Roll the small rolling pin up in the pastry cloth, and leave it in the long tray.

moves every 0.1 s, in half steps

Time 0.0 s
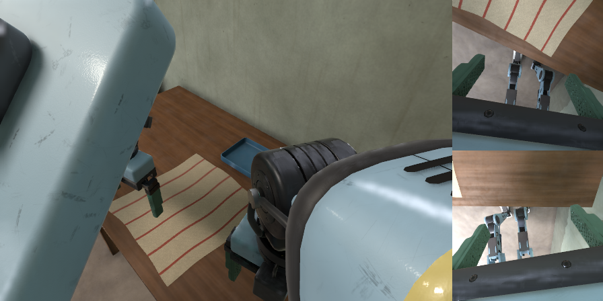C541 R516598287500600499585500448110e533518216 L454613340500600501585500447110e385579367

hold
B503502500
B511509500
B521517500
B531524499
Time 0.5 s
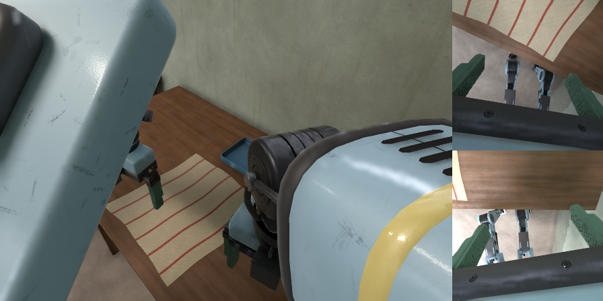C541 R515598294500600500585500448110e532518221 L453613347500600501585501447110e384579373

B537529499
B539531499
B538530499
B533526499
B525520500
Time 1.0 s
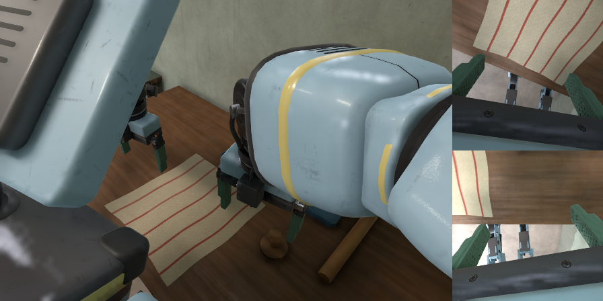C541 R512598320500600499585499448110e529518246 L450613372500600500585500447110e382579398

B516512500
hold
hold
hold
hold
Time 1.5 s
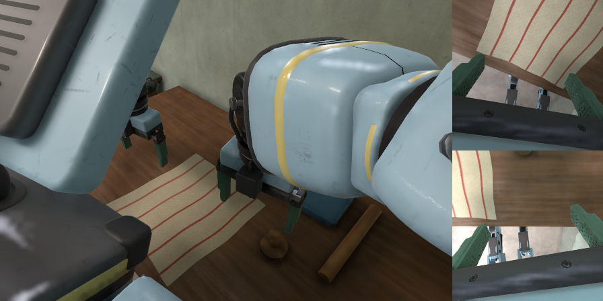C541 R512598321500600499585500448110e529518250 L450613374500600501585500447110e382579403

hold
hold
hold
hold
hold
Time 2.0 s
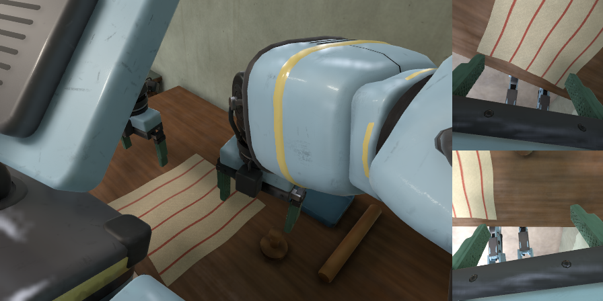C541 R512598322500600499585500448110e529518250 L450613375500600501585500447110e382579403

hold
hold
R506498499
R514494497502502499500
R523492497504504500500
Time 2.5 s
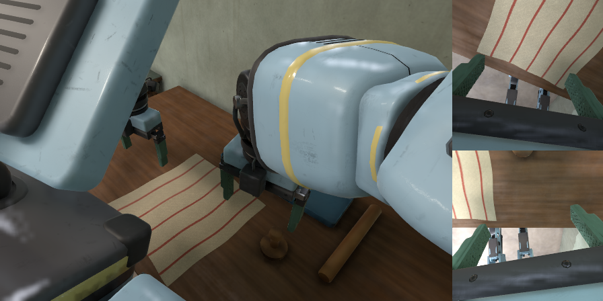C541 R514597322500600500585500447110e529519250 L450613375500600501585500447110e382579403

R531490496506506499500e503504474
R538488492508508498500e501504466
R547484490510508497500e505508460
R554484487511510499500e507514456
R561484483511512499500e509518451
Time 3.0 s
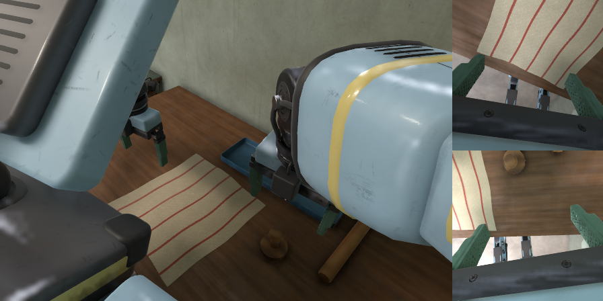C541 R526593319501600509580504440110e531521240 L450613375500600501585500447110e382579403

R565482479511512499500e509522446
R570484474513512500500e509528442
R574488470514516502500e512534438
R577490466514518502500e514540437
R577496462515518504500e515546439
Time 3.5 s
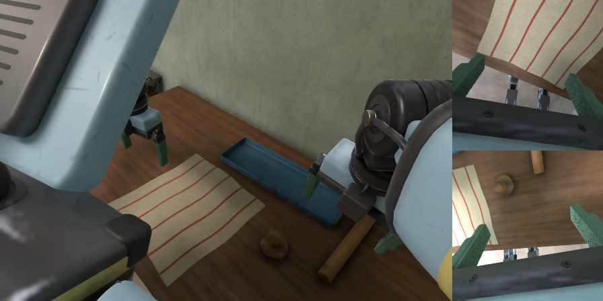C541 R546590311502598522571514431110e534530224 L450613375500600501585500447110e382579403

R578502459514518506500e515552441
R575510458513520509500e515558446
R574520459514520511500
R571528463515520513500
R502500499500500500500
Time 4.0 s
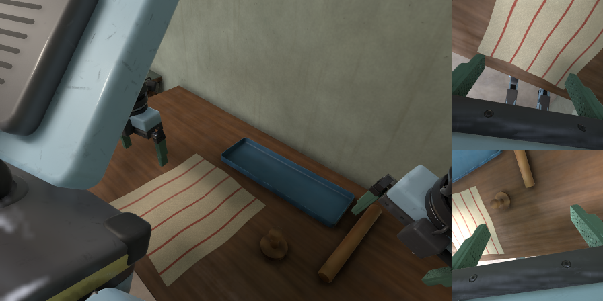C541 R560592304499595531561525425110e538543212 L450613375500600500585500447110e382580403

hold
hold
L501500497
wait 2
E492498
E472494
E442488
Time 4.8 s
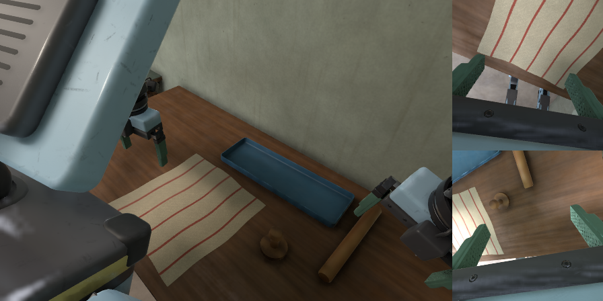C541 R560592304499595531561525424110e538543212 L450613375500600500585500447110e382580403

E409482
E380476
E358472
R500500497 E346469
E343468
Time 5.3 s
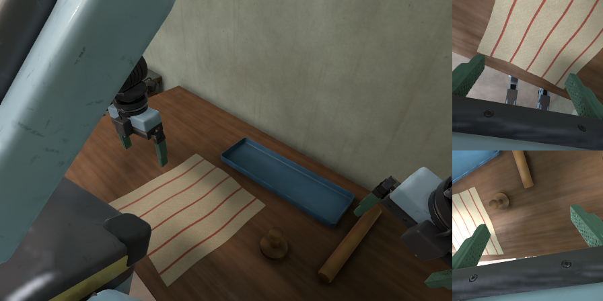C541 R560592304499595531561525424110e538543212 L450613375500600500585500447110e382580403

E350469
E367473
E393478
E426485
hold
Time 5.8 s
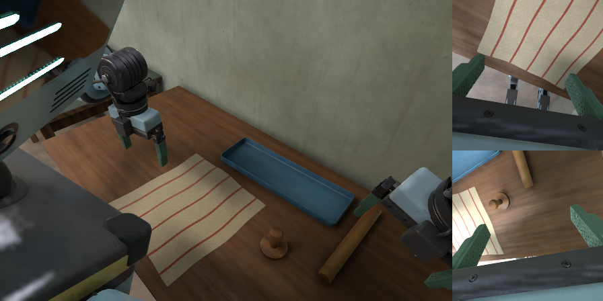C541 R560592304499595530561525424110e538543212 L450613375500600500585500447110e382580403

hold
hold
hold
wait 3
B500501500
B500506500
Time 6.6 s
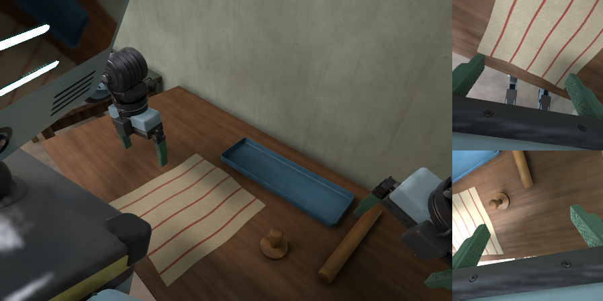C541 R560592304499595531561525424110e538543212 L450613375500600500585500447110e382580403

B500513501
B501521501
B501527501
B501531501
B501533501
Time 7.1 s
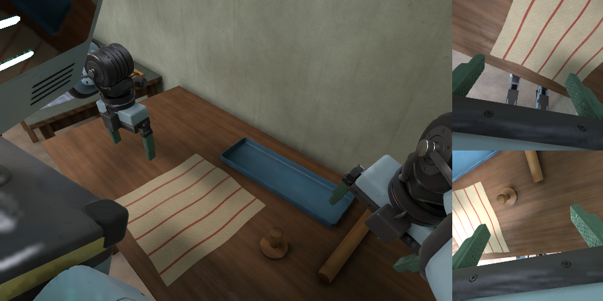C541 R550592310499595531561525425110e528543219 L440613381500600501585500447110e372580409

B501532500
B501529500
B501524500
B500518501
B500510501
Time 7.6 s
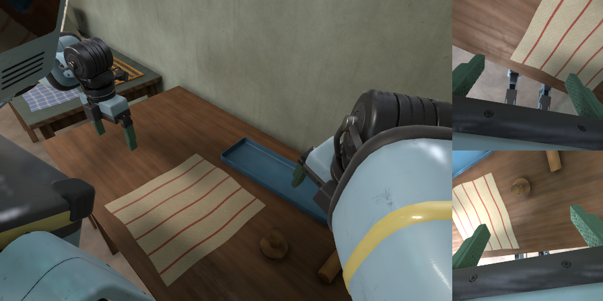C541 R538592318499595530561525425110e516543227 L428613390500600500585500447110e359580417

hold
hold
hold
hold
hold
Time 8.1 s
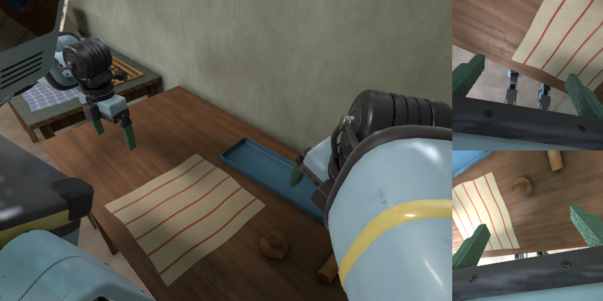C541 R538592319499595531561525425110e516543227 L428613390500600501585500447110e359580417

hold
hold
hold
E514505
E540513
E574524
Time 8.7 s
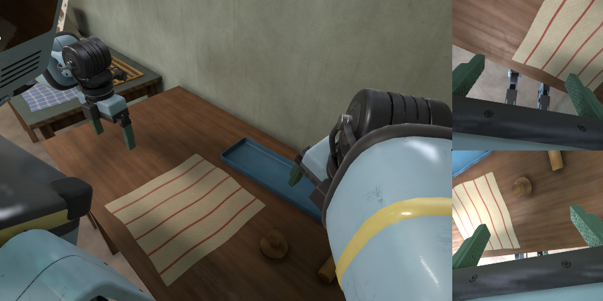C541 R538592319499595531561525425110e516543227 L427613390500600501585500447110e359580417

E606535
E630543
E642547
E640546
E625541
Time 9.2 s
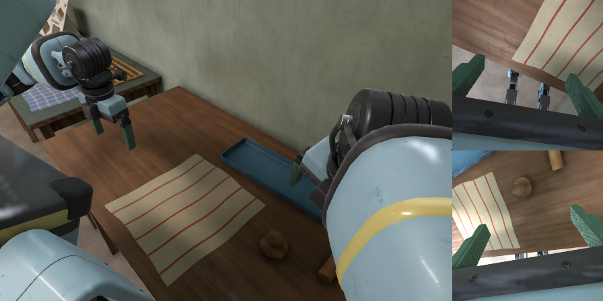C541 R538592319499595531561525425110e516543227 L427613390500600501585500447110e359580417

E598532
E562520
hold
hold
hold
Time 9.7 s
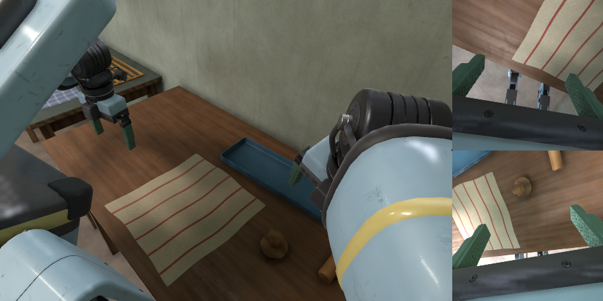C541 R538592319499595531561525425110e516543227 L427613390500600501585500447110e359580417

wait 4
R501500499
R508502497501502501500
R518502493504504501500
R527506487504506501500
R534508483506506503500e508530486
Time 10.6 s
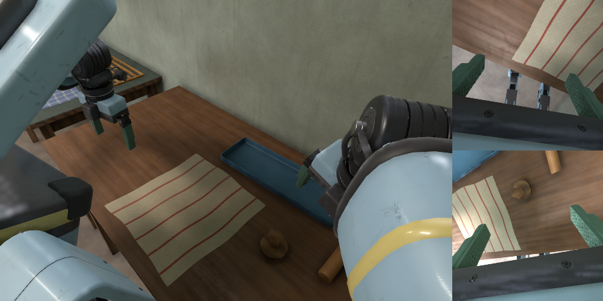C541 R541592317499594533559527424110e516545226 L427613390500600501585500447110e359580417

R541514481506508506500e514540483
R549520478506510506500e515548482
R554528477507510507500e515552484
R554538477507510507500e518560487
R555546481506510508500e523564494
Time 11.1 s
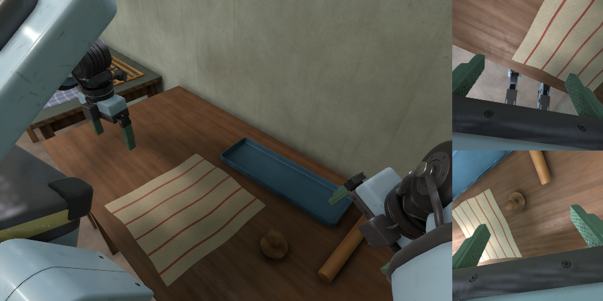C541 R554599311496592539550535421110e520559221 L427613390500600501585500447110e359580417

R552556487504508510500e524566501
R549566493503506511500e527572510
R544572501501502510500e528576517
R537576511499500510500e531570531
R530578524496498510500e533562541
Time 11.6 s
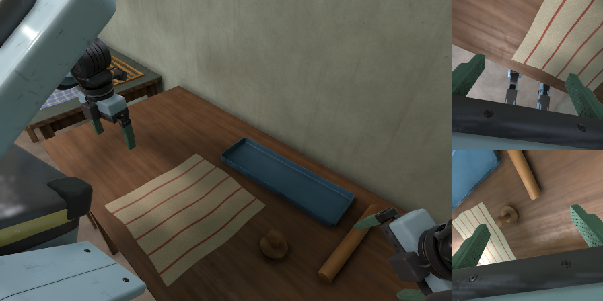C541 R567616310489590542543542420110e528577225 L427613390500600501585500447110e359579417

R523578534493494507500
R517572542492490506500e531554559
R513568547489488503500e530542566
R512556554487488499500e526528571
R507548558484486496500e525518578
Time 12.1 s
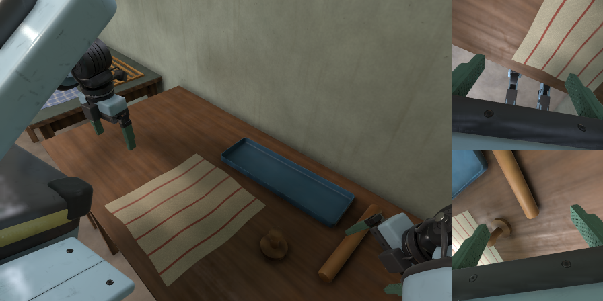C541 R571635322481593532548538421110e536590242 L427614390500600501585501447110e359580417

R507536558483484494500e522508583
R509526551483484492500e517500579
R509514548483486489500e513496575
R512504542483486486500e509486568
R513494538483488486500e506478565
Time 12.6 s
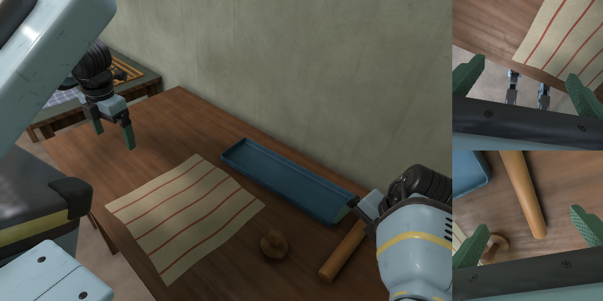C541 R574641335485598514562521424110e540590262 L427613390500600501585500447110e359580417

R514488534486490486500e503476557
R516484530487490485500e500478548
R514482523489492486500e499478541
R514482517490494487500e497480531
R510484513493496490500e499484524
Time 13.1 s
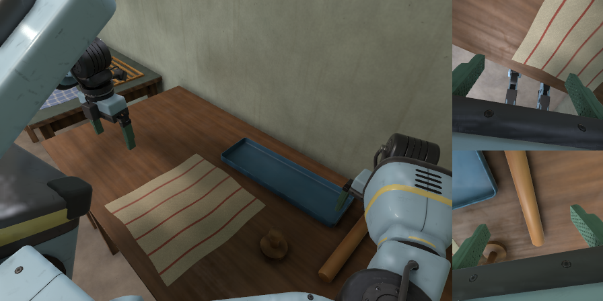C541 R578637343497600502569504428110e540584275 L427613390500600501585500447110e359579417

R507490507494498494500e499490518
R504492504
R501498501499500499500
hold
hold
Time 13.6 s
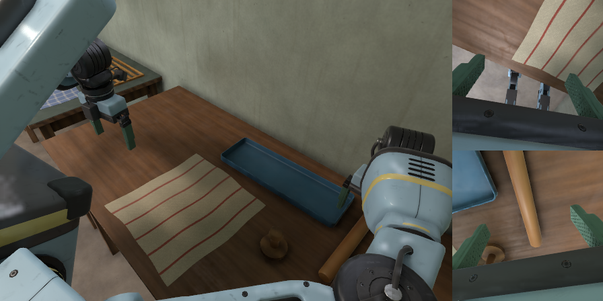C541 R579635344500600499570499429110e540583277 L427613390500600501585500447110e359579417

R501502501500500500486 L499502501500498500495
R503514503 L493508504500486500500e484492502
R503526503500500500481 L484516507500472500495e470482502
R501532504 L482516510500466500500e470490502
R501532504500500500489 L482516510500464500495e473498502
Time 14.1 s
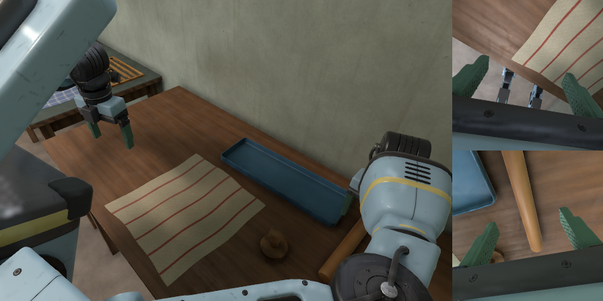C541 R579640344500600499570499429083e540584278 L425616391500600501593500462100e354577417

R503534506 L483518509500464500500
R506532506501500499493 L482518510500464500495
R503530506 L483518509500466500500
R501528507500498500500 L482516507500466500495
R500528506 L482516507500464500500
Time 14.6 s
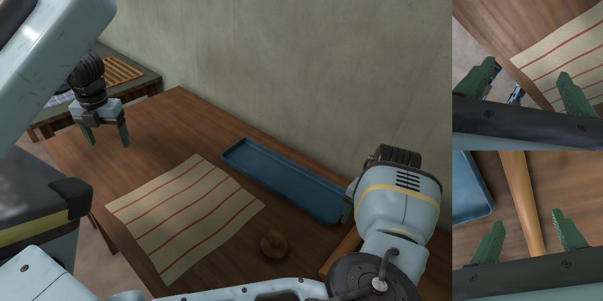C541 R580648346500600499571499429065e539588281 L420621393500600501600500495085e348579418

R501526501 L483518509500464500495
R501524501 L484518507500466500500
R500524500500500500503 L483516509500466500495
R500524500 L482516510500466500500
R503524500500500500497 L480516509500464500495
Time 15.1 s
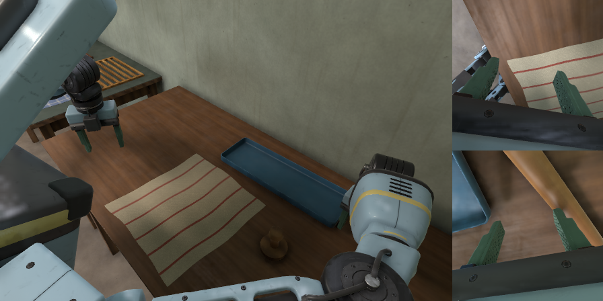C541 R580655346500600499571499429068e539591282 L415625396500600501596500528075e342582418

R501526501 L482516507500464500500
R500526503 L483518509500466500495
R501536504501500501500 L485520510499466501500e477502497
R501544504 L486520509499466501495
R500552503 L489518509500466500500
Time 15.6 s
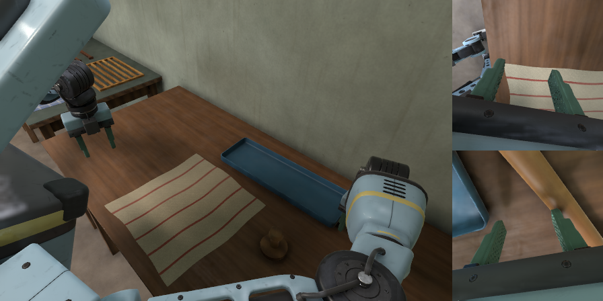C541 R581657346503600498570497428063e539592283 L409630397500600500582500557060e336583417

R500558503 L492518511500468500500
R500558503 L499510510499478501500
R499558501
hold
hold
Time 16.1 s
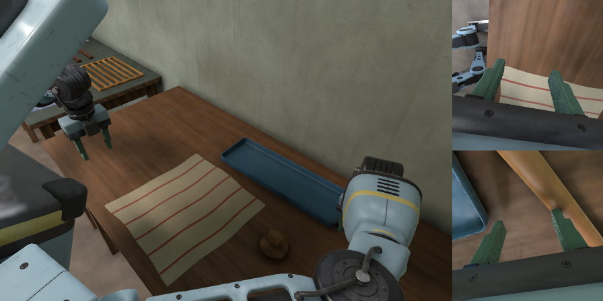C541 R581657347506600496569493428063e539592283 L407632398500600499572501570060e334584416

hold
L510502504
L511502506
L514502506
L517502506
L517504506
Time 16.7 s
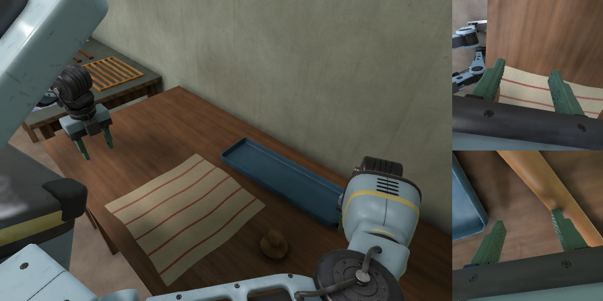C541 R581657347506600496569493428063e539592283 L408632399500600500572500569060e335584417

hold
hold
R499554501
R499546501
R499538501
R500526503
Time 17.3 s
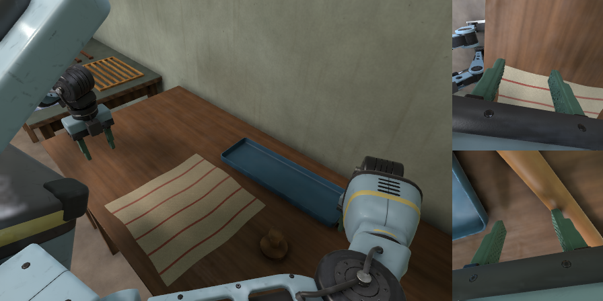C541 R581657347505600496569494428063e539592283 L409632399500600499572501569060e335585417

R500516503 L506500503
R500506503
R501494504
R500482503
R499468501
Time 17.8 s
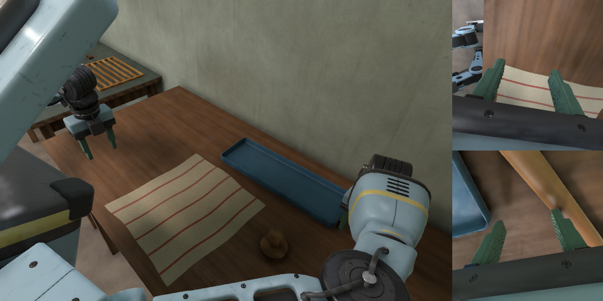C541 R581655347501600499570499429062e539591283 L410632400499600499572501570060e335584417

R497464497
R499464499
R500464500e500478497
R499464499
R499476499
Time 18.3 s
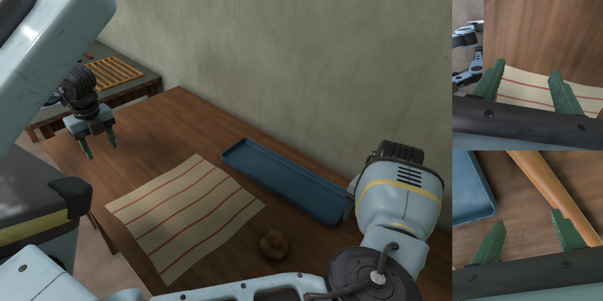C541 R581645347500600500571500429062e539586281 L410632399499600500572501570060e335584417

hold
hold
hold
hold
R504500496500516500500
R508502494500532500504
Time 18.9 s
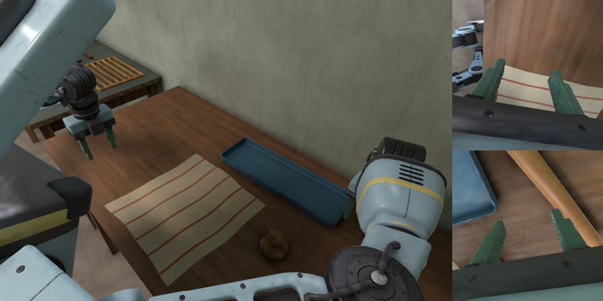C541 R581644346500600500567500426062e539586281 L410632399499600499572501569060e335584417

R510502493500540500500
R508502494500540500500
R508500494500540500500
R507502493500538500500
R507502493500538500500
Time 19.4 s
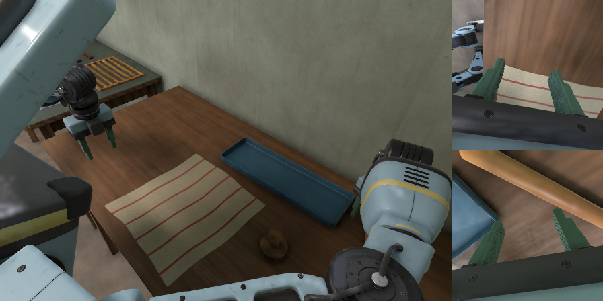C541 R583644345500600500536500407066e539586281 L410632399499600499572501569060e335584417

R510502493500540500500
R510502493500540500500
R508502494500538500500
R506502494500538500500
R506502494500538500504
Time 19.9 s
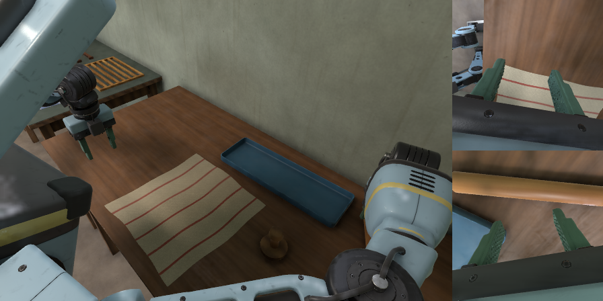C541 R585644343499600500500500400066e539586281 L410632399499600499572501569060e335584417

R507502496500538500500
R507502496500538500500
R507502496500538500500
R507502493500540500500
R506502494500540500500
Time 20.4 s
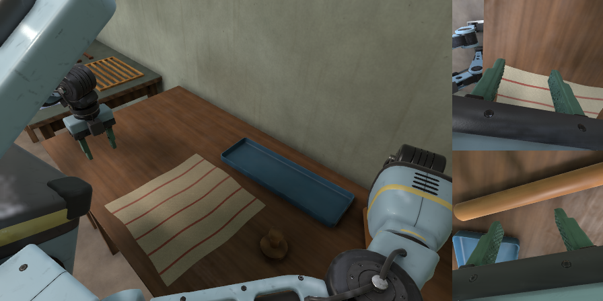C541 R587645342499600500464500407070e539587281 L410632399499600499572501569060e335584417

R506502494500538500500
R504500496500538500500
R504500496500538500500
R506502497500538500500
R506504497500538500504e500494503
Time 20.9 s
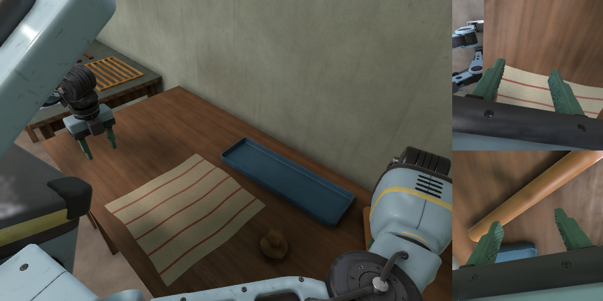C541 R589645340499600500433500425070e539587280 L410632399499600499572501569060e335584417

R504506499500540500500
R503504497500540500500
R503506497500538500500
R504506496500538500500
R506508497500538500500
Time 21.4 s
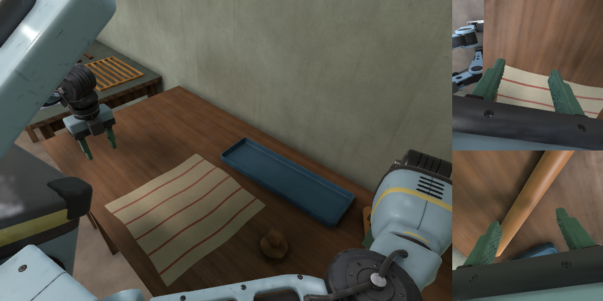C541 R590647339499600501411500454074e539587281 L410632399499600499572501569060e335584417

R506510497500538500500
R503510497500538500503
R503508497500540500500
R504508496500540500500
R504510496500538500497
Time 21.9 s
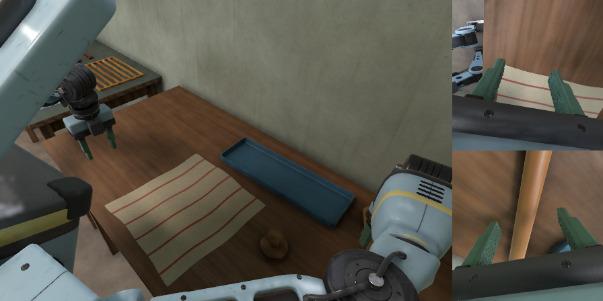C541 R591649338500600501401500490077e539588281 L410632399499600499572501569060e335584417

R504512496500538500500
R503512497500538500500
R503512497500538500500
R503512500500536500500
R503508500500524500500
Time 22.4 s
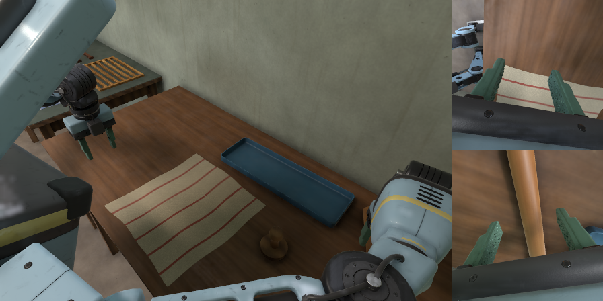C541 R592652337500600501403499525074e539590282 L410632399499600499572501569060e335584417

R500502500
hold
hold
R499510501
R497520503500500500503
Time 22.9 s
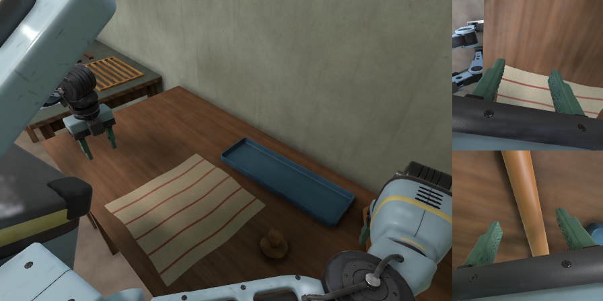C541 R592653338500600501404500529074e539590282 L410632399499600499572501569060e335584417

R499524501
R500520500500500500493
R499518501
R497518503
R499522501
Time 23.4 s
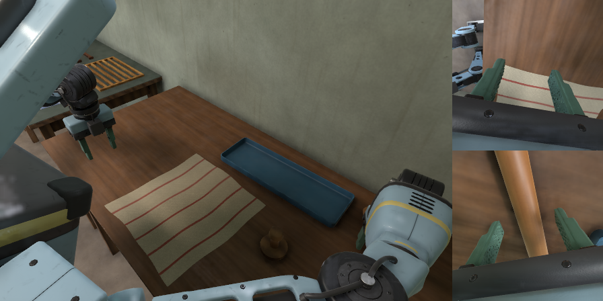C541 R591659338500600501404499529070e539592283 L410632399499600499572501569060e335584417

R497522500
R497522500
R499520499
R499514499500500500503
hold
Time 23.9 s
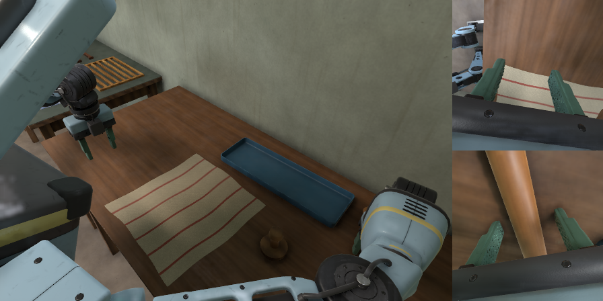C541 R591664338500600501404499529074e538595283 L410632399499600499572501569060e335584417

R500500500500500500494
hold
hold
hold
hold
R500500500500500500493
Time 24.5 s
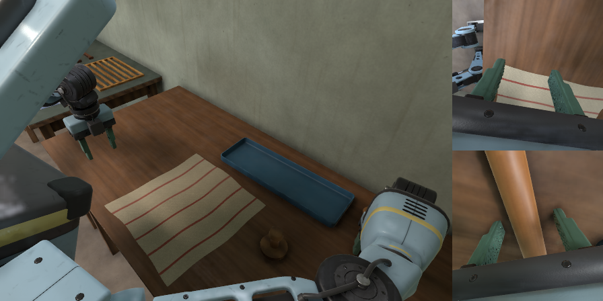C541 R591664338500600501404499529068e538595283 L410632399499600499572501569060e335584417

hold
R500500500500500500493
hold
R500500500500500500493
hold
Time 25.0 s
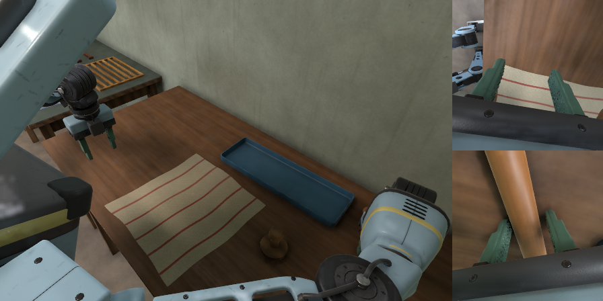C541 R591664338500600501404499529047e538595283 L410632399499600499572501569060e335584417

R500500500500500500493
hold
R500500500500500500493
hold
R500500500500500500493
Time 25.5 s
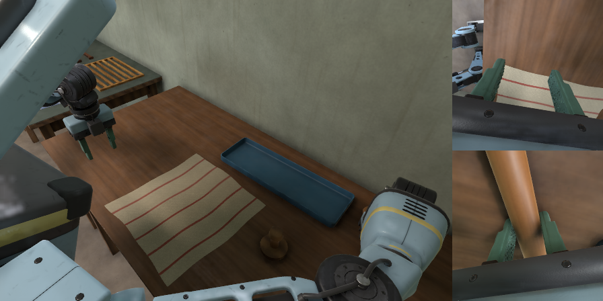C541 R591664338500600501404499529033e538595283 L410632399499600499572501569060e335584417

hold
R500500500500500500493
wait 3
R500482500
R500466500500498500500
R497456500
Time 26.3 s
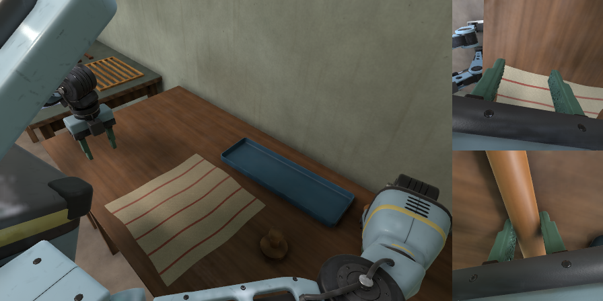C541 R591661338500600501404500528032e539593282 L410632399499600499572501569060e335584417

R494456500500498500500
R496454501500496500500
R493454501500494500500
R484448504500492500500
R473442504500490500500e504470479
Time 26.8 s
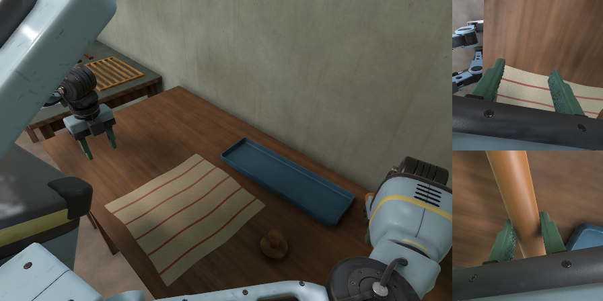C541 R589648338500600501403500524032e540588279 L410632399499600499572501569060e335584417

R459438507500486500500e503468472
R448442507499482501500
R442450510499480501500
R438464512499480501500
R435480512501480501500
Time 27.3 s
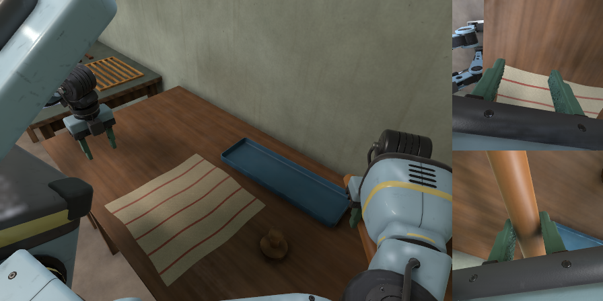C541 R575635341500600500400500508032e540582272 L410632399499600499572501569060e335584417

R435492512501480501500
R432496515500480500500
R428496516499480501500
R422496519499480501500
R418496520501480501500
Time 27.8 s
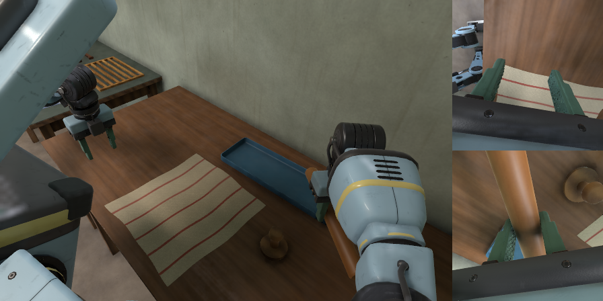C541 R556633345500600500401500489032e540582270 L410632399499600499572501570060e335584417

R418496517501478501500e500492508
R421498515499478501500
R419498516500480500500
R420500519500480500500
R418500517500480500500
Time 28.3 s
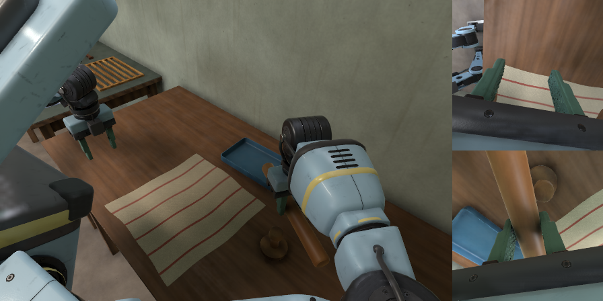C541 R534633350500600501405500470032e540581273 L410632399499600499572501569060e335585417

R418502517499480501500
R420502519500482503500
R421502520501482501500e495492537
R418502520500484500500
R414502519500484500500
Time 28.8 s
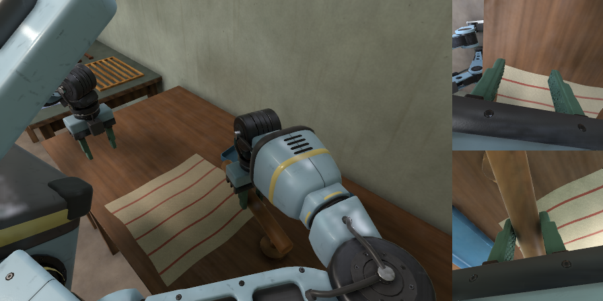C541 R513633355500600501411500454032e539580283 L410632399499600500572501569060e335584417

R410506518499484501500
R407506518500482500500
R405512516500482500500e482498561
R405518516501484501500e478500562
R411522516500486500500
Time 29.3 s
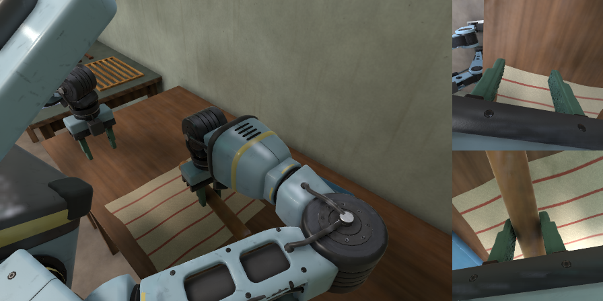C541 R487637360499600500419500441032e534581299 L410632399499600499572501570060e335584417

R418526517500486500500
R424528517500488500500
R432526517501490501500
R446524514501492501500
R458522512500494500500
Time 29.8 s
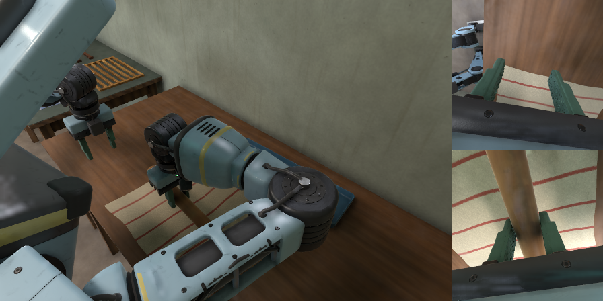C541 R468644364499600500426500433032e527585314 L410632399499600499572501569060e335584417

R468522510500496500500
R475526509500496500500
R480530509e489512517
R483534506500498500500e487512516
R487536504
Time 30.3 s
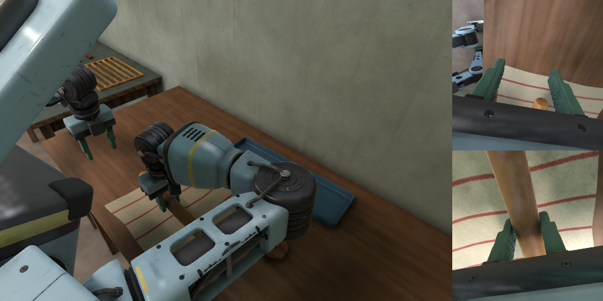C541 R461652367500600500428500431032e522588320 L410632399499600499572501569060e335584417

R490534504
R494522500
hold
hold
hold
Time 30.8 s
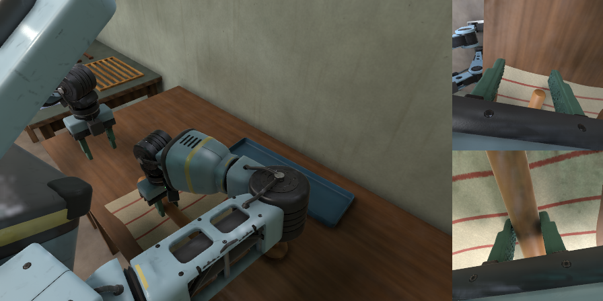C541 R460656367499600500428500430032e521591321 L410632399499600499572501569060e335584417

R500510503
R499520504
R497524503
R499520501
R500516503
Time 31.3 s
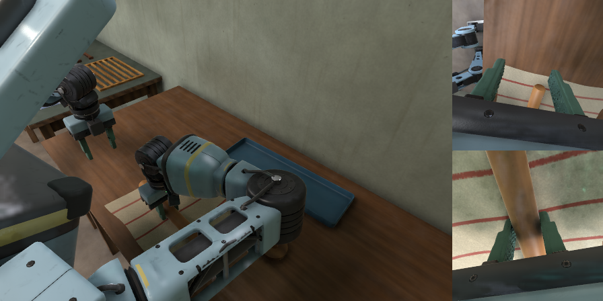C541 R460661368500600500428500430032e520594322 L410632399499600499572501569060e335584417

R500512503
R499508501
R500506500
R501504499
hold
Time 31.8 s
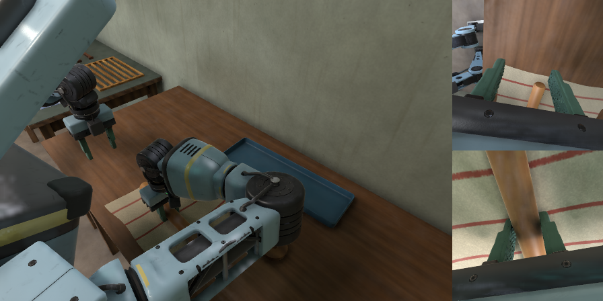C541 R460664368499600500428500430032e520595322 L410632399499600499572501569060e335584417

hold
hold
R500498500500500500518
hold
hold
hold
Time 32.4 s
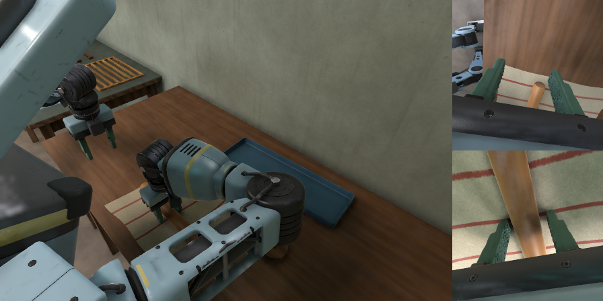C541 R460663368499600500428500430050e520595322 L410632399499600499572501569060e335584417

hold
hold
R497484500 L500504500500500500503
R497466500 L501506499
R499458501 L501510499500500500495
R500462500 L501512499500500500493
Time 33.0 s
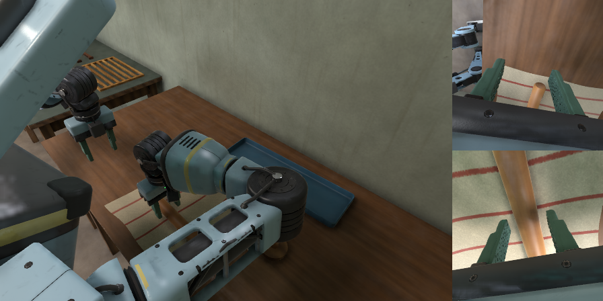C541 R460656368499600500428500430050e520592322 L410634399499600499572501570056e335585417

R501470501 L500514497
R501480499 L501514496
R503488489 L504518490
R505492475500500500503 L511522483500500500496
R511496458 L518526473
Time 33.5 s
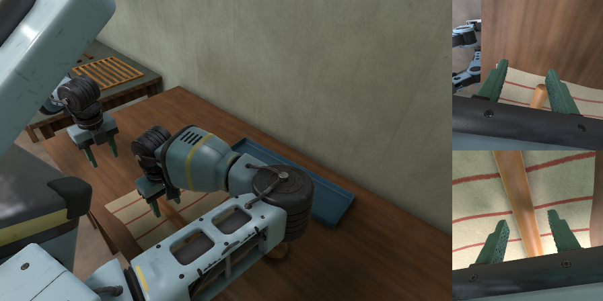C541 R460652364499600500428500430053e522589320 L411639396499600499572501570052e337587417

R512498442500500500494e525494466 L527530464
R514498429e531492457 L531532457
R514496426e532494453 L531530455501500499496
R514498432e527498456 L528530457
R512498442e521498462 L524528462500500500500
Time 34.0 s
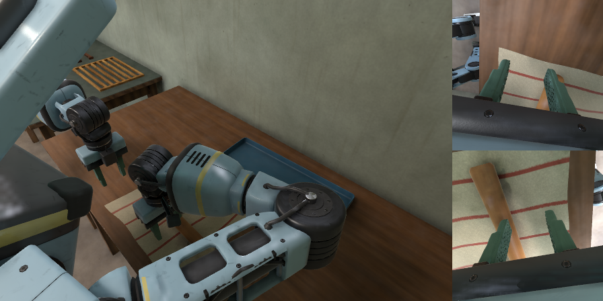C541 R464651346499600501428500430047e530588309 L419647385500600500572500570048e348592418

R507502453 L522526469
R504504465499500501503 L521526473
R504508470 L518524476
R505510475500500500494 L514522477500500500497
R505512475 L514520480
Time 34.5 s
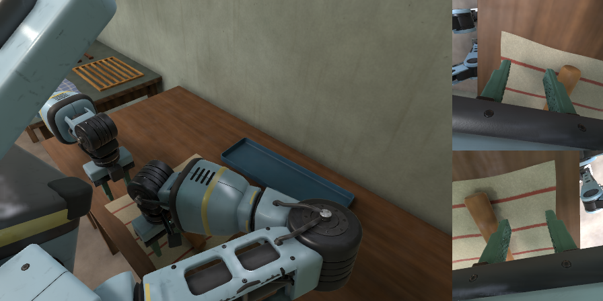C541 R465653337499600501428500430044e533589302 L424654378499600500572501570045e357596417

R503512475 L513518482
R500514480 L511516483
R500516486 L511516486
R500510492 L506510491
L503504497500500500503
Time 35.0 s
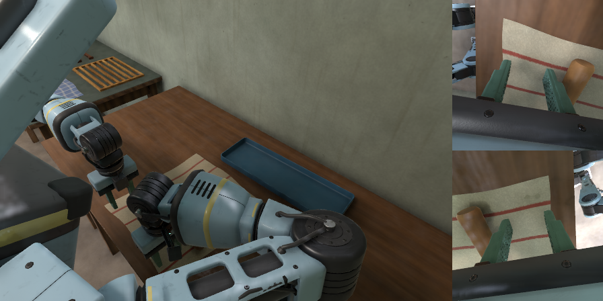C541 R466656333499600501428500430044e534592299 L426657375499600500572501570046e361599416

L500500500
L500500500500500500496
hold
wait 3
L497500500
L493498499
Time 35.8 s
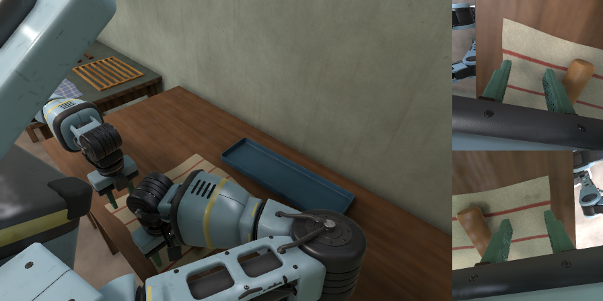C541 R466656333499600501428500430044e534592299 L426657375499600500572501570044e361599416

L491498497
hold
hold
hold
R500514500 L499512499
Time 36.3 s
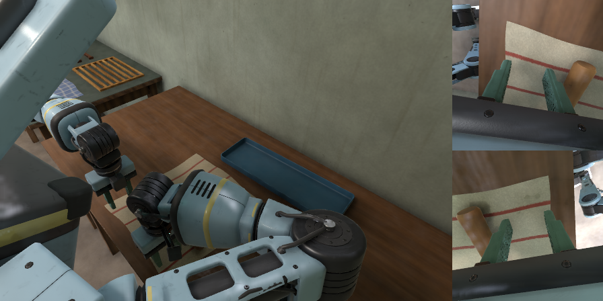C541 R466656333499600501428500430044e534592299 L425657374499600500572500570044e361599416

R500526500 L499524499
R500530500 L499528499e497508500
R499524499 L500524500
R499520499 L500518500
R499516501 L500514500
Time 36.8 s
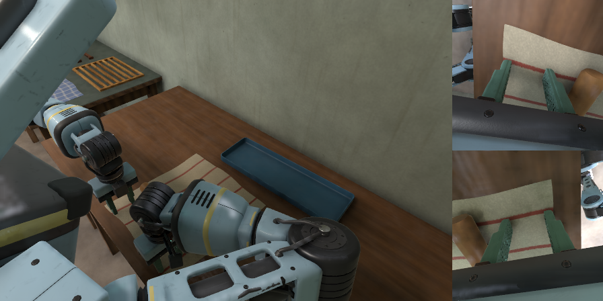C541 R465663333499600500428500430044e534596299 L425663374499600500572501570044e360602416

R499512501 L499512501
R500508500 L499510501
Re501494501 L500506500
hold
hold
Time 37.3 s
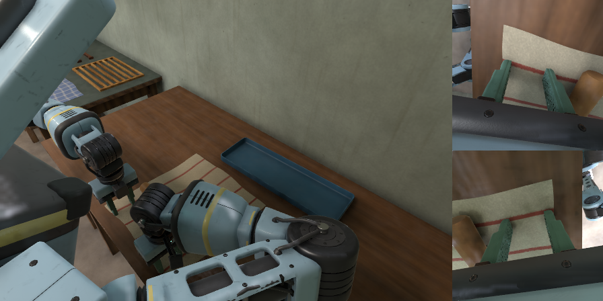C541 R465664333499600500428500430044e534596300 L425664374499600500572501570044e360603415

R500510500 L500510500
R500514500 L500514500
L500516500
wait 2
R500510500 L500512500
R501504501500500500495 L500508500500500500496
R504504501 L501508501
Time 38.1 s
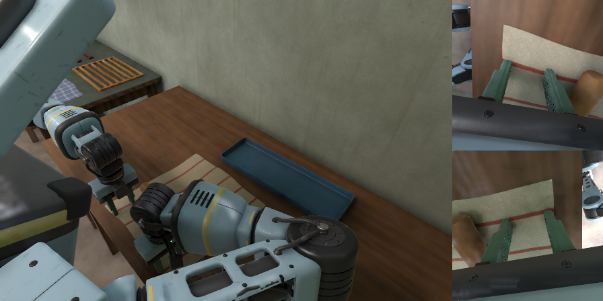C541 R465664333499600500429499430044e534596300 L425664374499600500572501570041e360603415

R504504501500500500494 L503506503500500500495
R506502503500500500496 L504506504
R504502504500500500494 L504506504500500500496
R504504504 L504506504
R504504504500500500496 L504506504500500500496
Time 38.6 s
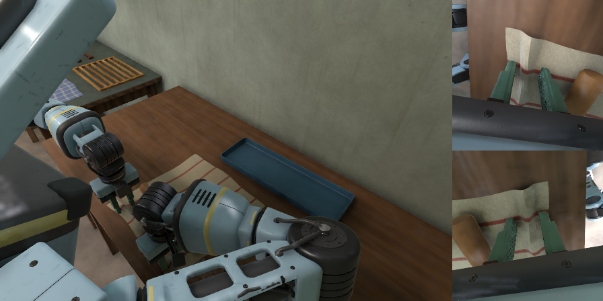C541 R466664334499600500429499430032e534595299 L426664375499600500572501570032e361603415

L503506506
R504504504500500500496 L503506506500500500496
L503506506
R504502504500502500496 L503506506500500500496
R506502503 L503506506
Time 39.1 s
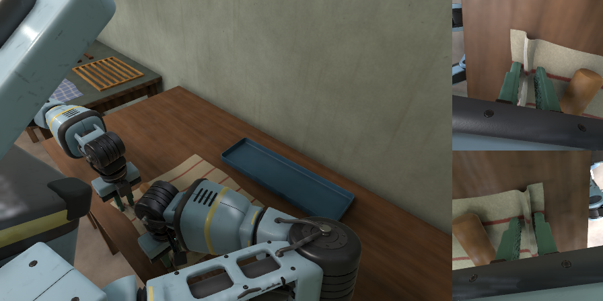C541 R467664335499600500428499430020e534595299 L426664376499600500572501569020e361603415

R506502503500500500496 L504506504500500500496
R504500504 L506506506
R504500504499500499496 L506504506500500500496
R504500504 L504504504
R504500504501500499497 L504504504500500500497
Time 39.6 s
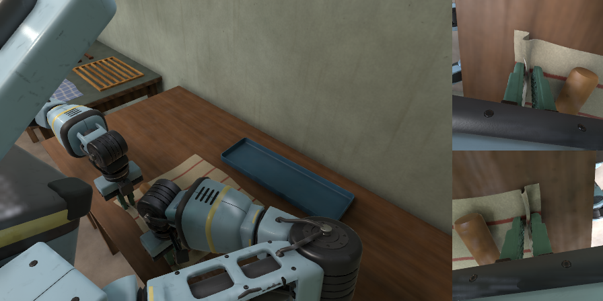C541 R468664336499600500428499430012e534595299 L428664376499600499572501569012e361602415

R504500504 L504504504
R506500503500500500497 L503506506500500500497
R504500504 L503506506
R504500504500500500505 L503506506500500500505
hold
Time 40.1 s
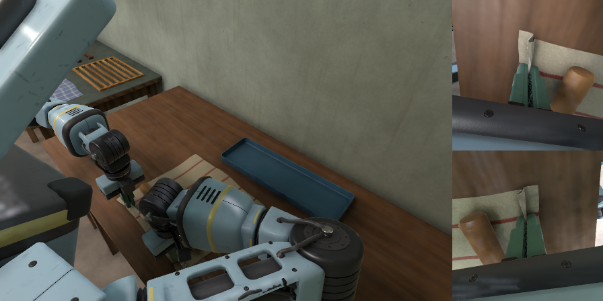C541 R469664336499600500428500430004e534595298 L429664377499600499572501569004e362602415

hold
R500500500500500500497 L500506503501500501497
hold
hold
hold
hold
R501500501500500500504 L500504500500500500504
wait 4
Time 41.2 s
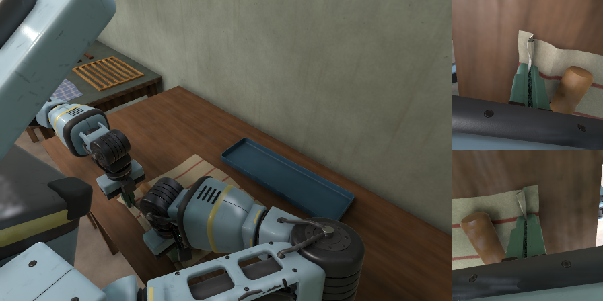C541 R469664337499600500428500430002e534595298 L429664378499600500572501569002e362602415

R500496500 L500498503
R500492500 L500492503
R503486503 L501486504
R504482504 L501480504
R504482504 L503478506
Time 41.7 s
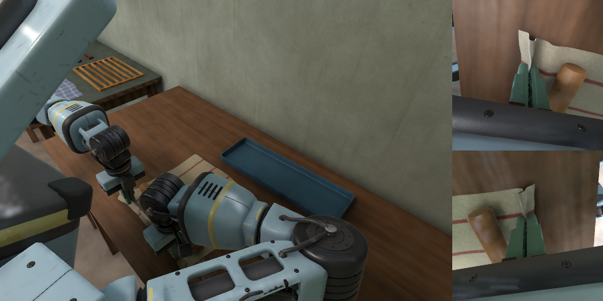C541 R470660337499600501428500430002e535593298 L429661379499600500572501569002e362601416

R507482504 L503478506
R509480506 L507480507
R510480510 L510480507
R510482510 L511482508
R513484510 L511482508
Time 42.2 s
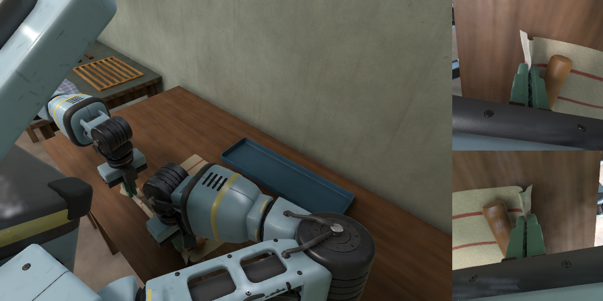C541 R472655339499600500429500430002e535590297 L431656380499600500572501569002e363598416

R513484510 L514484508
R514486511 L516486510
R513488513 L516490513
R511492514 L514492514
R511494514 L514496514
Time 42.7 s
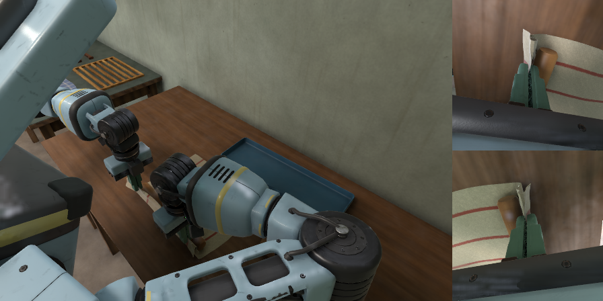C541 R476652343499600500429500430002e536588295 L435652384499600500572501569002e365596416

R513496513 L514496514
R514498514 L513498513
R514500514e501492499 L513500513
R513500513 L513502513
R511500511 L510502513
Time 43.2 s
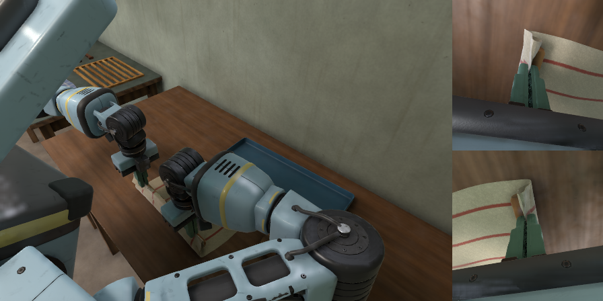C541 R479652346499600500428500430002e536587295 L439652387499600500572501569002e367596415

R511502511 L510500513
R511504511 L513502513
R511502511 L511502511
R510502513 L510500510
R509502511 L509500508501500499500e503492500
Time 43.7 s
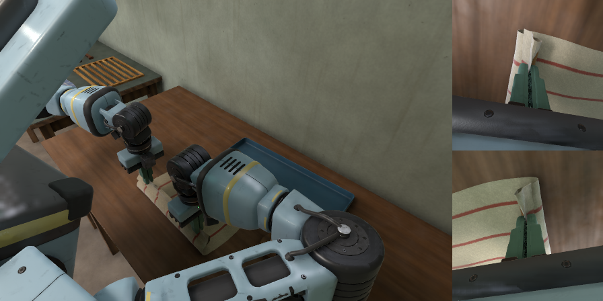C541 R482652349499600500429500430002e536587295 L442653390499600500572501569002e369596415

R510502510 L510502510
R509502508 L509502511
R510502507 L507504510
R507502507 L507502507
R506502506 L506502506
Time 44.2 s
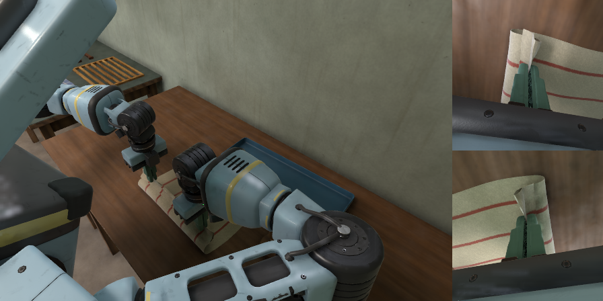C541 R484653351499600500428500430002e536587295 L444653392499600500572500569002e370595415

hold
R501500501 L501500501
hold
hold
R503500503500500500515 L503502503500500500514
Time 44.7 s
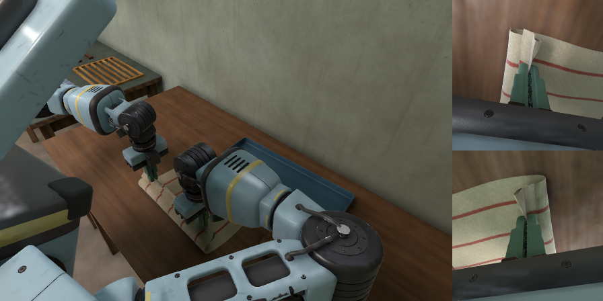C541 R485653352499600500428500430003e536587295 L444653393499600500572500569005e370595415

R507500507 L507502507500500500515
R509502508 L509502508
R509504508500500500509 L510502510500500500509
R509502508 L510502510
R509500508500500500507 L510502510500500500507
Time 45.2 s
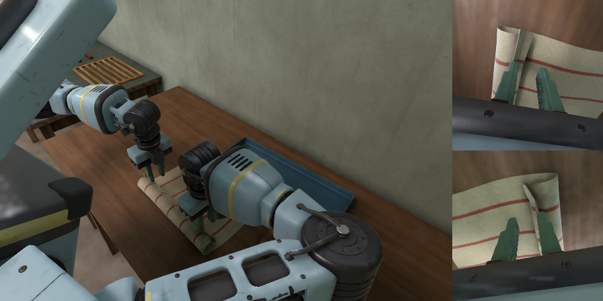C541 R487653354499600500429500430032e536588295 L447654395499600500572500569032e372595414

R509498508 L509500508
R509496508 L510498507
R507492507 L509494506
R504492504 L504490504
R503490503 L500486503
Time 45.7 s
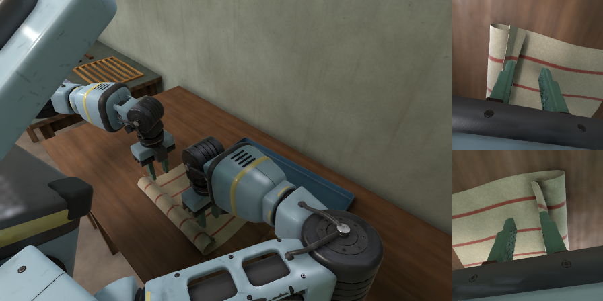C541 R489652356499600500429500430033e536587295 L448652397499600500572500569033e374595414

R501488501500500500505 L499486501500500500505
R501492501 L500490500
R500498500500500500497
R500500500 L500500500500500500497
hold
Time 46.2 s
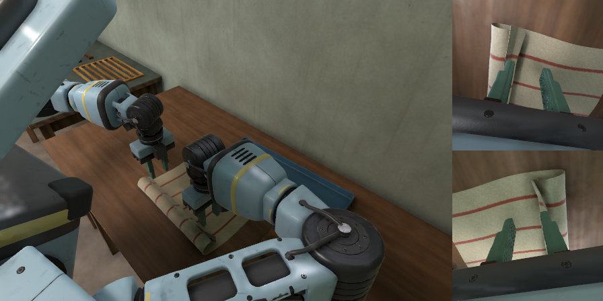C541 R489650356499600500429500430035e536586295 L448651397499600500572500569035e373594414

hold
hold
hold
hold
hold
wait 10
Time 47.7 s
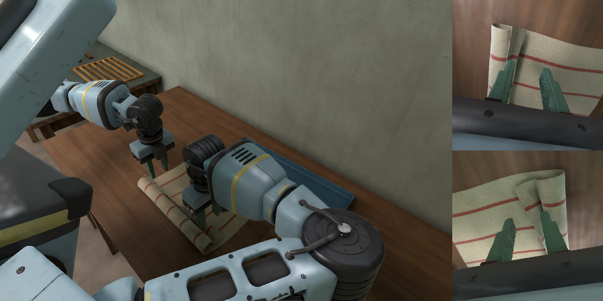C541 R489650356499600500429500430035e536586295 L448651397499600500572500569035e373594414

hold
hold
hold
hold
R490500490500500500495 L490500490500500500495
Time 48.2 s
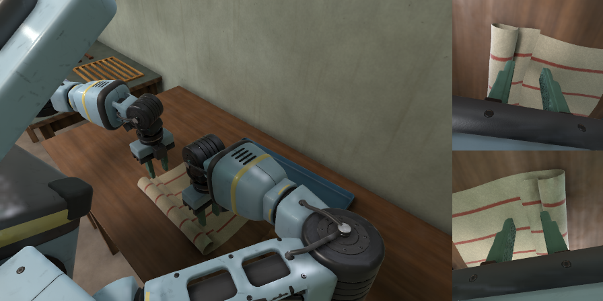C541 R489650356499600500429500430035e536586295 L448651397499600500572500569035e373594414

R479500482 L480498480
R470500470500500500494 L469500472500500500494
R464500465e500496500 L464502468500500500494
R462502462500500500495e500496500 L463504463
R460504461e500502500 L466508463499500501494
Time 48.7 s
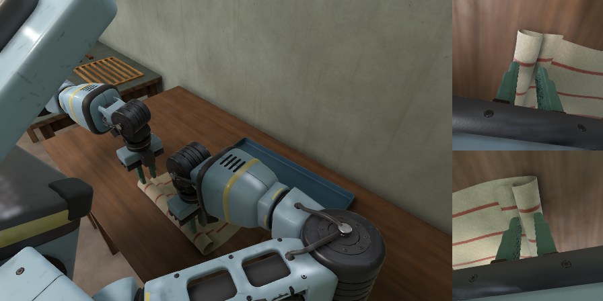C541 R481650348500600500428500430019e536586295 L440651389499600500572500569024e368594415

R463512463499500501497e499508504 L464516465
R467522468e497514509 L464526468
R474532475500500500500e496522507 L473532473
R482540482e496522507 L483536480
R491542492 L490538490
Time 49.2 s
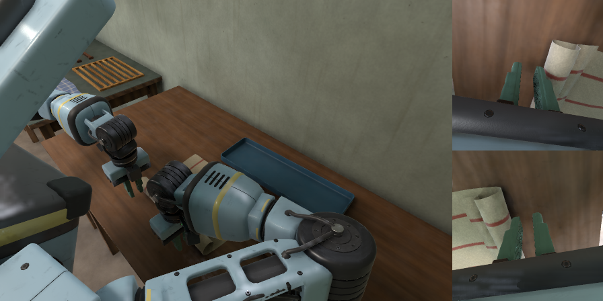C541 R473657340499600500428500430016e535590297 L433658382499600500572501569018e364598416

R499536499 L497536500500500500503
R501524504 L503524503
R506516506 L504516501500500500497
R506508506 L506508503
R506502508 L507502507
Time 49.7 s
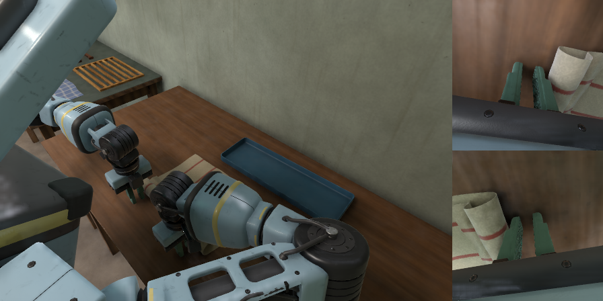C541 R474663341499600500428500430016e535594297 L433664382499600500572501569016e364602415

R506496508 L507496510
R506492508 L507492510
R507492507 L506492506
R509492506 L506492506
R509492506 L507492507
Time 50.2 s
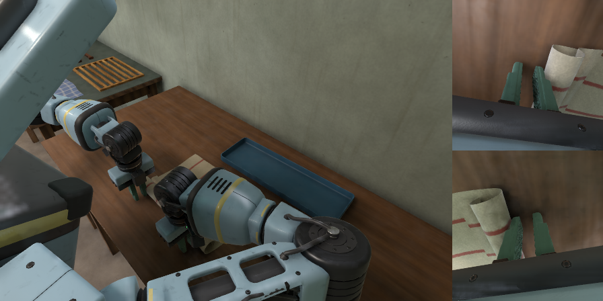C541 R475662343499600500428499430016e535592297 L435662384499600500572501569016e365601415

R509490506 L509490508
R507492507 L510490507
R507492507 L510490507
R506492508 L507494507
R507492510 L507496507
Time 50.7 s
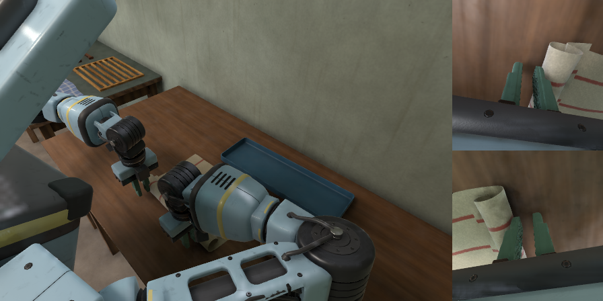C541 R477659345499600500428500430016e535591296 L437660386499600500572501569016e366600415

R509494508 L507496507
R509494508 L507494507
R509494508 L507494507
R509496508 L509494508
R510496507 L509494508
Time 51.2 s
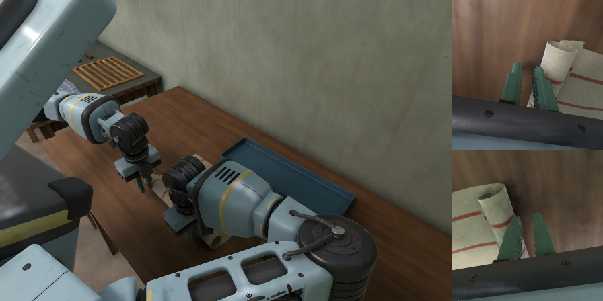C541 R479658347499600500428500430016e536590296 L439659388499600500572501569016e367599415

R510494507 L509494508
R509494508 L507494510
R509496508 L507496510
R506498506
hold
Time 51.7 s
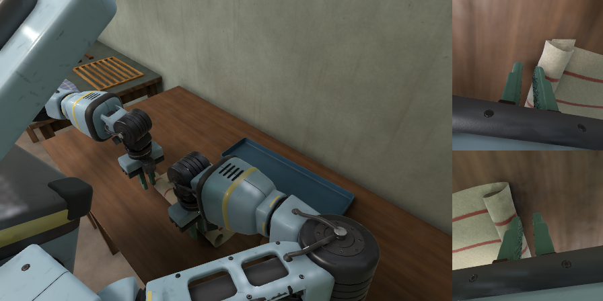C541 R482657349499600500428499430016e536590295 L441657390499600500572501569016e368598415

hold
R504498504 L506498506
R509496508 L511496508
R511496508 L513496510
R511496508 L510498510
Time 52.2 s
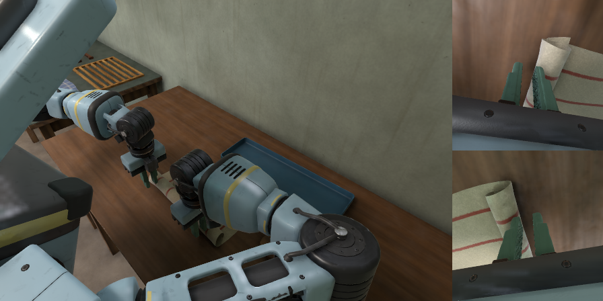C541 R483656350499600500428500430016e536589295 L443657391499600500572501569016e370598415

R511496508 L509498511
R510498510 L510500510
R511500511 L510502510
R511500511 L510502513
R510502510e499490504 L510502513
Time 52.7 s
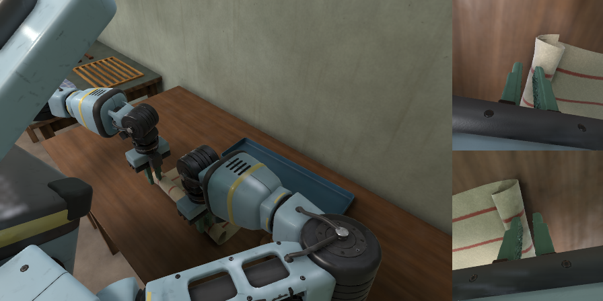C541 R486655353499600500428500430016e536589295 L445656394499600500572501569016e371597414

R510502510e497492506 L511502511
R511500511 L510502510
R511502511 L513502510
R510502513 L513502510
R509504511 L511504508
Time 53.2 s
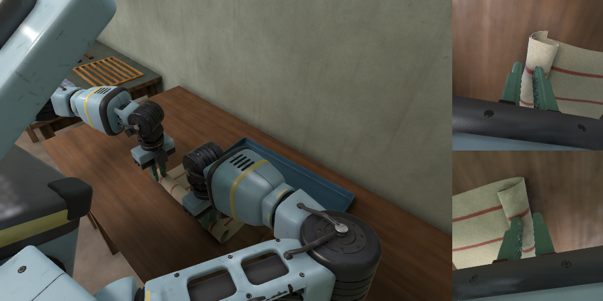C541 R489655356499600500428500430016e536588296 L448656397499600500572501569016e374597414

R506504506 L506504506
hold
hold
R504502504 L504502504
R510500510 L509504508
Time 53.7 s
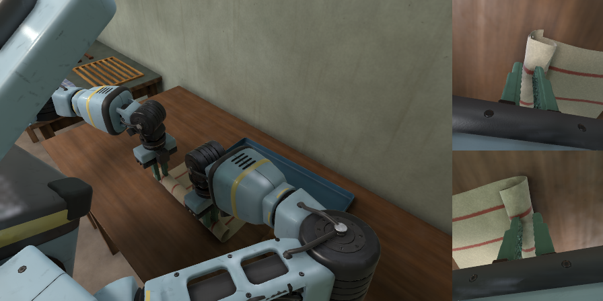C541 R490655357499600500428500430016e536588296 L450656398499600500572501569016e374597413

R511502514 L510504513
R510502513 L510504513
R511502511 L511504514
R511504511 L513502513
R510502513 L513502513
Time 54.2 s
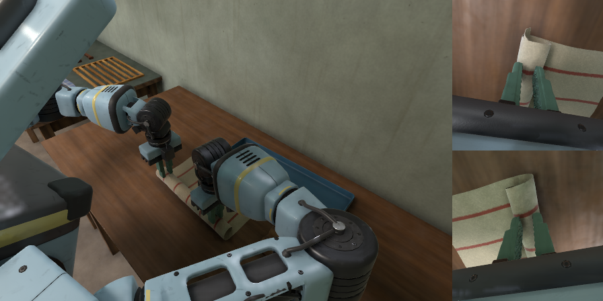C541 R493656360499600500428500430016e535588297 L453656401499600500572501569016e377597413

R511500514 L513500513
R513498513 L513500510
R513498513 L513500510
R513500513 L513500513
R514502511 L513502515
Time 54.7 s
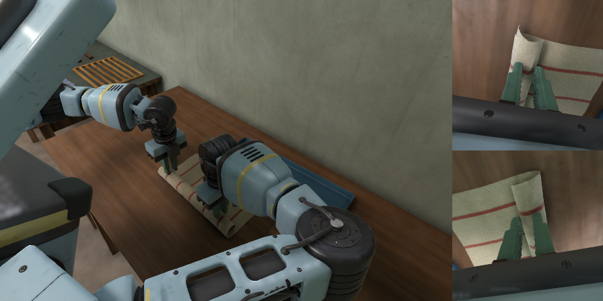C541 R496655363499600500428499430016e535588298 L456656404499600500572501569016e380597411

R514502511 L513502513
R514502511 L513502510
R514502511 L513502513
R514504511 L513504513
R516504513 L513506513
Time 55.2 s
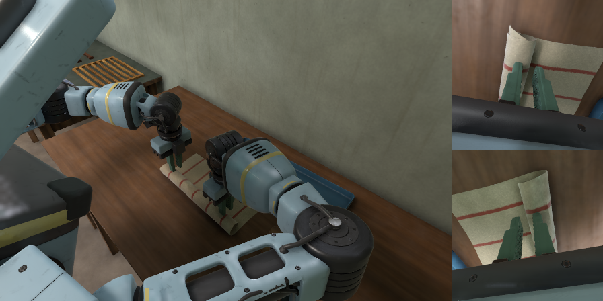C541 R500655367499600500429499430016e535588299 L459656408499600500572501569016e383596410

R514506511 L513504513
R509500508 L510500510
R504494504 L506492506
R500486500 L500486500
R496482496 L494482494
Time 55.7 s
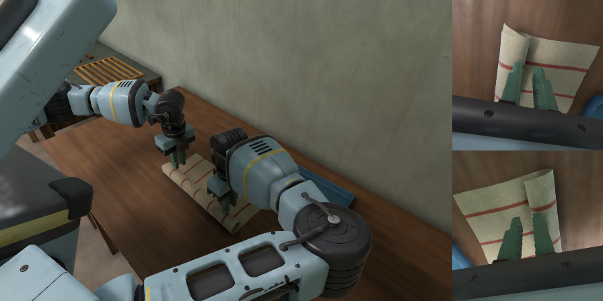C541 R502654368499600500428499430016e534588299 L461654409499600500572501569016e385595410

R487484487 L484486487
R477488478 L476490479
R469494469e504490490 L469496469e470492513
R464500465 L463500463
R467504468 L466504466
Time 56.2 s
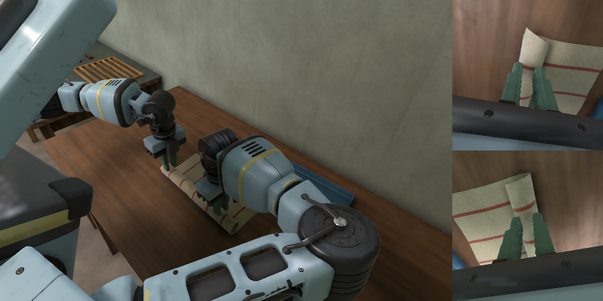C541 R495651362499600500428500430016e535586297 L455652403499600500572500569016e378594412

R473506476 L473508473
R486506486 L484506485
R494502494
hold
hold
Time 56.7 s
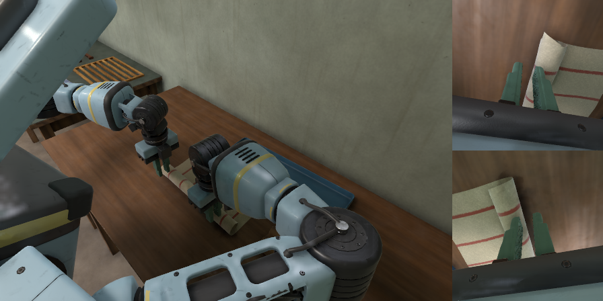C541 R492652359499600500428500430016e536586296 L451653399499600500572501569016e375594413

hold
hold
hold
hold
hold
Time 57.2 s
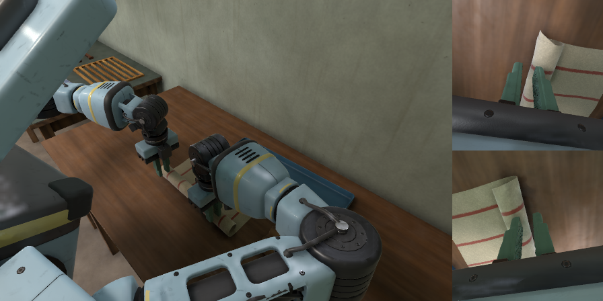C541 R492652359499600500428500430016e536586296 L451653399499600500572501569016e375594413

R493510493 L491508492
R484520485 L484518485
R482528482 L483528483
R484532487 L486532489
R491536494 L494532494
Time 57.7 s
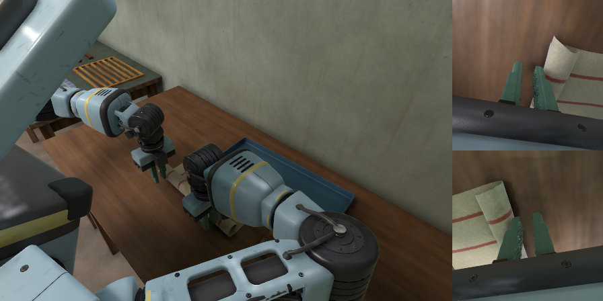C541 R488658356499600500428500430016e536589296 L448658396499600500572501569016e373597414

R499534499 L501530501
R504526501 L504526504
R507516501 L506516506
R509502506 L509502506
R509492508 L511492508
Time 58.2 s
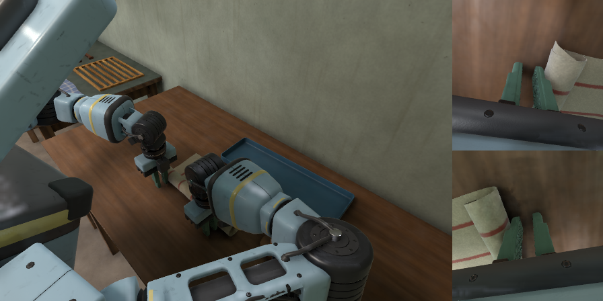C541 R489663356499600500428499430016e535592296 L449663397499600500572501569016e374600413

R510488510 L511488511
R510490510 L510488510
R510490510 L509490508
R510488510 L509492508
R510490510 L509494508
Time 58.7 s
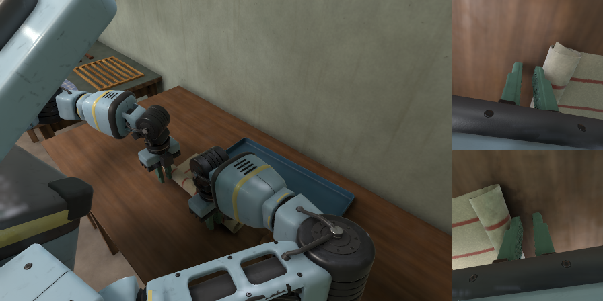C541 R492660358499600500428500430016e535591296 L451661400499600500572501569016e376599413

R510490510 L509492508
R509492508e499488504 L509492508
R509492508 L510492510
R509492511 L510494510
R509494511 L510494510
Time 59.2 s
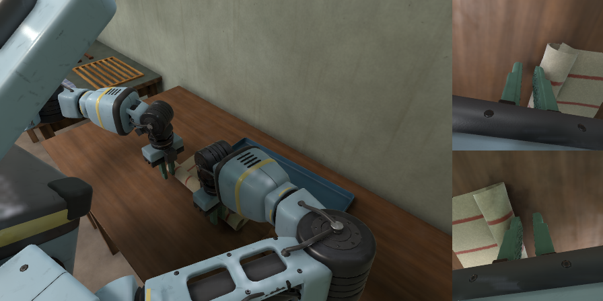C541 R494658361499600500428500430016e535589297 L454659402499600500572501569016e378597412

R509494511 L511494511
R510494510 L513494510
R510496510 L513494510
R513496510 L510496510
R513496510 L510496510
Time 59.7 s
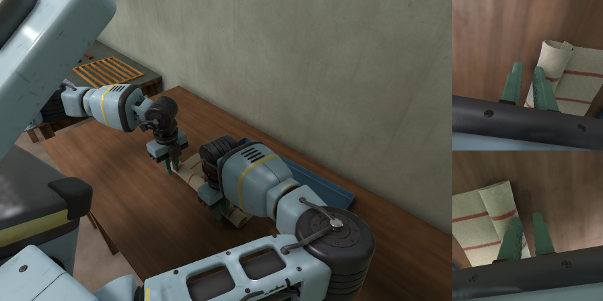C541 R497656364499600500428500430016e535588298 L457657405499600500572501569016e380596411

R510496510 L510496510
R511496511 L511498511
R511498511 L511498511
R511498511 L511498511
R511500511 L510500510
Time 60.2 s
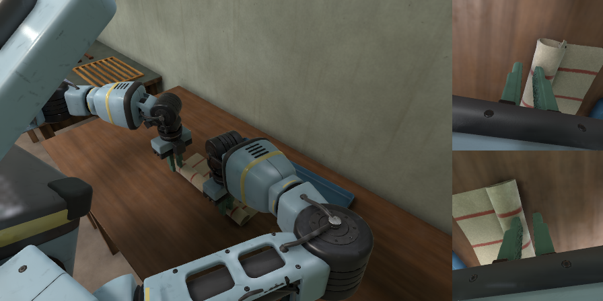C541 R500655367499600500428500430016e535588299 L460656408499600500572501569016e383596410

R511500511 L509500511
R511498511 L509500511
R513498513 L511500511
R511500511 L511502508
R507500507 L507502507
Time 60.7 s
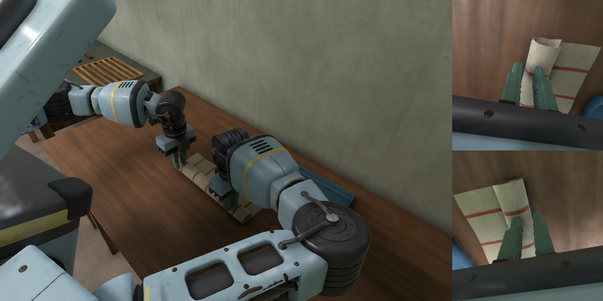C541 R503655370499600500428499430016e534588300 L462656410499600500572501569016e386595409

hold
L500502500
hold
R501500501 L500502500
R504500507 L506502506
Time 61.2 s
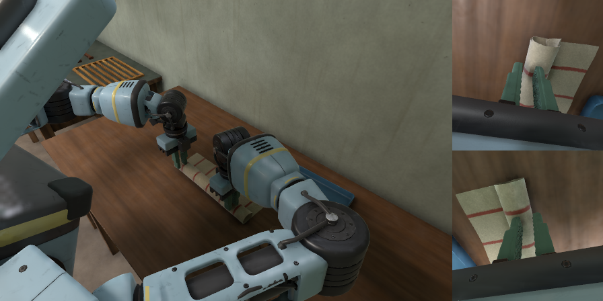C541 R504655370499600500428500430016e534588300 L463656411499600500572501569016e386595409

R510500513 L511502511
R511502514 L514502514
R511502514 L513502515
R513502513 L513502515
R513502513 L513502515
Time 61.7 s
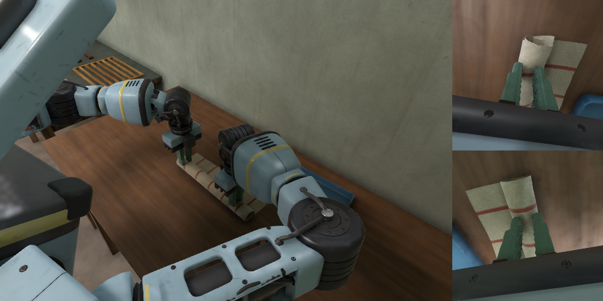C541 R507655374499600500428500430016e533588302 L466656415499600500572501569016e390595407

R513502513 L513502513
R511502511 L513502513
R511500511 L513502513
R513500513 L514502511
R517502514 L514502511
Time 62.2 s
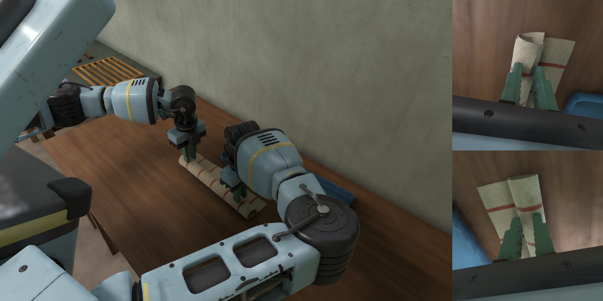C541 R510655377499600500428499430016e532588304 L470656418499600500572501569016e394595404

R517502514 L516504513
R516504513 L516506513
R517504511 L516504513
R516504510 L514504511
R516504510 L514504511
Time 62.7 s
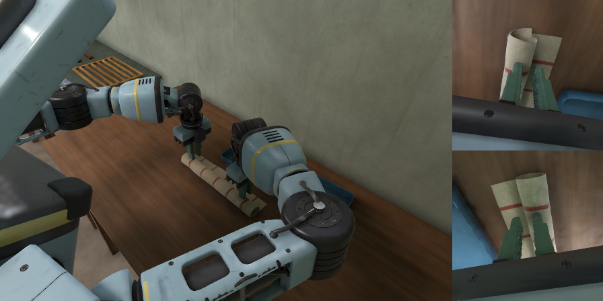C541 R514655380499600500428499430016e532589305 L473655421499600500572501569016e399595401

R516504513 L516504513
R516504513 L516504513
R511498508 L513498510
R506492503 L507492504
R500484500 L500486500
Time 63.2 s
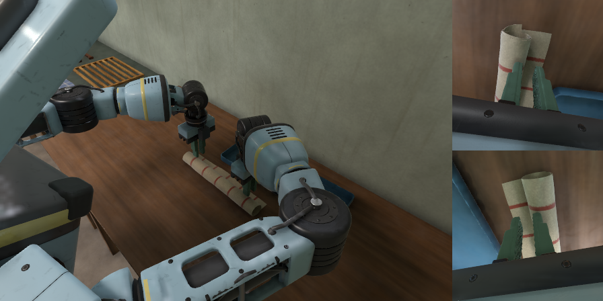C541 R517654382499600500428499430016e531589307 L476655423499600500572501569016e404594397

R491480494 L493482496
R482482485e506484489 L484484487
R474488475e508486483 L477490478
R469492466e511492477 L469494469
R463500461e511496477 L463498463
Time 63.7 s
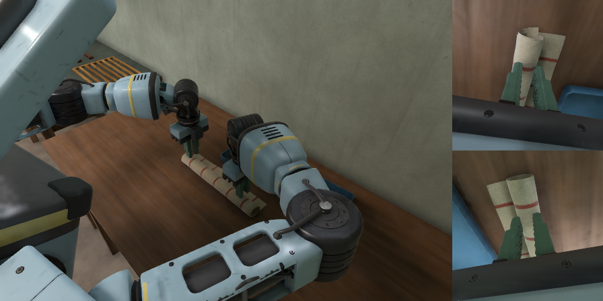C541 R510651376499600500428500430016e533586303 L470651418499600500572500569016e396593403

R467504465 L464502465
R474506475 L472506472
R486506486 L484508485
hold
L500500500
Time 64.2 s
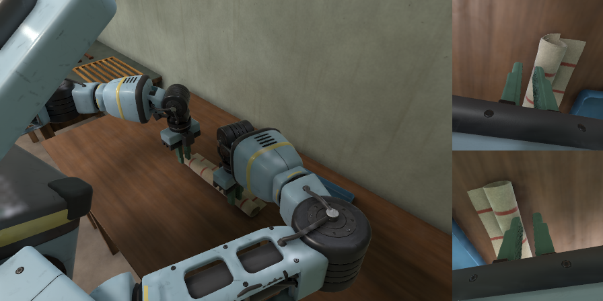C541 R506652372499600500428500430016e534586300 L465652413499600500572501569016e389594408

hold
R497502500 L499502499
R491512494 L491510492
R486522489 L484518485
R486530489 L484528485
R487532493 L487536490
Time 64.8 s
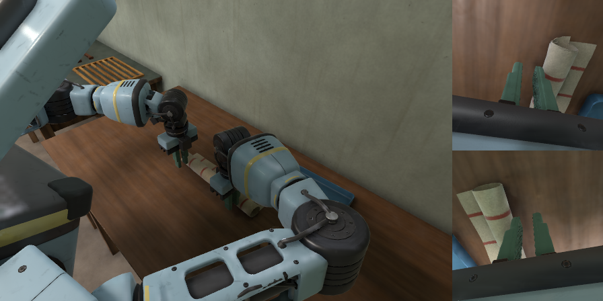C541 R503656370499600500428500430016e534588300 L463656411499600500572501569016e386596409

R494534497 L494538497
R500532500 L501534501
R504526501 L506524503
R506518503 L507514504
R509504506 L507502507
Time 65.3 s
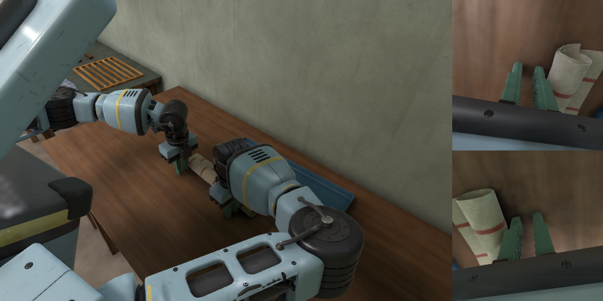C541 R503663370499600500428499430016e534592301 L463663411499600500572501569016e387600408

R510492510 L509494508
R510486510 L510488510
R509488508 L510488510
R509490508 L509490508
R510492510 L509492508
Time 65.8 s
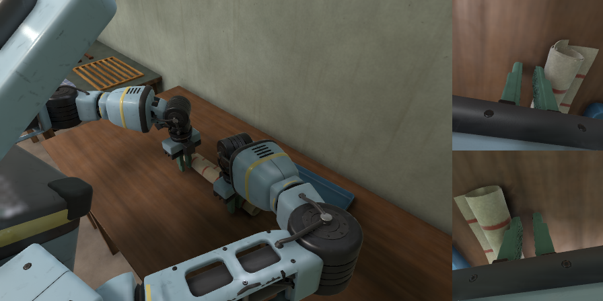C541 R506660372499600500428500430016e533591301 L465661413499600500572501569016e389598407

R510492510 L509492508
R510492507 L510492510
R510492507 L511492508
R511492508 L510492510
R511492511 L510494510
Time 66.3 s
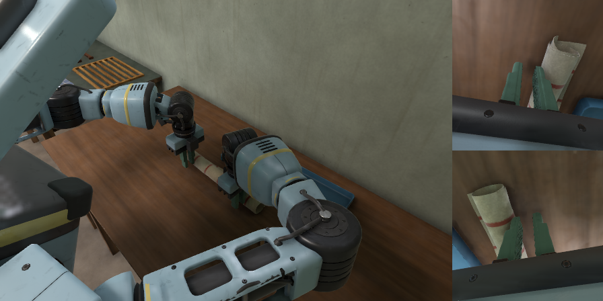C541 R509658374499600500428499430016e533590302 L468659416499600500572501569016e392597405

R511492511 L510494510
R511494511 L510494510
R510494513 L511494511
R509494511 L511496511
R509494511 L510498510
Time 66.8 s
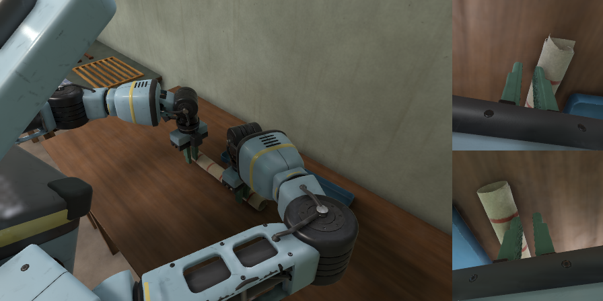C541 R511656377499600500428500430016e532589304 L471657418499600500572501569016e396596403

R511496511 L510498510
R511498511 L513498510
R513498510 L513498510
R513498510 L510500510
R511500511 L510502510
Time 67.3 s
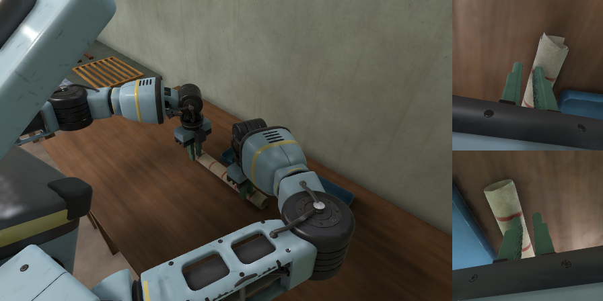C541 R514655380499600500428499430016e531589306 L474656421499600500572501569016e400595400

R511500511 L510502513
R510500513 L510504513
R510502513 L511504511
R510502513 L511504511
R511502511 L510504510
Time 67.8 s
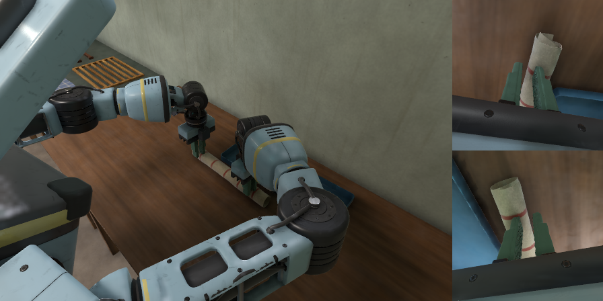C541 R517655383499600500428500430016e530589308 L477655424499600500572501569016e405594396

L507504507
hold
hold
hold
R500494500 L497496500
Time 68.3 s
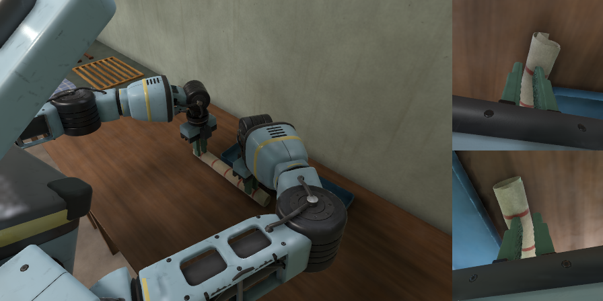C541 R518655384499600500428500430016e530589308 L478655425499600500572501569016e407594394

R500486500 L497488500
R499482501 L496480501
R497486500500500500504 L490476501500500500503
R496490504 L479476504
R493492510500500500509 L468478507500500500509
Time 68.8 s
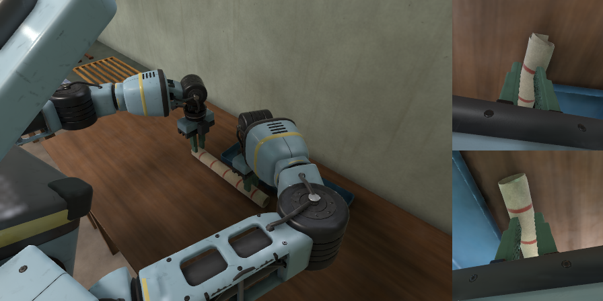C541 R517651384499600500428500430020e530588309 L475650425499600500572500569019e403592398

R487492521e487490524 L451476510
R482494527500500500509 L432472509500500500508
R479494530 L418472509
R476496530500500500507 L412476509497500500506
R478498531 L414478508
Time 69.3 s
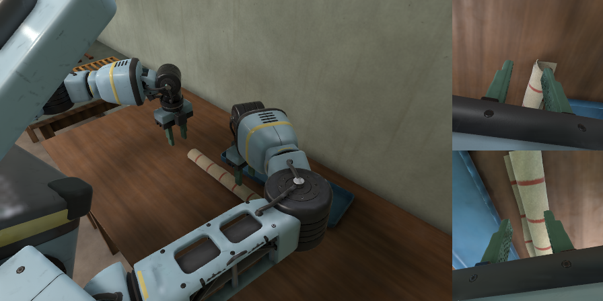C541 R513650391499600500428500430044e526586315 L457644428499600500572500569040e382589412

R476500530500500500505 L418476506499498501506
R476500527 L424474503
R479500524500500500504 L428474502500500500505
R482502524 L431476499
R480504526 L432478498499500501505
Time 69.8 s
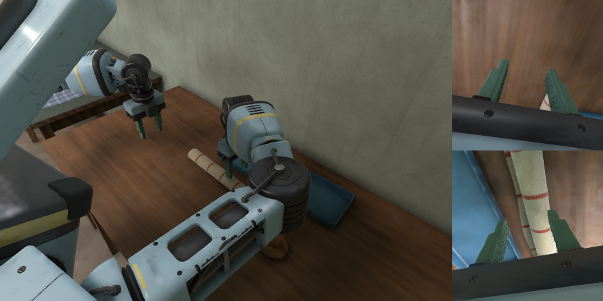C541 R507650398499600500428499430053e520587323 L436637429500600501572500569051e360587417

R478504526 L431476499
R479504524500500500504 L429474500499500501504
R479506524 L429476498
R479508524 L435478492e436486496
R487506516 L459486493
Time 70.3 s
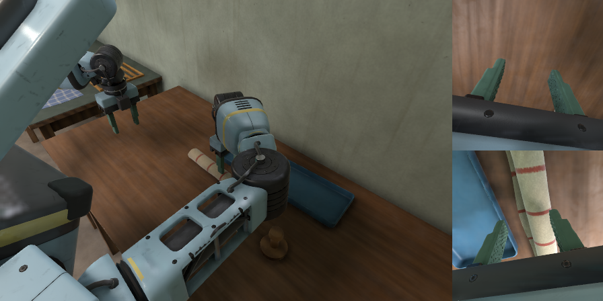C541 R501651405499600500428499430057e514588330 L418631428499600500572500569060e342584418

hold
hold
hold
R493502496500500500505
R487506490500500500504 L499500501
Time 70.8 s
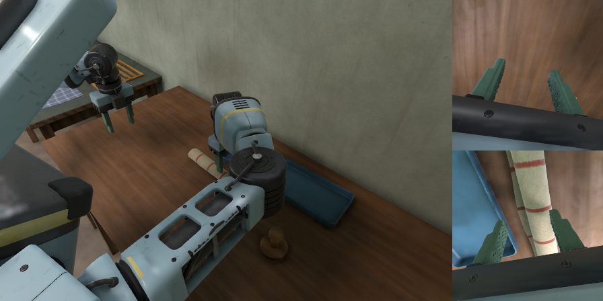C541 R500652406499600500428499430063e513588330 L416630427499600500572501570060e341583417

R487510487
R490512490 L500500500
R491512494
R494512494
R497512497
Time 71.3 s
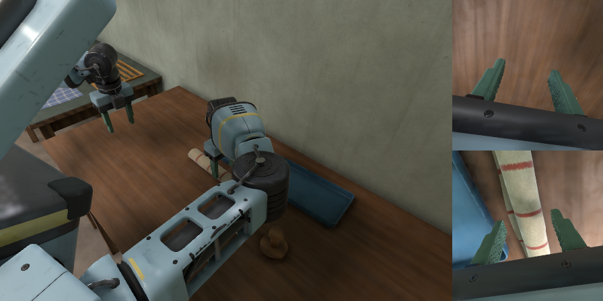C541 R498655403499600500428499430061e514590329 L416630428499600500572501570060e340583417

R499512499
R500516500
R499518501
R499520501
R499520499
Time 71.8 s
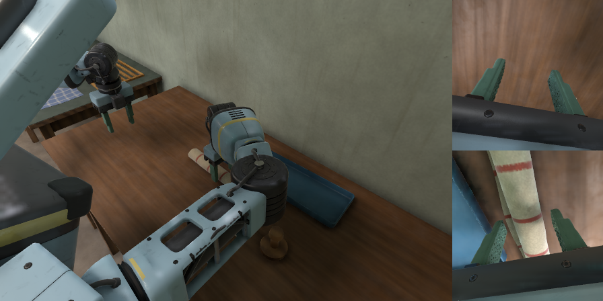C541 R497659403499600500428499430061e514592329 L416630428499600500572501570060e340583417

R500520497
R500520497
hold
hold
R500500503
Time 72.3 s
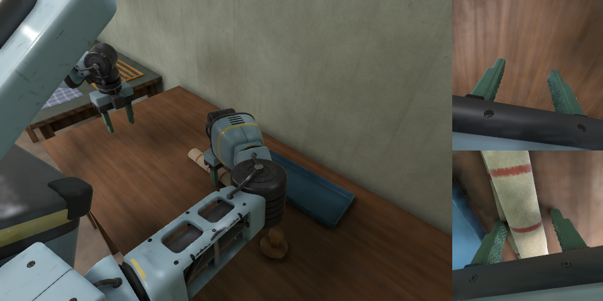C541 R497663403499600500428499430061e514594329 L416630428499600500572501570060e340583417

hold
hold
R500500500500500500494
hold
R500500500500500500495
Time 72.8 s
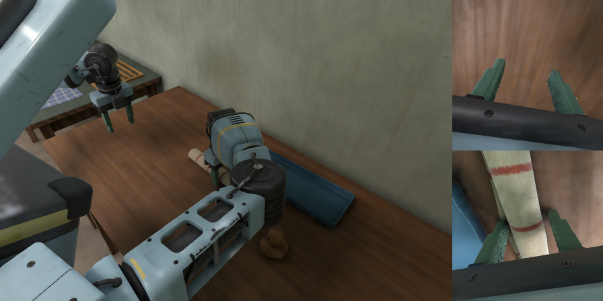C541 R497663403499600500428499430055e514594329 L416630428499600500572501570060e340583417

hold
R500500500500500500494
hold
R500500500500500500494
hold
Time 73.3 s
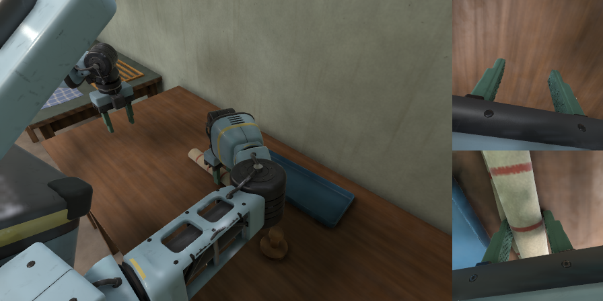C541 R497663403499600500428499430042e514594329 L416630428499600500572501570060e340583417

R500500500500500500496
hold
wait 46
R500500500500500500494
hold
hold
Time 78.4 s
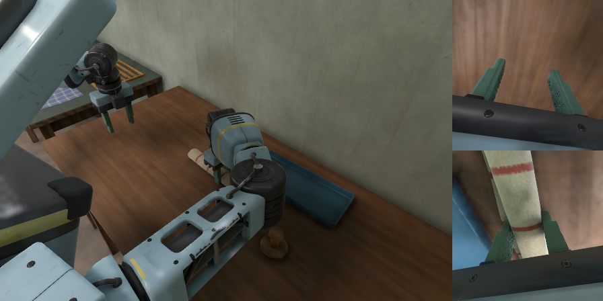C541 R497663403499600500428499430036e514594329 L416630428499600500572501570060e340583417

hold
hold
R500500500500500500494
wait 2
R501490499
R501480499
R501476499
R500476500
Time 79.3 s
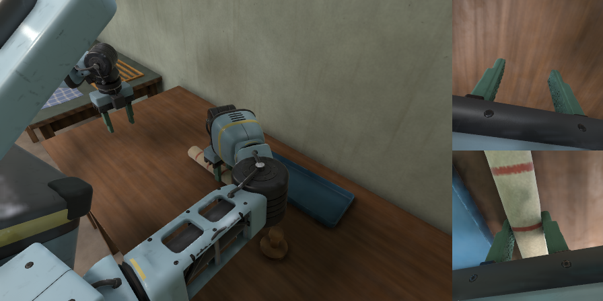C541 R497659403499600500428499430036e514592329 L416630428499600500572501570060e340583417

R501474501
R504472501
R506470500
R508468500501500499500
R514464500503500497500
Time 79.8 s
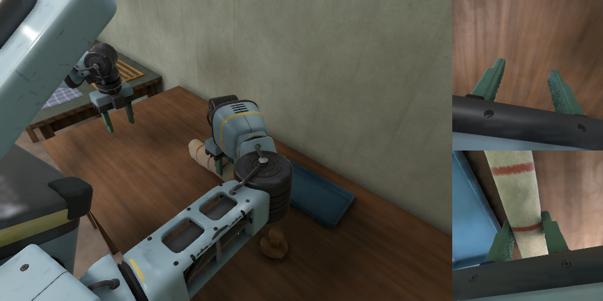C541 R499652403500600501428500430036e515589328 L416630428499600500572501570060e340583417

R523464500503498497500
R527466498503498497500
R528470497504498496500
R530474498506498494500
R531480500504500496500
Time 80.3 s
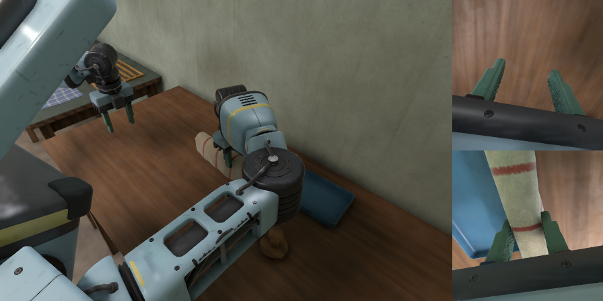C541 R507644403503600505430506429036e518584325 L416630428499600500572501570060e340583417

R535486501504500496500
R540492503506498494500
R547494501507498493500
R552492501507498493500
R555492504507498493500
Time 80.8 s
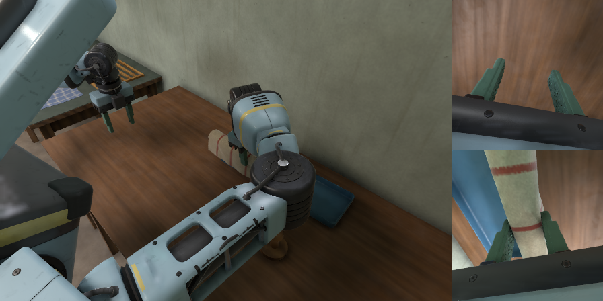C541 R519641403509599510431513429036e521583321 L416630428499600500572501570060e340583417

R558494507507498493500
R558498510507496493500
R554500511507496493500
R551500511507498493500
R547498510507500493500
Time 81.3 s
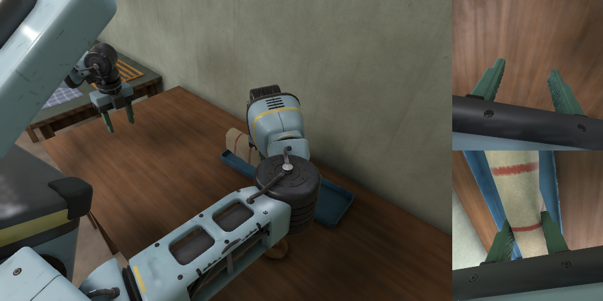C541 R533641406515598517434522428036e523584319 L416630428499600500572501570060e340583417

R542498508506500494500
R540500508506498494500
R535504510506498494500
R533506510504500496500
R530506510504500496500
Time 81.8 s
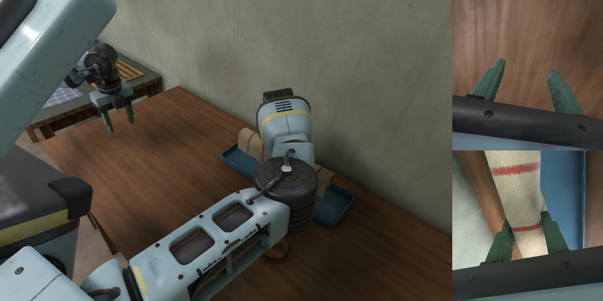C541 R543642408519596521436528429036e523585320 L416630428499600500572501570060e340583417

R528506511506498497500
R527510510504498496500
R528512511504500496500
R527512513504500496500
R521510513
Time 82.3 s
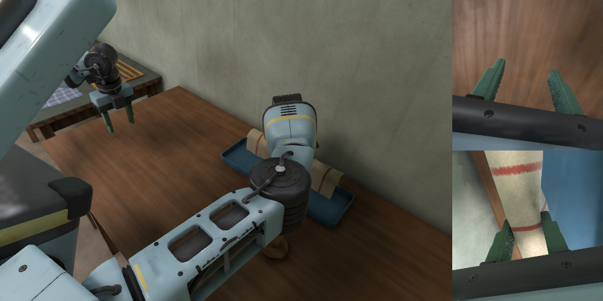C541 R551645411522594525437533430036e521587322 L416630428499600500572501570060e340583417

R511506508501500499500
hold
hold
hold
hold
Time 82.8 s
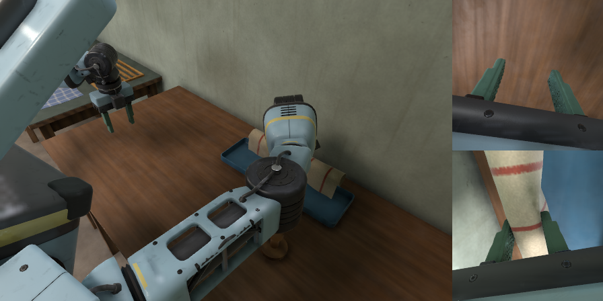C541 R552646412522594525437534430036e520588323 L416630428499600500572501570060e340583417

hold
hold
hold
hold
R500504500
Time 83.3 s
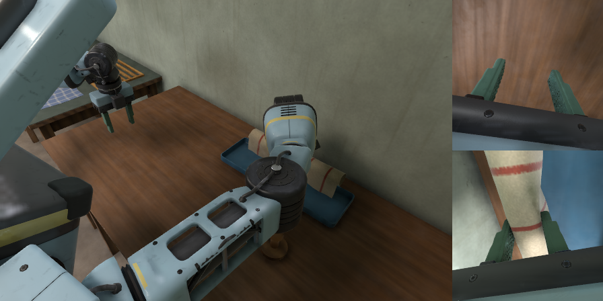C541 R552646412522594525437534430036e520588323 L416630428499600500572501570060e340583417

R500512500
R500516500499500501500
R501514499497500503500
R499510499497500503500
R496512496497500503500
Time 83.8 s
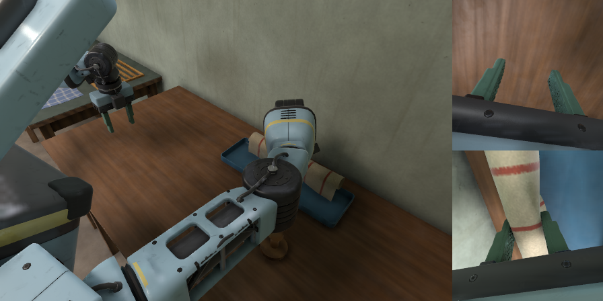C541 R552650412520595524437531429036e518590325 L416630428499600500572501570060e340583417

R494512494497500503500
R493512493496500504500
R491510494496500504500
R490510493496500504500
R491512492494500503500
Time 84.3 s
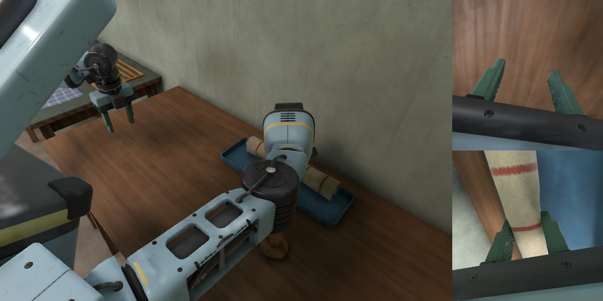C541 R550653410517597520435526428036e518592325 L416630428499600500572501570060e340583417

R494512492494500503500
R493512493496500504500
R491510492494500506500
R490508490494500506500
R490508490494500506500
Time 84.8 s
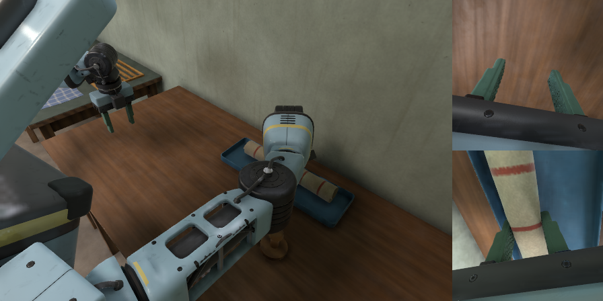C541 R547656408512598515434520427036e517593326 L416630428499600500572501570060e340583417

R490510490496500504500
R489510492494500503500
R489510492493500504500
R490508493494500506500
R490506493496500504500
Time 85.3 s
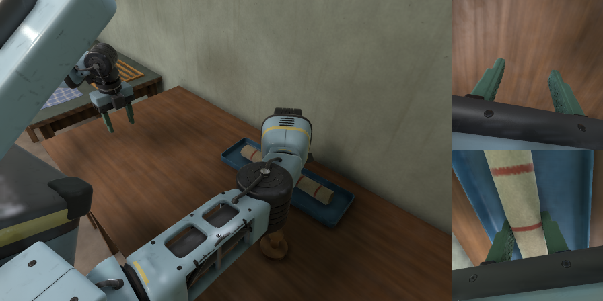C541 R545659405508599510434513426036e516594327 L416630428499600500572501570060e340583417

R491504494497500503500
R491504494497500503500
R491506494496500504500
R491506494
R493504493497500503500
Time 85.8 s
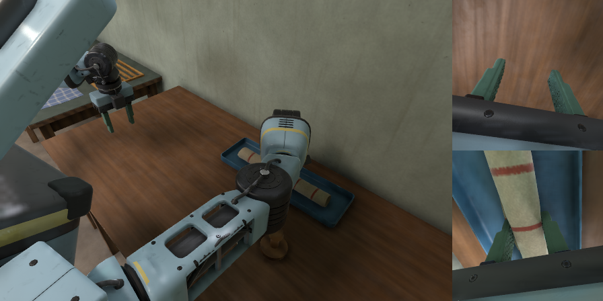C541 R542661404506600507433509426036e515595327 L416630428499600500572501570060e340583417

R496502496
R497504497497500503500
R496504499
R496502499
R499500499
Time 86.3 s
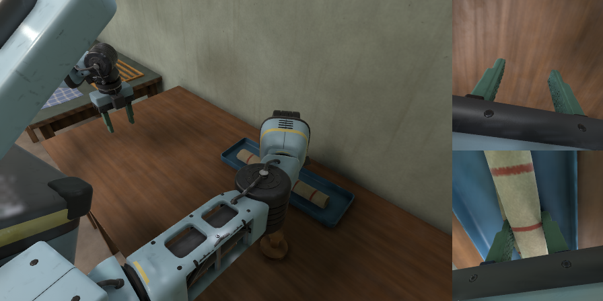C541 R541662403504600506433507426036e515596327 L416630428499600500572501570060e340583417

hold
hold
hold
R500502500500500500515
hold
R500502500500500500505
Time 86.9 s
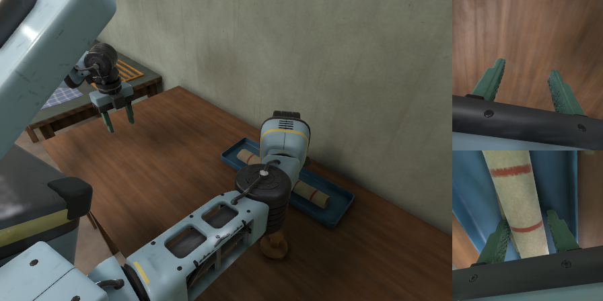C541 R542662403504600506433507426051e515596327 L416630428499600500572501570060e340583417

R500500500500500500494
R500500500500500500494
hold
R500500500500500500507
hold
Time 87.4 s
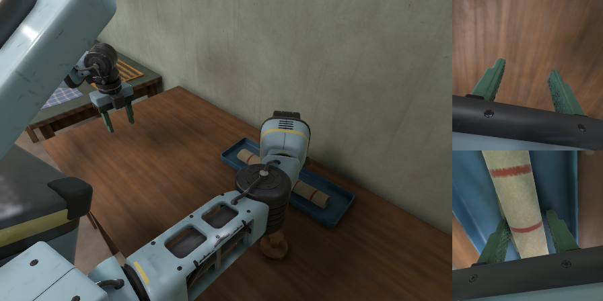C541 R542662403504600506433507426050e515596327 L416630428499600500572501570060e340583417

hold
hold
R500500500500500500506
hold
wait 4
R500500500500500500505
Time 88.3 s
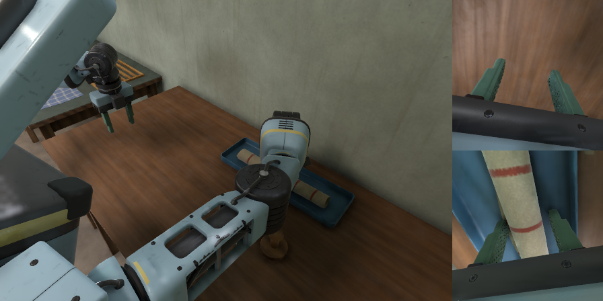C541 R542662403504600506433507426056e515596327 L416630428499600500572501570060e340583417

hold
R500500500500500500497
hold
hold
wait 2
R500492500
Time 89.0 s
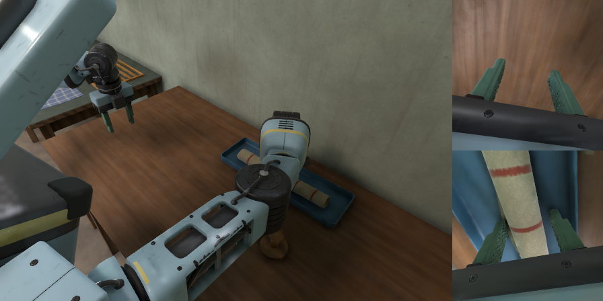C541 R542662403504600506433507426058e515596327 L416630428499600500572501570060e340583417

R501484499
R501478499
R499476499
R499472499
R499468499501500499504
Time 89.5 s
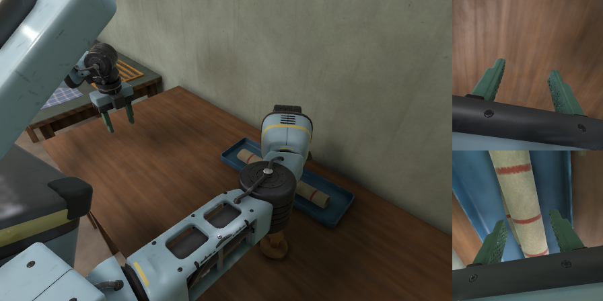C541 R542656403504600506433507426058e517593326 L416630428499600500572501570060e340583417

R497468500503500497500
R499466499504500496500
R501466499504500496500
R500468497e511476486
R497468492501500499500
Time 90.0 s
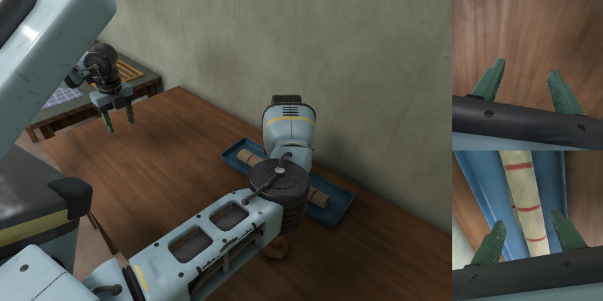C541 R541647402507599509434511426062e521587322 L416630428499600500572501570060e340584417

R493468484
R490468473499500501500
R484468462497500503505
R483468455
R480468449497500503500
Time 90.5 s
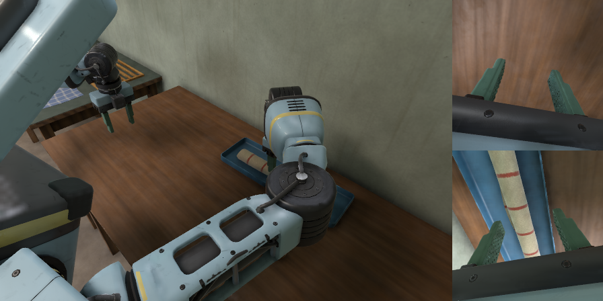C541 R538639394507599508434511426067e527582313 L416630428499600500572501570060e340584417

R478468448
R478468448497500503500
R480470449497500503500
R480470449496500504500
R477474452
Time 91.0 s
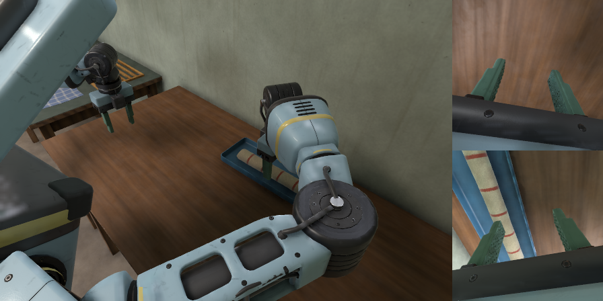C541 R532630380505600506433508426067e534578300 L416630428499600500572501570060e340584417

R476474453496500504504
R476478448496500504500
R478480445496500504500e512486456
R478482439496500504500
R476484437494500503500
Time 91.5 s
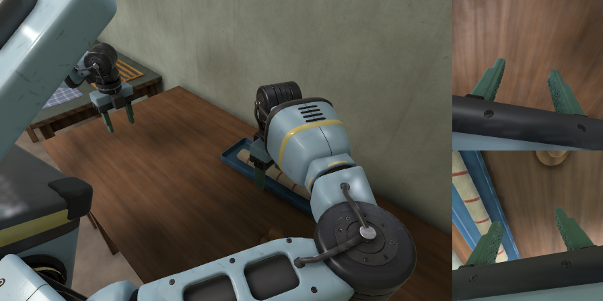C541 R526624366502600503433504426071e537575288 L416630428499600500572501570060e340583417

R474486438494500503500
R476486445496500504503
R484492465
R496498487497500503497
hold
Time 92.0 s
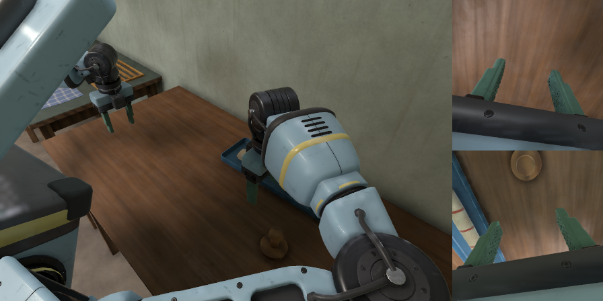C541 R521622355499600500433500426074e539575280 L416630427499600500572501570060e340583417

hold
hold
hold
hold
hold
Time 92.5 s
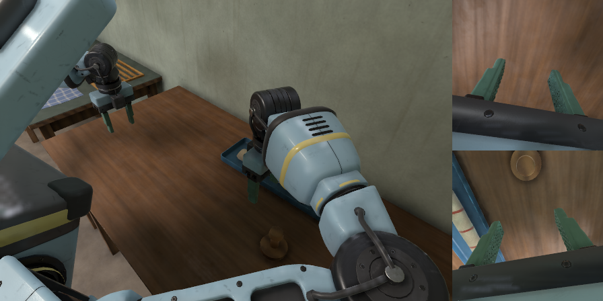C541 R521622355499600500433499426070e539575280 L416630428499600500572501570060e340583417

hold
hold
hold
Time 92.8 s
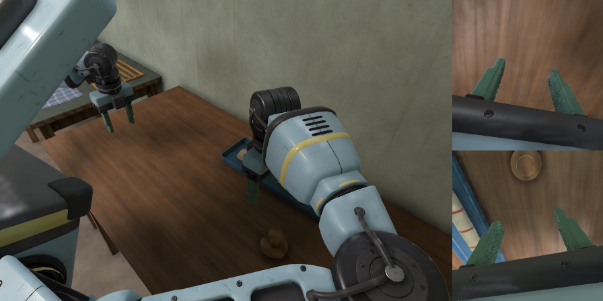C541 R521622355499600500433499426070e539575280 L416630428499600500572501570060e340583417

hold
hold
hold
hold
hold
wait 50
done
